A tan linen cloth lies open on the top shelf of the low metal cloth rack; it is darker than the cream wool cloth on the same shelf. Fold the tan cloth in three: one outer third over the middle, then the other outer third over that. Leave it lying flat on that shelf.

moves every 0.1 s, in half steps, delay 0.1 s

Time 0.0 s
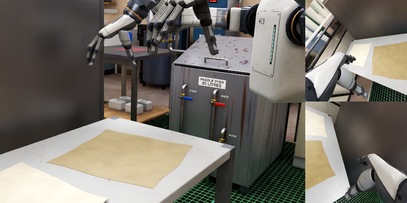C515 R472539509500600500402500481096t515488623i521606624m504606625r487607622l472604602e515507578 L513517424500600500598500518096t515512623i521394624m504394625r487393622l472396602e587510405

hold
R501502498
R506506496497500497500
R512514489492500493500
R520522484487500487500
R529532476481502481500
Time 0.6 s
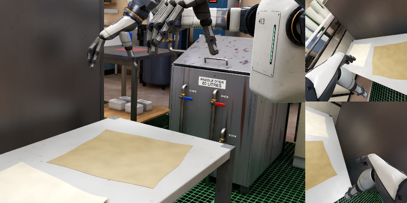C515 R473541508502600497402502481096t515488623i521606624m504606625r487607622l472604602e515508579 L513517424500600500598500518096t515512623i521394624m504394625r487393622l472396602e587510406

R538538468477502475500
R550544464472502470500
R560544459468506464500e507538511
R570542456464510456500e509540511
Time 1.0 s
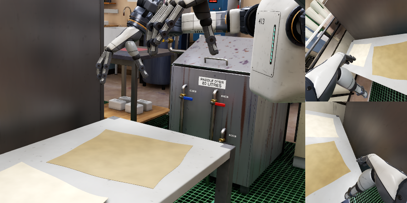C515 R482549501520596480403516481096t515488623i521606624m504606625r487607622l472604602e515515579 L513517424500600500598500517096t515512623i521394624m504394625r487393622l472396602e587510405

R579538453462512449500
R585532453460514444500
R587522453460518438500
R590510456458522429500
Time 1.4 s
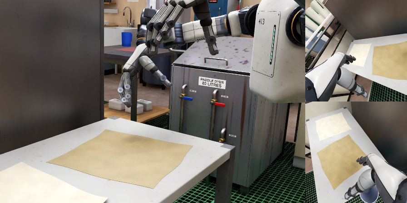C515 R500556490548574453413545480096t515488623i521606624m504606625r487607622l472604602e518525582 L513517424500600500598500517096t515512623i521394624m504394625r487393622l472396602e587510406

R589498462459526421500e532560519
R582486468463528416500e535558520
R572476474465530410500e542560520
R561470480467532403500
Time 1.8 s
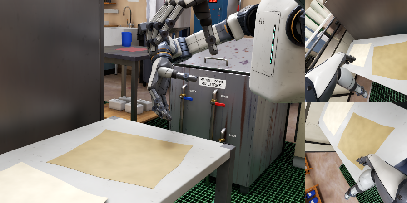C515 R519553480565521427446580475096t515488623i521606624m504606625r487607622l472604602e525538585 L513517424500600500598500517096t515512623i521394624m504394625r487393622l472396602e587510406

R547464491469534397500
R530462499474532394500
R514468509477530391500
R501476517479530387500
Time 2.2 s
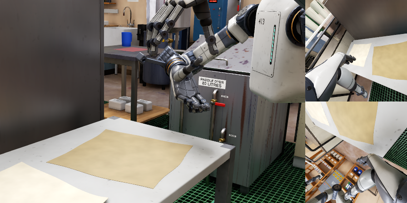C515 R528542478529456415515590458096t515488623i521606624m504606625r487607622l472604602e540554591 L513517424500600500598500517096t515512623i521394624m504394625r487393622l472396602e587510406

R490486524481528386500
R484498530482526382500
R480512535484524385500
R478524539486522386500
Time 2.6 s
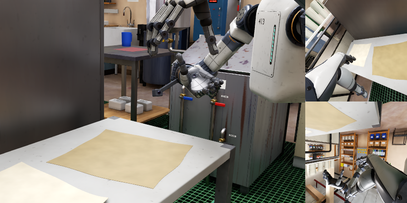C515 R524539483473444422562552441096t515488623i521606624m504606625r487607622l472604602e551559596 L513517424500600500598500517096t515512623i521394624m504394625r487393622l472396602e587510406

R480536540485520387500
R487546540484520391500
R494554542484518396500
R503558541485518400500
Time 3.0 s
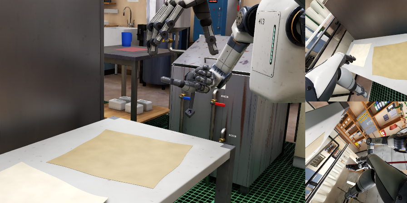C515 R518550493424488436565477427096t515488623i521606624m504606625r487607622l472604602e570562603 L513517424500600500598500517096t515512623i521394624m504394625r487393622l472396602e587510406

R510560539486516404500
R518560535487516411500
R523558533487516418500
R528552530489516425500
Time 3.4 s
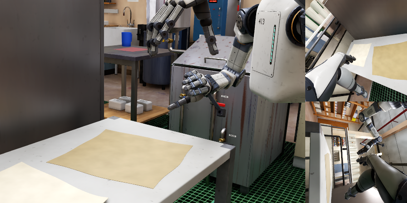C515 R521565502425537444523436427096t515488623i521606624m504606625r487607622l472604602e583560606 L513517424500600500598500517096t515512623i521394624m504394625r487393622l472396602e587510406

R531546527491514432500
R532542523491512438500
R533536520492512447500
R530528516494510456500
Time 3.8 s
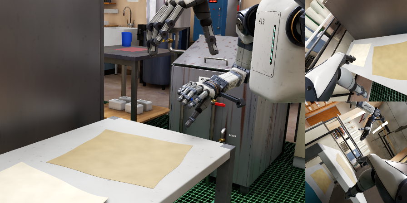C515 R527575508444563447485429431096t515488623i521606624m504606625r487607622l472604602e590557608 L513517424500600500598500517096t515512623i521394624m504394625r487393622l472396602e587510406

R525524515494508462500e515486511
R520518511497506472500
R515512507498504480500
R509506503500502487500
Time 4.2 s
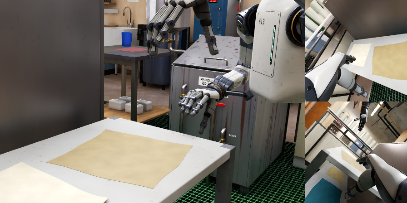C515 R534581511461575447460434436096t515488623i521606624m504606625r487607622l472604602e595554610 L513517424500600500598500517096t515512623i521394624m504394625r487393622l472396602e586510406

hold
R500500500500500500500
hold
hold
R500500500t500504501i500496501m500495500r500495500l500497502 L492516516500498500500
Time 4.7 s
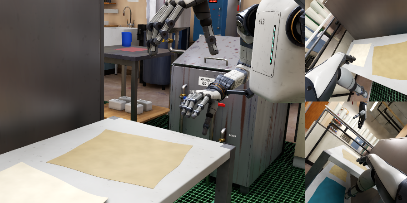C515 R535582511464577447457436437096t515488623i521606624m504606625r487607622l472604602e595554611 L513517424500600500598500517096t515512623i521394624m504394625r487393622l472396602e586510406

Rt500512501i500488501m500488500r500488500l500491505 L482534534500496500500
Ri500486501m500488500r500488500 L475552551500494500500
Rt500512500i500489500m500488500r500488500l501491504 L470562558500494500500
Rt500512500i500489500m500488500r500488500l501490503 L466566563500494500500
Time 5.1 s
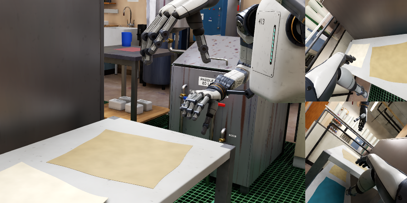C515 R535582511464577447457436437081t515498624i521594626m504596625r488596622l472597606e595554611 L510524430500600500598500520096t515512623i521394624m504394625r487393622l472396602e584512406

Rt500513500i500489500m500488500r500488500l500489502 L467566561500492500500
Rt500506500i500498500m500499500r500495500l500494501 L468568563500492500500
Rt501520498i500491499m500496499r500496500l500495500 L469568561500492500500
Rt500503500i500497500m500498500l500497500 L470568558500494500500
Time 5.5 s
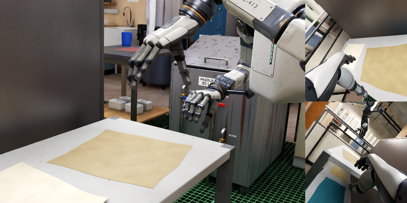C515 R535582511463577447457436437056t515512624i521582626m504583625r488582622l472585609e595554611 L503538444500600500597500526096t515512623i521394624m504394625r487393622l472396602e574519410

Rt501518497i500487499m500491499 L471570556500494500500
Rt499493500i500502500m500498500r500499500 L471572556499494502500
Rt499493501 L473574556499494502500
L474576552500494500500e470534534
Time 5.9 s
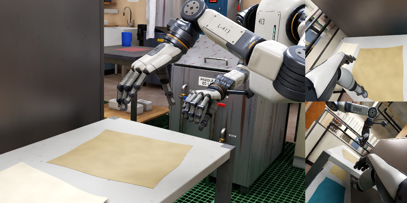C515 R535582511463577447457436437036t516525623i521574625m504578625r488580622l472582609e595554611 L496553456500600500595500531096t515512623i521394624m504394625r487393622l472396602e565527416

L476578547500494500500
L481572538
L487562525499498502500
L493550515
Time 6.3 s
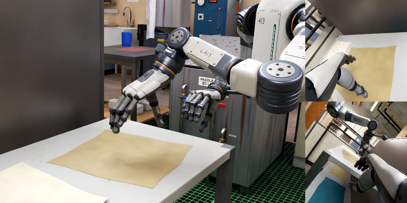C515 R535582511463577447457436437050t514515625i521580625m504580625r488580622l472582609e595554610 L491570466500600499594500534096t515512623i521394624m504394625r487393622l472396602e559535424

L497538508502498501500
L499520502
L499504502500500500500
L500500500
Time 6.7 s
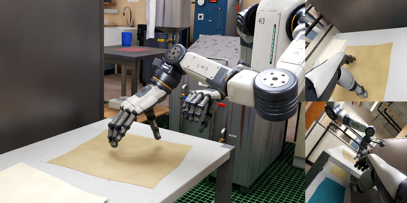C515 R535582511464577447457436437050t514515625i521580625m504580625r488580622l472582609e595554611 L490578469499600500593500536096t515512623i521394624m504394625r487393622l472396602e559539426

hold
hold
L500510500
L500522500
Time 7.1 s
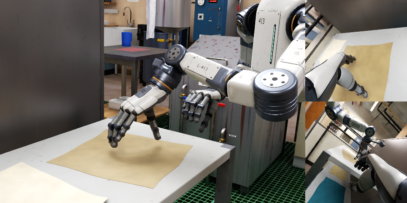C515 R535582511464577447457436437050t514515625i521580625m504580625r488580622l472582609e595554611 L490579469499600500594501535096t515512623i521394624m504394625r487393622l472396602e559539426

L500526500
L500522500
L500518500
hold
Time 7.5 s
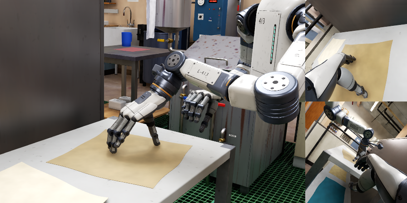C515 R535582511463577447457436437050t514515625i521580625m504580625r488580622l472582609e595554611 L489582468498600499593502536096t515513623i521394624m504393625r487393622l472396602e560541427

hold
hold
L508514501501506496500
L516514501501514496500t501498501
L525512500501526496500m501501501
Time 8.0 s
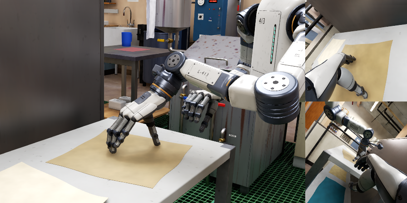C515 R535582511463577447457436437050t514515625i521580625m504580625r488580622l472582609e595554610 L489582468498600499594502534096t515513623i521394624m503393625r487393622l472396602e561541426

L532512498501534496500
L536512499501538498500m501504502
L538512500501540498500t499499500
L538512500501540496500m500505501
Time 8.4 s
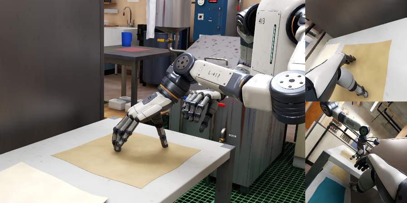C515 R535582511463577447457436437050t514515625i521580625m504580625r488580622l472582609e595554611 L496582469498600500600502509096t516512623i521394624m504391625r487393622l472396602e569537419

L539512498501540496500
L539512498501540496500t499500500m500505501
L538512500501540496500m501505501
L538512500501540496500t499500500
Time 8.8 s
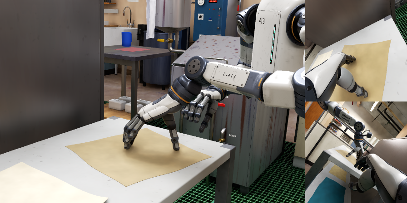C515 R535582511463577447457436437050t514515625i521580625m504580625r488580622l472582609e595554611 L502582468498600501598502480096t515512623i521394624m504392625r487393622l472396602e576533413

L539512498501540496500t499500500m501505501
L537512498501538496500
L530512498499532496500
L526512498499526496500m501505502
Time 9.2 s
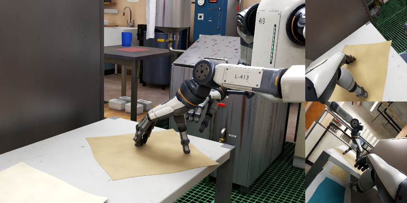C515 R535582511463577447457436437050t514515625i521580625m504580625r488580622l472582609e595554611 L509582469498600502590503456096t515512623i521394624m504393625r487393622l472396602e581529410

L522512499501520496500
L515512499501512496500
L509512499
Lt501499500m500504501
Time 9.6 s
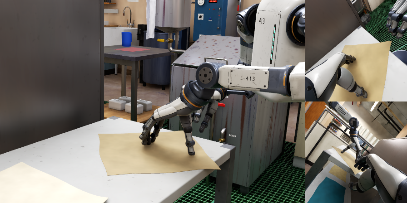C515 R535582511463577447457436437050t514515625i521580625m504580625r488580622l472582609e595554611 L512582469498600502582503443096t514512623i521394624m504394626r487393622l472396602e583527409

hold
Lt501498500
Le501510503
Le504522506
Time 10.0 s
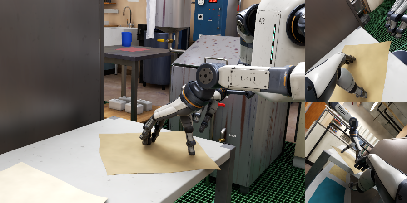C515 R535582511463577447457436437050t514515625i521580625m504580625r488580622l472582609e595554611 L512582469498600503582503443096t515512622i521394624m504394626r487393622l472396602e584528409

Lt501497501e507534511
L504512499497502495500e508540513
Lt502497501e508542515
Lm501504500e509544518
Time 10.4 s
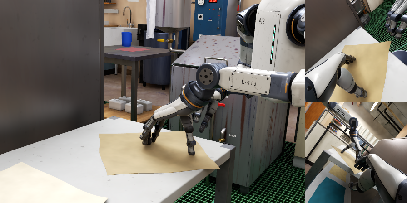C515 R535582511463577447457436437050t514515625i521580625m504580625r488580622l472582609e595554611 L512582469498600502582503443096t515511623i521394624m504394626r487393622l472396602e586535411

Le509546522
L504512501e508548526
Lm500503501e509550528
L504510501499500497500e510552533
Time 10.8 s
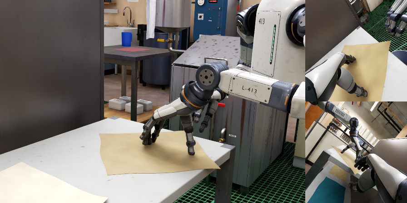C515 R535582511463577447457436437050t514515625i521580625m504580625r488580622l472582609e595554611 L512582469499600502582503443096t516510623i521394624m504395625r487393622l472396602e588544416

Le509552537
Lm500502501e507552542
Le505552548
Lt500495502i500502501m500505501r500502500l500502501e504552552
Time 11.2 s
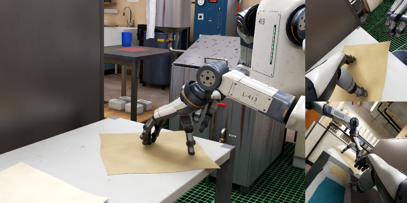C515 R535582511463577447457436437050t514515625i521580625m504580625r488580622l472582609e595554611 L512582469498600502582503443096t516510623i521394624m504395625r487393622l472396602e589552422

L507496498t500482502i500512501m500513500r500512500l500509505e503532535
L511476493500500500500t500484501r500512500e504508508
L522460478507500511500t500489500i500512500m500511500r500512500l501507503e533490484
L542454461513500517500t499491499i500511500m500512500r500512500l501511503e574480474
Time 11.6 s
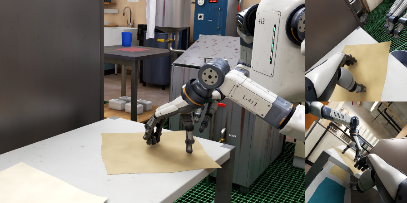C515 R535582511464577447457436437050t514515625i521580625m504580625r488580622l472582609e595554611 L514579467497600503582504443073t516495625i521406625m504407625r488405622l472404607e592558427

L556462451516502522500t499494500i500512500m500512500r500512500l500512502e605478482
L560476448517502525500t500494500i500505500m500505500r500510500l499504500e617484503
L563488445517500525500t500496500i500504500m500504500r500505500e619494529
L564494441519500525500t501491499i500505499l500501499e609502553
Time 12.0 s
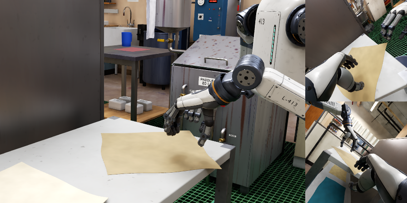C515 R535582511464577447457436437050t514515625i521580625m504580625r488580622l472582609e595554611 L524572459483598513580522444055t515488625i521418626m504418625r488418622l473417610e610555426

L565502437518500527500t502474495i500514498m500508498r500501500e591508568
L565508437518500527500t500493500i500505500m500503500e571512572
R496506499497502501500 L561520444518500527500t499509501i500496501m500499500
R489512494495502503500 L554534451520500528500
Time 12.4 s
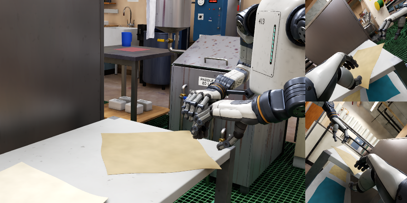C515 R535582511464577447457436437050t514515625i521580625m504580625r488580622l472582609e595554611 L537571446464589526573545449029t516470622i521428624m504424624r488420622l473418609e630556439

R482518485492500504500 L534552469519500525500
R473516474492500506500 L508568490516500522500
R467512466494500504500 L486562510511500516500
R468506462495500503500 L472540522508500509500
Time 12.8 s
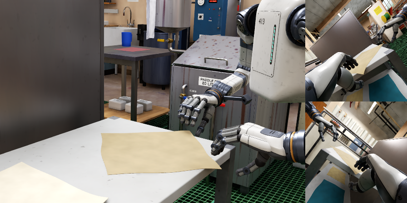C515 R531585508461573444458431440050t514515625i521580625m504580625r488580622l472582609e593558607 L544581440447576537562565456049t515485624i521421626m504421625r488420622l473418609e632562450

R472502465 L464518526503500503500
R477500469499500502500 L464508526
R483498475 L469502523500500500500
R487498481 L475498519
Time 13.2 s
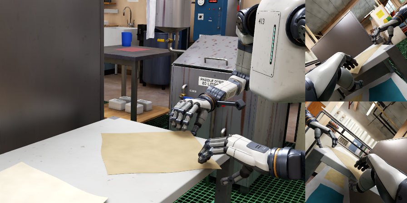C515 R525586500460571442459429442050t514515625i521580625m504580625r488580622l472582609e587564600 L537587445444572540559569458050t515485624i521421626m504421625r488420622l473418609e627566454

R491500491 L484498511
hold
hold
Rt501502499i500499500m500499500r500499500 Lt500498500i500501500m500501500r500501500l500502500
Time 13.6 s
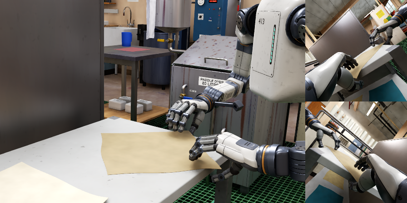C515 R523586498460571442460429442050t514515625i521580625m504580625r488580622l472582609e585566598 L533586447444572540559569459050t515485624i521421626m504421625r488420622l473418609e625567454

R502496501t501506499i500495500m500496500r500495500l500496500 L503498499t500494500i500505500m500504500r500505500l500506500
R503494503t500505500 L503494497501500503500l500506500
R504496506t500504500i500495500m500496500r500495500l500496500 L503494497i500505500m500504500r500505500l500506500
R504496506t500503500i500495500m500496500r500495500l500496500 L503494497t500496500i500506500m500504500r500505500l500506500
R503494505t500503500i500495500m500496500r500495500l500496500 L505494497i500506500m500504500r500505500l500506500
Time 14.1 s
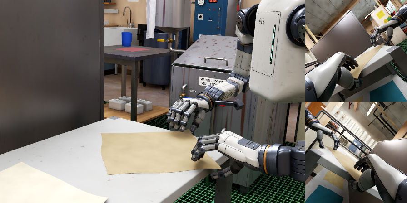C515 R524585498460571442460429442039t515521624i521574625m504575625r488574622l472577609e585565599 L533585447443572540559570459039t515480624i521427626m504426625r488426622l473426609e625566454

R503494505t500503500i500495500m500496500r500495500l500495500 L505492497t500496500i500506500m500504500r500505500l500505500
R503496505t500503500i500495500m500496500r500495500l500495500 L505492497t500496500i500506500m500504500r500505500l500505500
R503496503t500503500i500495500m500496500r500495500l500495500 L503494497t500496500i500506500m500504501r500505500l500505500
R505494504t500503500i500495500m500496500r500495500l500495500 L503494497499500502500t500496500i500506500m500504501r500505500l500505500
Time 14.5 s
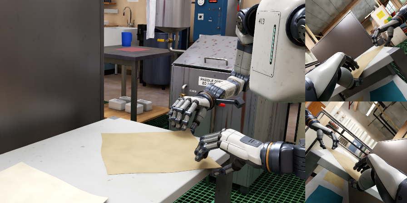C515 R524583499460571442460429442030t515524624i521568625m504570625r488569622l472572609e586564600 L534584446443572540559570459029t515476624i521434626m504430625r488432622l473432609e626566454

R504494506t500503500i500495500m500496500r500495500l500495500 L503494497t500496500i500506500m500505500r500505500l500505500
R504494506t500504500i500495500m500496500r500495500l500494500 L505494497t500495500i500506500m500506500r500505500l500504500
R503494503t500504500i500495500m500496500r500495500l500494500 L505494497502500501500t500495500i500506500m500506500r500505500l500504500
R503494503t500504500i500495500m500496500r500495500l501494500 L503494497t500495500i500506500m500506500r500505500l500504500
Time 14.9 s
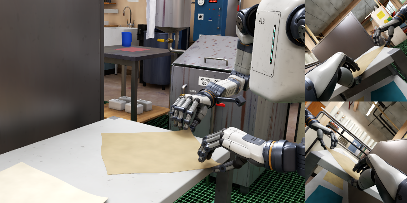C515 R525582500460571442460429442021t515527624i521562625m504565625r488562622l472565609e587563601 L535583446442571540558570459017t515471624i521441626m504436626r488438622l472438609e627566454

R503496505t500504500i500495500m500496500r500495500l501494500 L503494497t500495500i500507500m500506500r500505500l500504500
R503496505t500504500i500495500m500496500r500494500l500494500 L503494497t500495500i500507499m500506500r500506500l500504500
R503496503t500504500i500495500m500496500r500494500l500494500 L503496499t500495500i500507498m500506499r500506500l500505500
Rt500504500i500494500m500496500r500494500l500494500 Lt500495500m500506500r500506500l500505500
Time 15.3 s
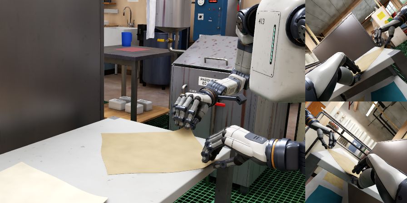C515 R526581501460571442460429442009t515533624i521555626m504560625r488555622l472556610e587563602 L536581445442571541558571459001t515464625i521450626m504445626r488446622l472444609e627565453

Rt499504500i500494499m500496500r500494500l500494500 Lt500494500m500506500r500506500l500505500
Rt499504500i500494498m500496500r500495500 Lt500493499m500506499l500505500
Rt500505500i500496499m500496500 L498498499500498500500i499502499m500503498
R496494499501502492500t500506500m500496500 L496494499501496492500t501489497i499505499m501503498
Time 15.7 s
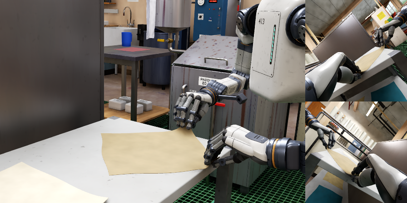C515 R526581501460571442460429442002t515536625i521550625m504555625r488548622l472550610e587563602 L536581445442571541558571459000t515463626i521450625m504449627r488452622l472449609e627565453

R492488497504504482500t501507499m500496500 L494488500502494482500t501485495i499508497m501504498
R491484497506508475500t501508499m500495500 L491484501504492474500t501484495i499509497m501505498
R487480496506510468500t500506499i499498499m500495500 L487480500506488468500
R484480497505510466500t501507498i499496499m500500499 L484480497509486467500
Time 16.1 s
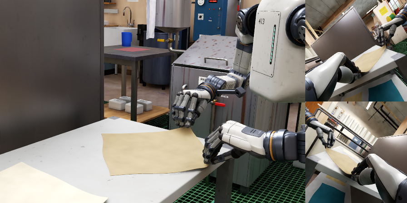C515 R524579501468578446447438442000t515538626i522551626m504549625r488547622l472549610e583564600 L535579445451578540570562464000t515462625i521451625m504449626r488453622l472451609e629563448

R482482496503512465500t501511496i499492497m500499498 L482482496511486468500
R480484496501514465500t502515495i499489496m500498498 L482484496513486468500
R480484497499514466500t502515495 L480484496514484471500
R478486497496514467500 L479486495516484472500
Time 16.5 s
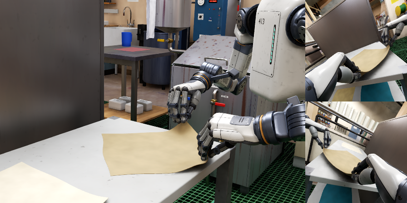C515 R521575500485584449428455447000t514540625i522552626m504550625r488547622l472549610e575568594 L532575444467585542586545477000t516461625i521450626m504449626r488453622l472451609e627559439

R475486498496514469500 L477486494518482472500
R475488498494516468500 L476488490518482472500
R475488498494518468500 L475490492520482473500
R473490497493518470500 L475490492521480475500
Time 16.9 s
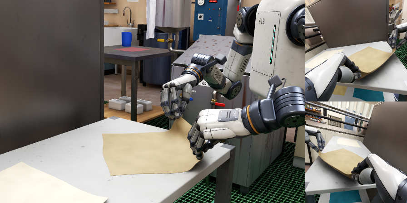C515 R517572500500584445413473458000t514541625i522552626m504550625r488547622l472549610e570570586 L527572443479584550596528493000t516461625i521450626m504449626r488453622l472451609e621556431

R473492497491518472500 L476492490520480477500
R471492499489518471500 L474492489520480477500
R471492499489520471500 L474492489520480477500
R475494500491518478500 L477494492518482483500
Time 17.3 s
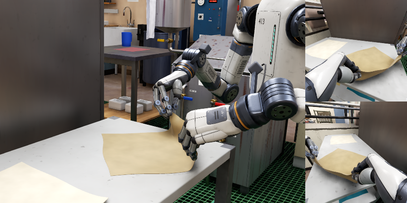C515 R511570499510578438404491472000t514541625i522552626m504550625r488547622l472549610e566571579 L522570441486579560599510511000t516461625i521449626m504449626r488453622l472451609e615553425

R481496500493514483500 L481496494515486488500
R489498501 L491498497508492494500
R496500499499502497500
L500500500
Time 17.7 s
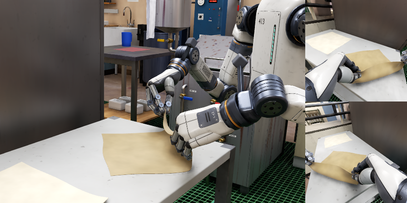C515 R508569499513574434402500481000t514541625i522552626m504550625r488547622l472549610e564572577 L518569440486574566598501520000t516461625i521449626m504449626r488453622l472451609e613553424

R500500500
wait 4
L500500500501500498500
R498500499 L498500499
R488502498503500492500 L489502496501500490500
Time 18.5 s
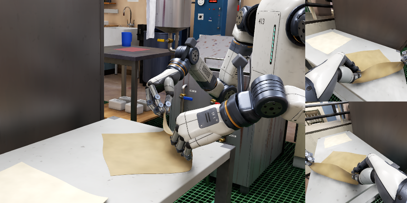C515 R508569499513574434402500481000t514541625i522552626m504550625r488547622l472549610e564572577 L518569441486574566598501520000t516461625i521449626m504449626r488453622l472451609e613553424

R474504496506500483500 L477504494502500482500
R460508493509498473500 L461510491503498472500
R454514493510498470500 L454516487503498467500
R454518493510498472500 L454520485502498469500
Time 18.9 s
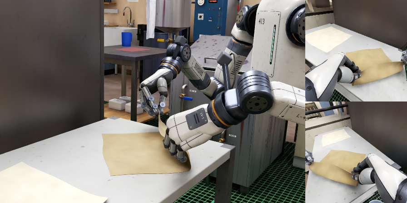C515 R502571498525574438403515480000t514541625i522552626m504550625r488547622l472549610e553569571 L512571439498574567597484520000t516461625i521449626m504449626r488453622l472451609e600548418

R460522493510500476500e446474486 L461524489501498473500
R468522494508500484500e458476499 L470524494500498481500
R478520497504500489500e473482504 L479520495500500487500
R490512499502500494500 L489512496
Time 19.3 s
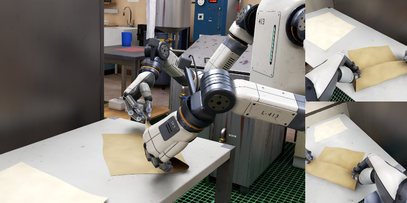C515 R495575496537573442407531480000t514541625i522552626m504550625r488547622l472549610e545565570 L506575438511572568593468520000t516461625i521449626m504449626r488453622l472451609e589547418

hold
hold
hold
hold
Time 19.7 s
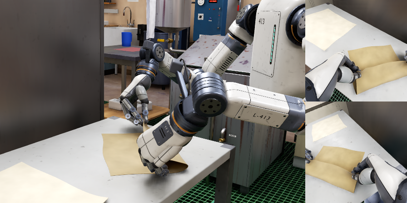C515 R494576496539572443408534481000t514541625i522552626m504550625r488547622l472549610e543563570 L504577437513572568592465519000t516461625i521449626m504449626r488453622l472451609e587547418

Rt502512496i499491497m500499499r500501500l500501500 L502498501t500487495i500508497m500504497r500499500l500499500
R502498501t501500499i500502500m500508501r499509501l498509501 Lt499498498i500497500m499494499r499491501l498492502
R504498501t501483500i500518501m500521501r498528503l498521502 L504498501t498516500i500481501m499481500r499480501l498476502
R506498502t501474500i500526500m501523501r500527500l500528500 L506498502t498525500i499474500m500477501r499474500l500474501
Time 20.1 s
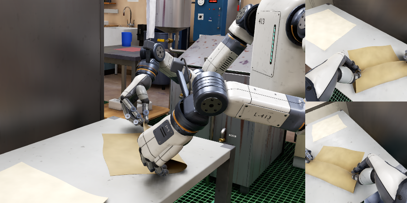C515 R494576496539572443408534481000t514540624i522552626m504555625r487553623l471555610e543564570 L505576437513572568592466520000t516460624i521447626m504446625r487447623l471446610e587547418

R506498502t501476500i499522499m501515499 L508498503t499524500i500478499m501484500r501480499l502481499
R506498502i499513498m500511499r501508497l502509499 L508498503t500513499i500488498m500488499r501490499l501491499
R506498500r501505499l501505499 L506498500i500496499r501493499l501495499
R506498500t500499500l501503499 L504498499i500498500m500495500l501494498
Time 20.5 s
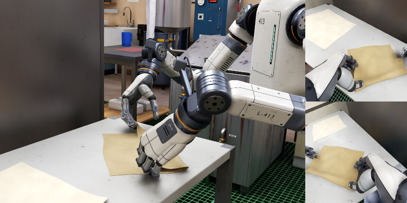C515 R496576497538572442408534481049t515514624i521579625m504578625r487578622l472579610e544564570 L506576438512572568592466520049t515486624i521421625m504422625r488423622l472422610e589546418

R501496503501500503500r500502500 L503496499497500503500l501495499
R496492507503498509500 L497492495494502506500l500498499
R487488508506498515500 L490488486490502511500
R480486510506498519500 L485484480489504515500l500501500
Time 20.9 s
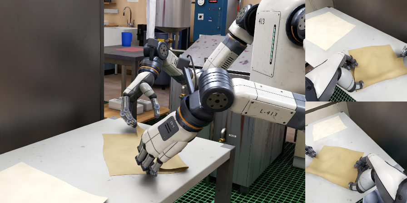C515 R494574498534576445406528481050t515514625i521579625m504579625r487580622l472582609e544563571 L506574436509576565594471520051t515486624i521420625m504421625r488420621l473418609e590546417

R475482511506496521500 L484484478487504515500
R475480513506496519500 L482482479486502516500
R477482513505498516500 L484484480487502515500
R482486511504500514500 L487486481488502511500
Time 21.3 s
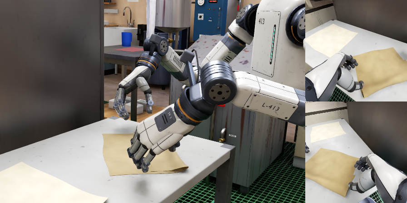C515 R489571501524582449403516480050t515514625i521579625m504579625r487580622l472582609e541561573 L502571431502582557597484520051t515486624i521420625m504420625r488420621l473418609e590545416

R489492507503500509500 L493490489494500506500
L497496497
hold
hold
R507502504504492501500 L497498509496492501500t500506500i500494500m500494500r500494500l500494500
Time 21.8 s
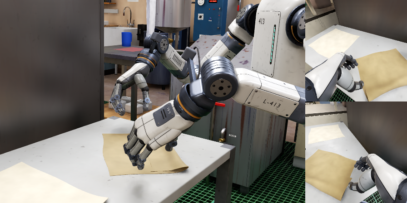C515 R487570502521584450403512480050t515514625i521579625m504579625r487580622l472582609e541561574 L501570430499584554597487521051t515486624i521420625m504420625r488420621l473418609e589544416

R514502509509486505500 L493496521491482501500t500518500i500482500m500482500r500483500l500487498
R521502513514480509500 L490496528488474498500t500525499i500475499m500475500r500475500l500481494
R527502515515474511500 L487494534484468497500
R530502516515472511500 L484494535484466497500l499492496
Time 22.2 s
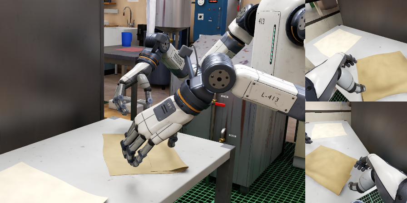C515 R491570504522589459405509469050t515514625i521579625m504579625r487580622l472582609e540560577 L499569434493588547593488536095t515508624i521397625m504399626r488398622l473401605e590545416

R532504517515472513500 L486494535484466497500l499496498
R533504515513472517500 L486494535485466495500
R535506516511474518500 L484496535485464495500
R539508515509474518500 L483496532485464493500
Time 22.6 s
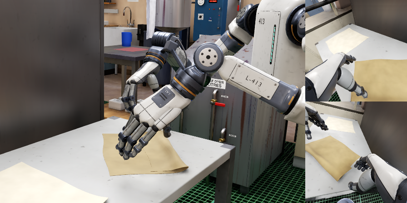C515 R497571508519594472412504453050t515514625i521579625m504579625r487580622l472582609e541559582 L496568440485593535582491557096t515512623i521395625m504394625r488394621l472395602e584547419

R542508514508474522500 L485496533487466494500
R542510514505476523500 L485498533488466492500
R544512513501478523500 L483500532489466490500
R547512511498480525500 L483502532489466490500
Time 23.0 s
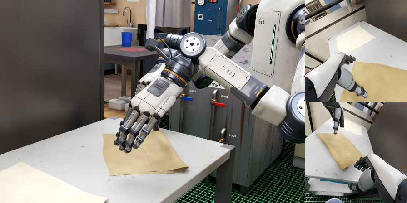C515 R506573511506598480424492435050t515514625i521579625m504579625r487580622l472582609e549560592 L492568448483597520560494580096t515512623i521395625m504394625r488394621l472395602e567551430

R549512510496482526500 L485502531489466490500
R544512506492486523500 L487502525491472491500e447484533
R535510503492490518500 L488502523494478492500e452446492
R531510502491490514500 L490504518496480492500e454420472
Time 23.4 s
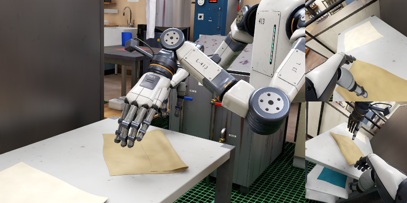C515 R514575513492597477434478428050t515514625i521579625m504579625r487580622l472582609e558560599 L489568453486599510542497591096t515512623i521395625m504394625r488394621l472395602e558549437

R535512501489492515500 L491508514496476492500e453414482
R544516502482492521500 L489510520497470491500e445416507
R551518500479492525500 L488512523496464488500e444428530
R551518498477494524500 L488516523496462488500e449446546
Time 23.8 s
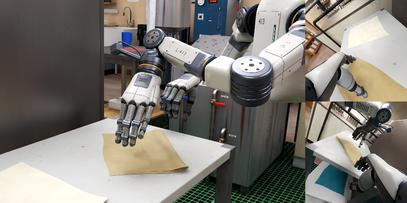C515 R523578513478591466445460427050t515514625i521579625m504579625r487580622l472582609e576557609 L486570458492600503521499598096t515512623i521395625m504394625r488394621l472395602e544528436

R548516495476496521500 L487520521497466491500e460466550
R540516494477498518500 L490524518498470493500e471486547
R529514495481500513500 L494526513497476495500e480500542
R522510497487500508500 L496526505499482497500e489504528
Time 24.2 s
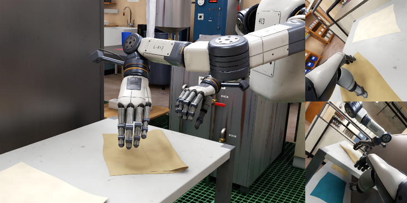C515 R532581512467582453454442433050t515514625i521579625m504579625r487580622l472582609e589555611 L485574461498600500498500600096t515512623i521395625m504394625r488394621l472395602e538524444

R514506496492500506500 L499520502501490498500e496502513
R505502497
L499502502500500500500
hold
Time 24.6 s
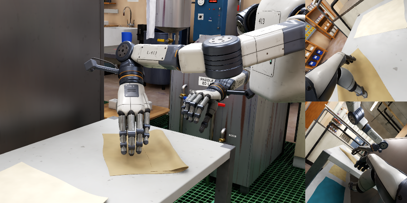C515 R535582511463577448456436437050t515514625i521579625m504579625r487580622l472582609e596554610 L484578462500600499489501599096t515512623i521395625m504394625r488394621l472395602e536524448

R500500500
L501504498
L501512498
L500518500
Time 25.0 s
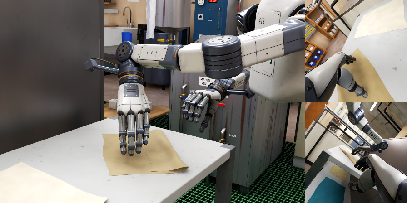C515 R535582511463577448456436437050t515514625i521579625m504579625r487580622l472582609e596554610 L484578462500600499489501599096t515512623i521395625m504394625r488394621l472395602e536524448

L499520502
L500516500
L500512500
L500508500
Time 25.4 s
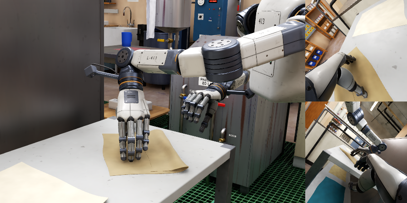C515 R535582511463577448456436437050t515514625i521579625m504579625r487580622l472582609e596554610 L484582462500600499489501599096t515512623i521395625m504394625r488394621l472395602e537526449

L500508500
hold
hold
L500508500502504501500
L499508504502514501500t501500500
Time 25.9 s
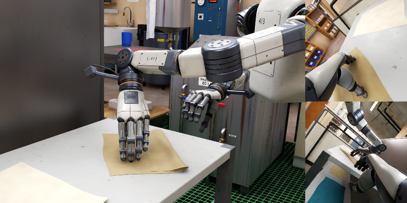C515 R535582511463577448456436437050t515514625i521579625m504579625r487580622l472582609e596554610 L484582462500600498489502599096t515512623i521395625m504394625r488394621l472395602e537526450

L499510508503524499500
L500510513503532499500
L499510515503536499500
L499510515500538500500t499501500
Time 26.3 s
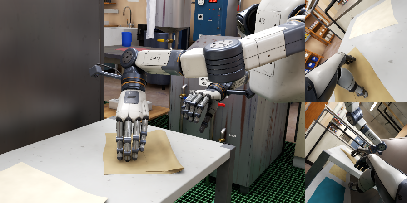C515 R535582511463577447456436437050t515514625i521579625m504579625r487580622l472582609e596554610 L484582464499600499508501600096t516512623i521395625m504392625r488394621l472395602e538526446

L502510513500538500500
L504510514503538499500
L504510514501540498500m501501501
L506510515501540498500t499501500
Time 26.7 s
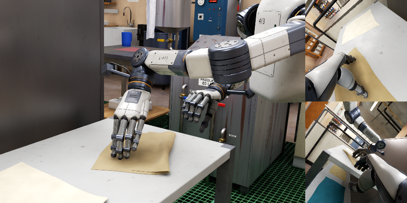C515 R535582511463577447456436437050t515514625i521579625m504579625r487580622l472582609e596554610 L484582466498600499531502595096t516512623i521395625m504393625r488394621l472395602e540526442

L506510513501538498500
L507512511503538499500t498501500m501502501
L509512511503538499500
L509512511501538498500
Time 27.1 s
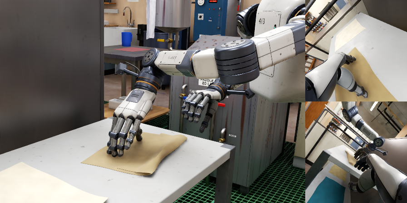C515 R535582511463577447456436437050t515514625i521579625m504579625r487580622l472582609e596554610 L484582469498600499559502581096t515512623i521395625m504393625r488394621l472395602e543525436

L509512511501538498500
L511512510501538496500
L514512509503538497500
L512512508503540499500
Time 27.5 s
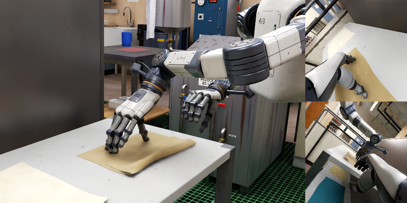C515 R535582511463577447456436437050t515514625i521579625m504579625r487580622l472582609e596554610 L486582471498600499576503565096t515512623i521395625m504393625r488394621l472395602e546524432

L512512508501540498500
L515512507501538496500
L515512507501538496500m500502500
L515512507501538496500
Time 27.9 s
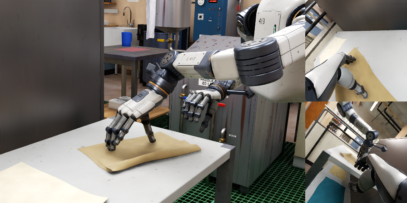C515 R535582511463577447456436437050t515514625i521579625m504579625r487580622l472582609e596554610 L487582473497600500591503541096t515512623i521395625m504393625r488394621l472395602e550523427

L515512505501538496500
L516512503501538498500t501500500
L516512503501538498500m501502501
L515512501501538496500
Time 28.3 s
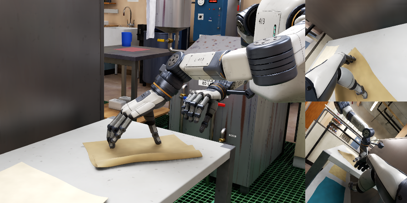C515 R535582511463577447456436437050t515514625i521579625m504579625r487580622l472582609e596554610 L490582474497600500599503511096t515513623i521395625m504394625r488394621l472395602e556521421

L515512501501538496500t500499500
L516512501501538498500t499499500
L517512499501538498500
L516512497501538496500m501501501
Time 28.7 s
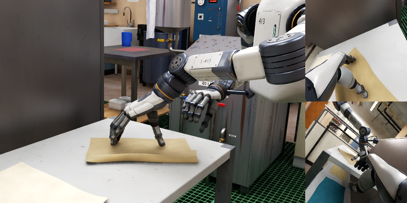C515 R535582511463577448456436437050t515514625i521579625m504579625r487580622l472582609e596554610 L492582475497600501599503487096t516512623i521395625m504394625r488394621l472395602e559520418

L514514496501534496500t499501499
L514514496501530498500t498502499
L511514497499522497500t498504498
Lt498504498
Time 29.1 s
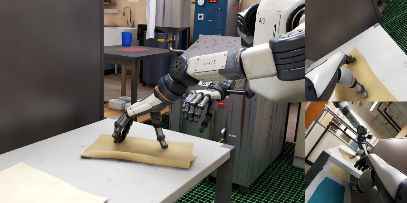C515 R535582511463577447456436437050t515514625i521579625m504579625r487580622l472582609e596554610 L494582475497600502592504461096t515513622i521395625m504394625r488394621l472395602e563517415

L505512497499504496500
Lt500501499
Lt501498502
L504512499499500496500t501496503
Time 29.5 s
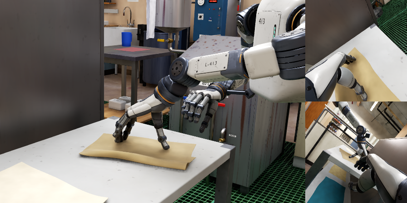C515 R535582511463577448456436437050t515514625i521579625m504579625r487580622l472582609e596554610 L495582474497600502591504458096t514516620i521395625m504393625r488394621l472395602e563517415

hold
Lt502495502
L506512500499506496500t502494502
L511512499499514496500t502494502
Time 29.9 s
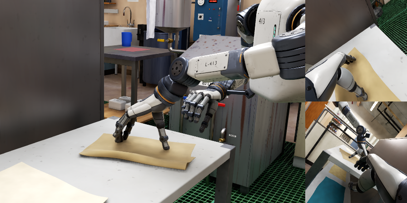C515 R535582511463577448456436437050t515514625i521579625m504579625r487580622l472582609e596554610 L495582474497600502591503458096t514516622i521395625m504393625r488394621l472395602e563517415

L517512499501524498500t502494502m500503501
L524512498501534498500
L529512495499538497500
L531514496501538498500
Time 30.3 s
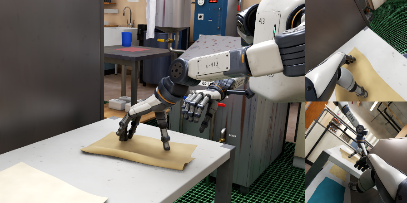C515 R535582511463577447456436437050t515514625i521579625m504579625r487580622l472582609e596554610 L498582474498600502580503440096t516511623i521395625m504394626r488394621l472395602e565515413

L533512496501540498500
L535512495501538498500
L537512496501540498500t501500500
L537512496501540498500t500501500
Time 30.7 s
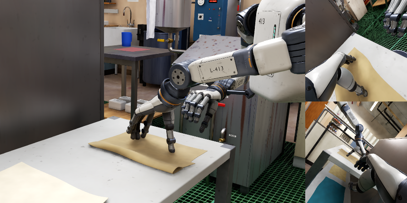C515 R535582511463577447456436437050t515514625i521579625m504579625r487580622l472582609e596554610 L504582474499600502563502422096t515510624i521395625m504394626r488394621l472395602e567514412

L539512496503540499500
L539512496501540496500
L539512496501540496500
L539510496501540498500
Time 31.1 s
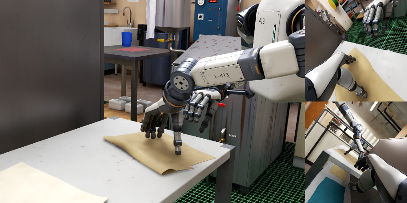C515 R535582511463577447456436437050t515514625i521579625m504579625r487580622l472582609e596554610 L511582474500600503538502408096t514512623i521395625m504393626r488394621l472395602e569516411

L539510496501538498500t502499500
L535510497501536496500
L531510496501530496500m501503500
L527510496501524498500
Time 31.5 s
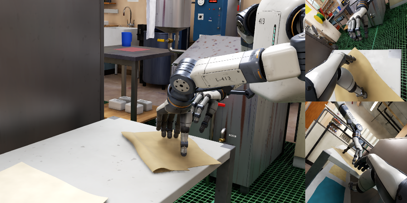C515 R535582511463577448456436437050t515514625i521579625m504579625r487580622l472582609e596554610 L518582473501600503511503401096t514513623i521395625m504393625r488394621l472395602e570517411

L520510498501518498500t502498501m501502500
Lt503498501
Lt503497501
Lt503496501m501500501
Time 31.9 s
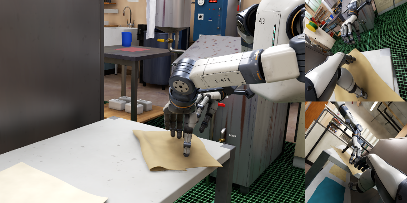C515 R535582511463577448456436437050t515514625i521579625m504579625r487580622l472582609e596554610 L521582473501600503498503400096t514514622i521395625m504395625r488394621l472395602e570518411

Lt503495501
Lt503495501
Lt502495501
Lt501497500m499500500
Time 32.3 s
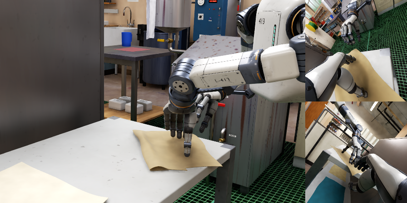C515 R535582511463577448456436437050t515514625i521579625m504579625r487580622l472582609e596554610 L521582473501600503498503400096t516511623i521395625m505394626r488394621l472395602e570518411

hold
hold
hold
Lt500498501
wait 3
Lt500498500
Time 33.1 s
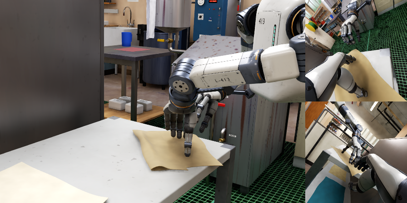C515 R535582511463577448456436437050t515514625i521579625m504579625r487580622l472582609e596554610 L522582473502600503498503400096t516510623i521395625m504394625r488394621l472395602e570518411

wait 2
Lt499498501
hold
L503510497
L502510488
L503510480t499498500
L503510478
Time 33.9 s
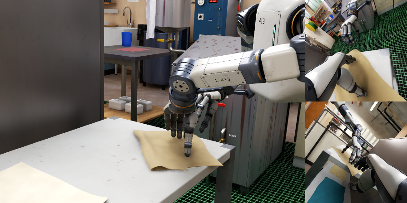C515 R535582511463577447456436437050t515514625i521579625m504579625r487580622l472582609e596554610 L522582472502600503498503400096t515508623i521395625m504393625r488394621l472395602e571517411

L502510482
L502510488t501500500
hold
hold
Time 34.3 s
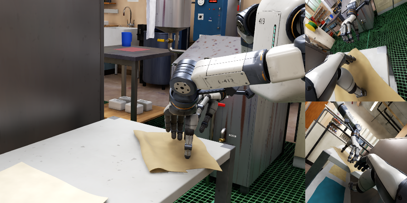C515 R535582511463577447456436437050t515514625i521579625m504579625r487580622l472582609e596554610 L522582469502600503498503400096t514508623i521395625m504393625r488394621l472395602e572517411

hold
Lt502499501
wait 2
Lt502500500m500502501
hold
Lt502500500
Lt502500500
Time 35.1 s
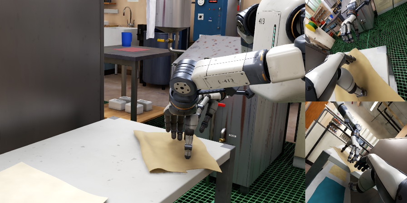C515 R535582511463577448456436437050t515514625i521579625m504579625r487580622l472582609e596554610 L522582469501600503498503400096t515508623i521395625m504393625r488394621l472395602e572517410

Lm501503500
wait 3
Lt503500500m500501500
hold
Lm499501501
Lt503499501
hold
Lt502499501
hold
hold
Lt501499500m499501500
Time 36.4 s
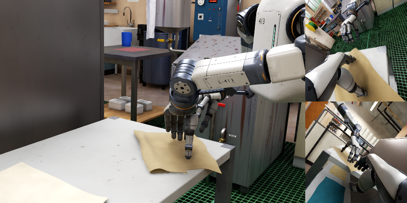C515 R535582511463577447456436437050t515514625i521579625m504579625r487580622l472582609e596554610 L522582469502600503498503400096t516509623i521395625m504394626r488394621l472395602e572517410

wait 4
Lm500501500
hold
hold
Lt501499500m500501500
Lm500500501
hold
hold
Lm500501500
hold
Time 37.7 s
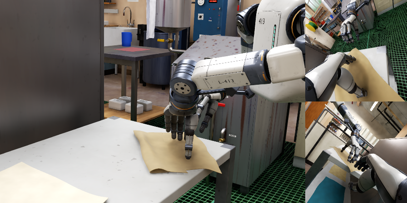C515 R535582511463577448456436437050t515514625i521579625m504579625r487580622l472582609e596554610 L522582469502600503498503400096t516509622i521395625m504393625r488394621l472395602e572517410

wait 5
Lt500499501
hold
hold
Lt500499500
hold
Lm500501501
hold
hold
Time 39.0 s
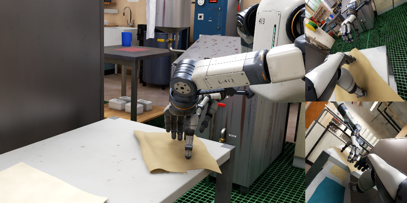C515 R535582511463577448456436437050t515514625i521579625m504579625r487580622l472582609e596554610 L522582469502600503498503400096t516509623i521395625m504393625r488394621l472395602e572517410

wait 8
Lm500501500
hold
hold
L501510498500500500500
hold
hold
L503510497501500498500m500502500
hold
hold
hold
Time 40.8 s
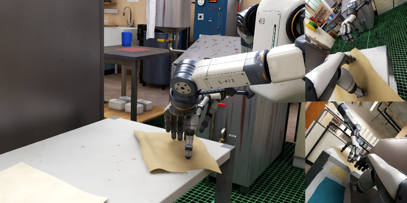C515 R535582511463577447456436437050t515514625i521579625m504579625r487580622l472582609e596554610 L522582469502600502499502400096t515509623i521395625m504394625r488394621l472395602e572517410

Lm500501501
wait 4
Le504516501
Le506524502
Lm499501501e509532503
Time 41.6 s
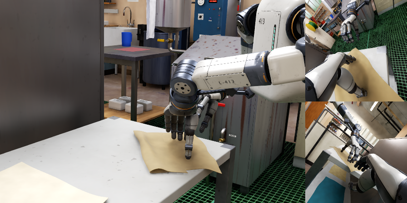C515 R535582511463577448456436437050t515514625i521579625m504579625r487580622l472582609e596554610 L522582469501600503499503400096t516509623i521395625m504394625r488394621l472395602e572518410

L503510499e509536505
Le513542506
Le510540508
Le508536509
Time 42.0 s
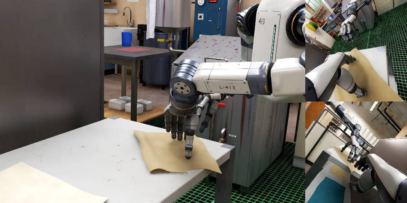C515 R535582511463577448456436437050t515514625i521579625m504579625r487580622l472582609e596554610 L522582469501600503499503400096t515509623i521395625m504394626r488394621l472395602e574525411

Le509540511
Lm500501500e508540513
Le507542517
Le506544519
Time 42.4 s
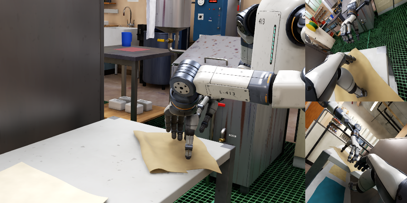C515 R535582511463577448456436437050t515514625i521579625m504579625r487580622l472582609e596554610 L522582469501600503499503400096t515509623i521395625m504394625r488394621l472395602e577535414

Le508546522
Le506548525
L500508500t501499500e505546529
Le504546531
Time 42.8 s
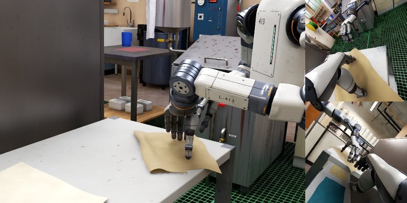C515 R535582511463577448456436437050t515514625i521579625m504579625r487580622l472582609e596554610 L522582469501600503499503400096t516509623i521395625m504394625r488394621l472395602e578544419

L503498497t500480503i500512501m500512500r500512500l500509505e505534523
L507476492503494499500t499481502e509510503
L512460483508486501500t499484501i500512500m500512500r500512500l501509504
L520460471515476501500t500493500i500510500m500512500r500512500l501510503
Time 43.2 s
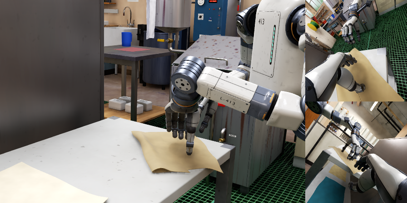C515 R535582511463577448456436437050t515514625i521579625m504579625r487580622l472582609e596554610 L523578467501600506504506400069t515491625i521408626m504406625r488406621l472405607e581547420

L524468466518470502500t500494500i500511500m500512500r500512500l500509502
L525478464520468504500t500499500i500504500m500507500r500506500l500507501
L525486464518470504500t500499500m500500499r500504500l500505500
L525492464517470506500t500499500i500504500m500504500r500504500l500504500
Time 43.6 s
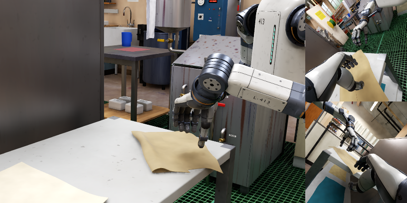C515 R535582511463577447456436437050t515514625i521579625m504579625r487580622l472582609e596554610 L528572461497598518524518405056t515487625i521417626m504417625r488416622l473415609e593544415

L525494464517470506500t500499500i500502500m500501500
L526498467516470508500t500494499i500504499m500503500e580498512
L526500467516470508500t500499500i500501500m500501500
L529502465516470510500t500495500i500504500m500502500
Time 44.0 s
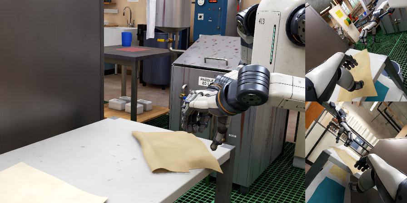C515 R535582511463577447456436437050t515514625i521579625m504579625r487580622l472582609e596554610 L533571454486595529543532416050t515484624i521420625m504419625r488420622l473418609e610540414

L529502465516470510500t500502500i500501500
L526504467513470511500
L526508467513470511500i500499500
L526512467515470513500i500499500
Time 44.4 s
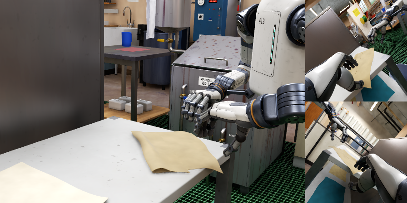C515 R535582511463577447456436437050t515514625i521579625m504579625r487580622l472582609e596554610 L539571445469588535559547434050t515485624i521421625m504420625r488420622l473418609e628548428

R499504497497500501500 L526518467516470516500
R497512491495500503500 L525524468513472517500
R490518480492498504500 L520542477513478517500
R483516469492498506500 L508564490515486520500
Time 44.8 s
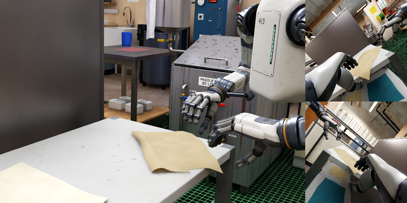C515 R534584510462575445457434439050t515514625i521579625m504579625r487580622l472582609e596555609 L543575439453581536564559452050t515486624i521421625m504420625r488420622l473418609e635553439

R477512463492500504500 L487564506513494517500
R476508458495500503500 L470542520509498511500
R475502460 L463522528
R477500467499500502500 L461508527501500503500e484512499
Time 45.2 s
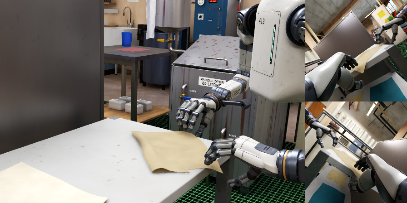C515 R529586501461571442460430441050t515514625i521579625m504579625r487580622l472582609e592562602 L539586441442571540559570460050t515486624i521421625m504420625r488420622l473418609e632561448

R481498475 L467502523e487508496
R487498481 L473498518
R493498489 L483498513
L492498506
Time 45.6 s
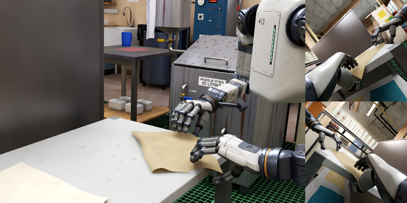C515 R525586496460571442460429442050t515514625i521579625m504579625r487580622l472582609e588566597 L532587446442571540559571460050t515486624i521421625m504420625r488420622l473418609e628563448

hold
R500500500 L500500500
hold
Rt500506500i500495500m500496500r500495500l500495500 L502498501t500495500i500505500m500505500r500505500l500506500
R501496503 L504496499
R503494505i500495500m500496500r500495500l500495500 L504494499t500495500i500505500m500505500r500505500l500506500
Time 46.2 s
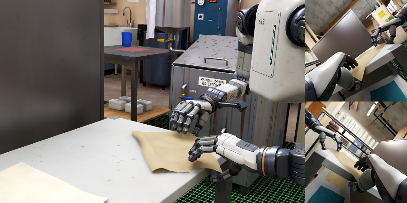C515 R525585496460571442460429442044t515517625i521577625m504577625r487577622l472579609e587566596 L532586446442571540559571460045t515483624i521423625m504423625r488423622l473421609e628563448

R504494506t500504500i500495500m500496500r500495500l500495500 L504494499t500496500i500505500m500505500r500505500l500506500
R503494505t500504500i500495500m500496500r500495500l500495500 L507494498500502500500t500496500i500505500m500505500r500505500l500506500
R503496505t500504500i500495500m500496500r500495500l500495500 L507494498t500496500i500505500m500505500r500505500l500505500
R503496505t499505500i500495500m500496500r500495500l500495500 L504492499t500496500i500505500m500505500r500505500l500505500
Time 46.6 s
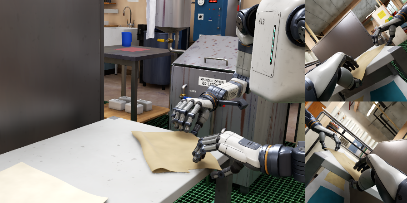C515 R526584497460571442460429442032t516523625i521570625m504571625r487570622l472572609e588566598 L534585446442571541558571460033t515478624i521430625m504430625r488430622l473429609e629562448

R503494505t499505500i500495500m500496500r500495500l500495500 L506492500t500496500i500505500m500505500r500505500l500505500
R502494507t500505500i500495500m500496500r500495500l500495500 L506494500t500496500i500505500m500505500r500505500l500505500
R503494505t500505500i500495500m500496500r500495500l500495500 L504494499t500496500i500505500m500505500r500505500l500505500
R503494505t500505500i500495500m500496500r500495500l500495500 L504494499t500496500i500505500m500505500r500505500l500504500
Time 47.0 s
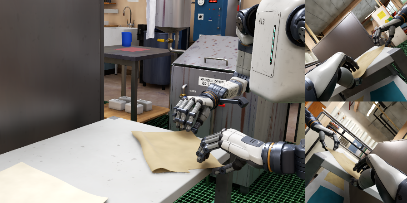C515 R527583498460571442460429442020t515529625i521563625m504566625r487564622l472565609e588565599 L535583446442571541558571460021t515473624i521437625m504437625r488436622l473436609e630562448

R503494505t500505500i500495500m500496500r500495500l500495500 L506494500t500495500i500505500m500505500r500505500l500504500
R503494505t500505500i500495500m500496500r500495500l500495500 L506494500t500495500i500505500m500505500r500505500l500504500
R503494505t500505500i500495500m500496501r500495500l500495500 L504494499t500495500i500505500m500505500r500505500l500504500
R503496505t500505500i500494500m500496501r500495500l501495500 L504494499499500502500t500495500i500506500m500505500r500505500l500504500
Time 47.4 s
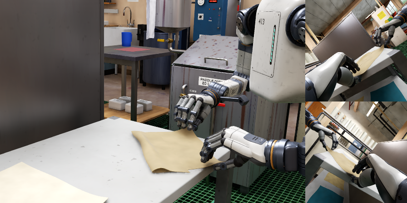C515 R527581499460571442460429442009t515535625i521557626m504561625r487557622l472559609e589564600 L536582446442571541558571460009t516467624i521443626m504443625r488443622l473441609e631561448

R503496503t500505500i500494500m500495500r500495500l501495500 L504494499t499495500i500506500m500505500r500505500l500504500
Rt500506500i500494500m500494500r500494500l500495500 L503496499t499495500i500506500m500505500r500505500l500504500
R499498502t500506500i500494499m500494500r500494500l500495500 Lt500495500i500506499m500505500r500505500l500505500
Rt500508499i500493498m500494499r500495500l500495500 Lt500495500i500505498m500505500r500505500l500505500
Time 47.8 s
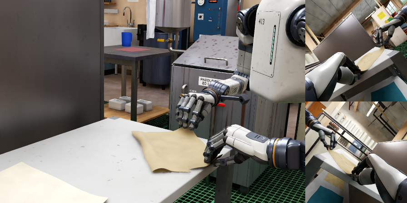C515 R528581500460571442460429442000t515539626i521553626m504554626r487550622l472552609e589563601 L536581446442571540558571460000t515462625i521449626m504449626r488449622l473446609e632561449

R500500500t500506499i500496499m500494499 L500500500t500494500m500505500r500504500l500505500
R498498499501502496500t500503499m500494500 L498496499500500494500t500492499m500504499
R496492499504502487500t501506498i499495498m500499499 L496492501501496485500t501492497
R492486497505504479500t501512496i499493497m500499498 L494486500503492478500t502488496i499506498m501504497
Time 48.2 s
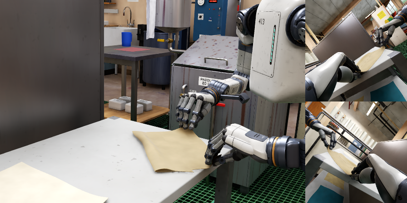C515 R527580500463573443456432441000t514538626i521551626m504550626r487547622l472549609e588564600 L536580446445573540562568460000t514461626i521449625m503451627r488453622l473451609e632560447

R489482496506508470500t502517495i499491497m501498498 L490482499505488472500t502484494i499509497m501505497
R485480495505510466500t502519494m501496498 L486482497508486469500
R484482497505510466500i499491497 L484484497511486468500
R484484497503512467500 L482484496511486468500
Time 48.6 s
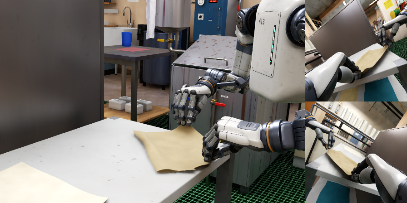C515 R525577499478582448438447443000t514540626i522551626m504551625r487547622l472549609e582567596 L534577445459582540579554470000t515460625i521450625m504451626r488453622l473451609e633554438

R482486496501514466500 L482484496513484468500t501486495
R480488497499514466500 L481486494516484472500
R479488499496514467500 L479488493518482472500
R477490499496516469500 L477490492518482472500e479468457
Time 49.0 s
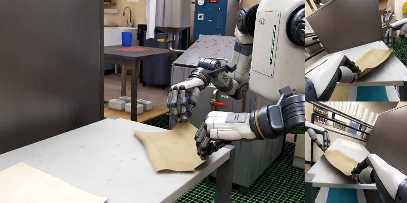C515 R522574499492585448422462450000t514540626i522551626m504551625r487547622l472549609e578570590 L531574444472585544591539483000t515460625i521450626m504451626r488453622l473451609e631549431

R477492499494516468500 L479490493518482472500
R475492498494516468500 L478492490520480473500
R475492498493518470500 L476494490521478475500
R475494498491520472500 L476494490520480477500
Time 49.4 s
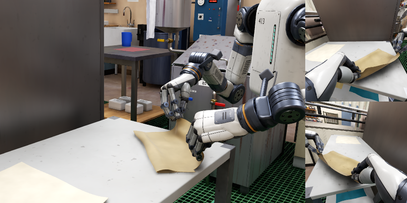C515 R517572498506583444410480461000t514540626i522551626m504551625r487547622l472549609e573572583 L526572443482583553598520501000t516459625i521450626m504451626r488453622l473451609e625543422

R473496499489520471500 L476494490522480478500
R475496498489518475500 L478496490521480482500
R479498499492516480500 L482498492516482484500
R487498500494510487500 L487498496509488491500
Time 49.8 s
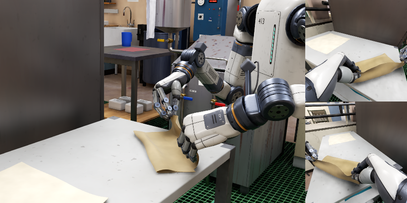C515 R512571498513575435403498477000t514540626i522550626m504551625r487547622l472549609e570573575 L521571441486575564598502519000t516459625i521450626m504451626r488453622l473451609e619539416

R494498500497504495500
R498500499 L500500500503500499500
hold
L500500500500500500500
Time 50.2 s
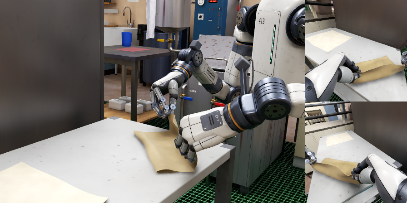C515 R511571498514574434402500479000t514540626i522550626m504551625r487547622l472549609e570573574 L520571441487574566598500520000t516459625i521450626m504451626r488453622l473451609e618538416

hold
hold
R485500499503500491500 L490500499501500492500
R470500496506498481500e437488492 L478502497502500482500
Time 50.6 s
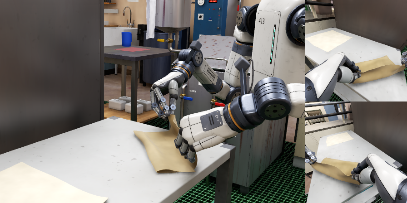C515 R511571498515574434402501479000t514540626i522550626m504551625r487547622l472549609e570573574 L520571441487574566598499521000t516459625i521450626m504451626r488453622l473451609e618538416

R455502496510498478500e417478495 L467504491503498478500
R451504496511500474500e420474488 L466506489503496473500
R451506494509500473500e430472483 L466508489503496473500
R452512492508498475500e434468489 L464512488502498475500
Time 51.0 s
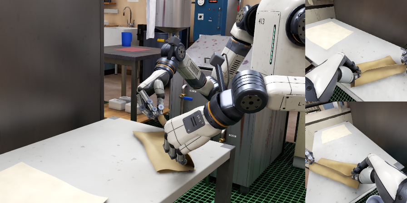C515 R501572496531574440405522478000t514540626i522551626m504551625r487547622l472549609e551568571 L513572440501574568595479522000t516459625i522450626m504451626r488453622l473451609e604533410

R460516493509498480500e447472495 L465516490503500480500
R470516496507500485500 L471514492501500484500
R482512498505502491500 L482510496499500489500
R492506499
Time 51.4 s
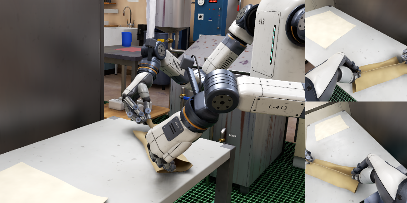C515 R495575495540572443408534479000t514540626i522551626m504551625r487547622l472549609e543564569 L507575438510572569592467521000t516459625i522450626m504451626r488453622l473451609e594537411

R497502501500500500500 L498500499
hold
hold
Rt502513496i498494498m500499499r500503500l499503500 Lt500491497i499505498m500501499r499497500l499497501
R502498501t502498499i499508501m499511501r499512501l497511502 L503498499t500505499i500491501m499488500r499488501l497488502
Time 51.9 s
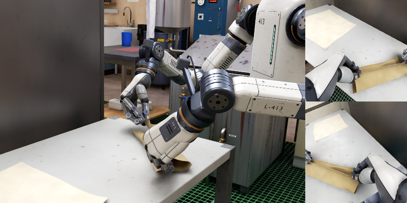C515 R494575495540572443409535479000t514540626i522551626m504551625r487547622l472549609e542563569 L507575438511572568592466521000t516459625i522450626m504451626r488453622l473451609e592538412

R506498502t501480499i499521501m500519500r498530502l498523502 L506498500t499521500i500479501m500473501r498469502l498476501
R508498503t502475499i500527500m500522500r499528500l501527500 L506498502t500527500i499477500m500473499r499472500l501473499
R506498500t500478499i500521498m500515499r501518498 L506496502i499481499m501483499r501482498
R506498500i500511498m500510499l502509498 L506496502t500510500i500489499m500493499l501490499
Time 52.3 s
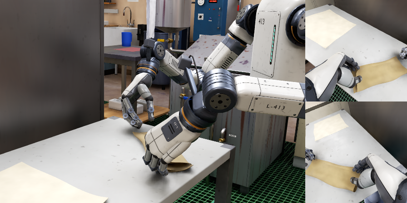C515 R495575496540572444409535479029t515525625i521568627m504569626r486573624l470571611e543563569 L508575438511572568592466521031t515476625i521431627m504428626r486427624l471428611e593537412

R508498501t500496500m500505500l501504499 L506498502r501498499l501496499
R506496502t500499500 L506498502l500498500
R501494503501500504500 L503496499497500503500
R494492504503498509500 L498492493494502506500
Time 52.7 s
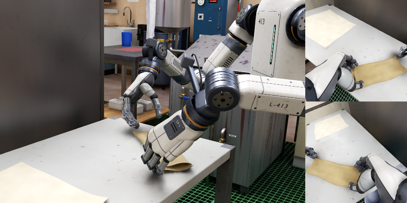C515 R497574496540572444408534479050t515514624i521579625m504579625r487579621l472581609e544564570 L509574439510573568592467521050t515486625i521420626m504421625r487420621l472418609e595536411

R487490508506496515500 L492488487491502509500
R478486509506496519500 L485484480487502515500
R475484513506498521500 L484484478486504516500
R475480513506498521500 L482484477485504514500
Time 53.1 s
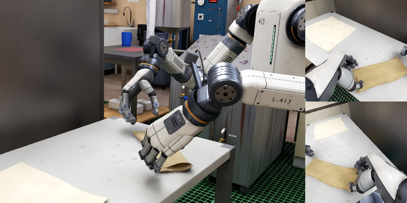C515 R494573497534578447406526478050t515514624i521579625m504579625r487579621l472581609e542563571 L507572436506578563594475522050t515486625i521420626m504421625r487420621l472418609e595535410

R477482511505498516500 L484484480487502513500
R480486510504498514500 L487484481490500511500
R489492507503500509500 L493490489493500508500
hold
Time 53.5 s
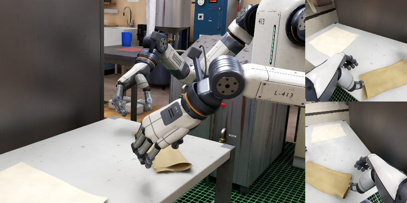C515 R488569500523584451403513477050t515514624i521579625m504579625r487579621l472581609e540561573 L504568431498584555597487523050t515486625i521420626m504421625r487420621l472418609e596534410

R500500500
hold
R500496500t500495500i500506500m500506500r500506500l500506500 L500496500t500505500i500495500m500494500r500494500l500495500
R502476501t500483500i500518500m500518500r500517500l500516496 L503476499498502499500t500517500i500483500m500482500r500483500l500485496
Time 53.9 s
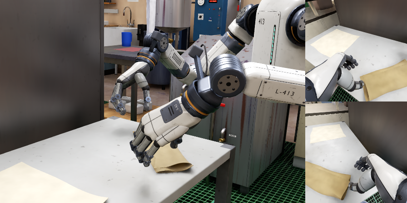C515 R488569501522584451403513478050t515514624i521579625m504579625r487580621l472582610e540561573 L503568431498584554597488522051t515486625i521420626m504421625r487420621l472417610e596534410

R507454504503498503500t500481500i500519500m500519500r500517500l500516495 L507452498496504501500t500519500i500482500m500481500r500484500l500484495
R519436513513494506500r500513500 L520432496487508500500r500487500
R529426520520490509500 L536426493479514499500
R536434525523486512500 L543432491475516500500
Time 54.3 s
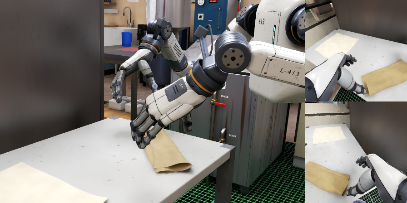C515 R491556503520589459404510475090t515494624i521600625m504599626r487599622l472599605e533555572 L508555429500589546598491517090t515506625i521401626m504401625r487401622l472400605e598525407

R540450526525486513500e465458516 L546450490472518501500
R538464525523488512500e467454529 L542464493474518502500e534448492
R536472525521488511500e470452532 L539472496476516502500e525492502
R535480522521488511500e475454530 L537478496478514501500
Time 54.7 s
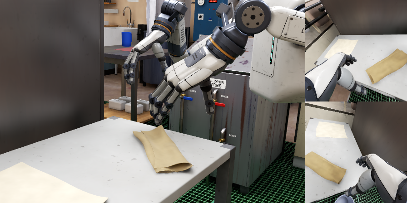C515 R499547509514596476406506467090t515494624i521600625m504599625r487600622l472599605e527546577 L517547427503596527600495507090t515506625i521401626m504401625r487400622l472400605e604517406

R531482521520490511500e479456525 L536482493480514504500
R526486517516492510500e483462520 L532486494482512504500
R521490513512494508500e487470515 L525490496485508501500
R512496508507496504500e493482508 L514494496492506499500
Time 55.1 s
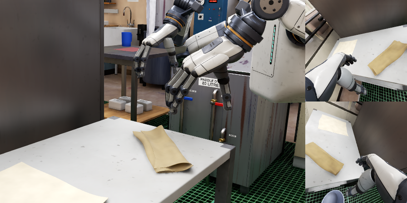C515 R505544513507599489408502462090t515494624i521600625m504599625r487600622l472599605e523538582 L524544425503599513600498499090t515506625i521401626m504401625r487400622l472400605e607525407

R505498504 L505498497
L501500498500500500500
L500500500
hold
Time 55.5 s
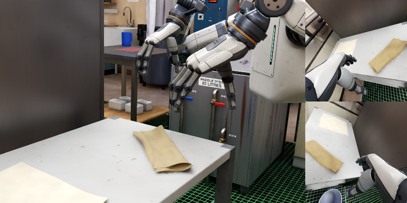C515 R506544514507599490408502461090t515494624i521600625m504599625r487600622l472599605e523537582 L525543425503599512600498498090t515506625i521401626m504401625r487400622l472400605e607525408

hold
hold
hold
hold
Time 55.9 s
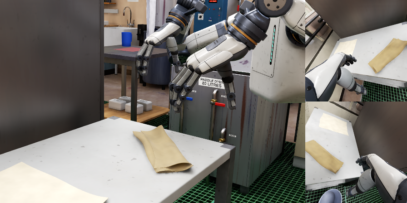C515 R506544514507599490408502461090t515494624i521600625m504599625r487600622l472599605e523537582 L525543425503599512600498498090t515506625i521401626m504401625r487400622l472400605e607525408

hold
hold
hold
hold
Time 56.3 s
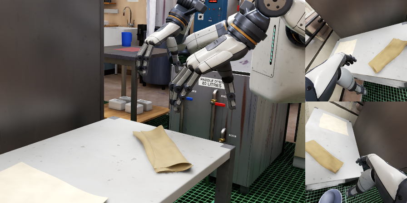C515 R506544514507599490408502461090t515494624i521600625m504599625r487600622l472599605e523537582 L525543425503599512600498498090t515506625i521401626m504401625r487400622l472400605e607525408

done
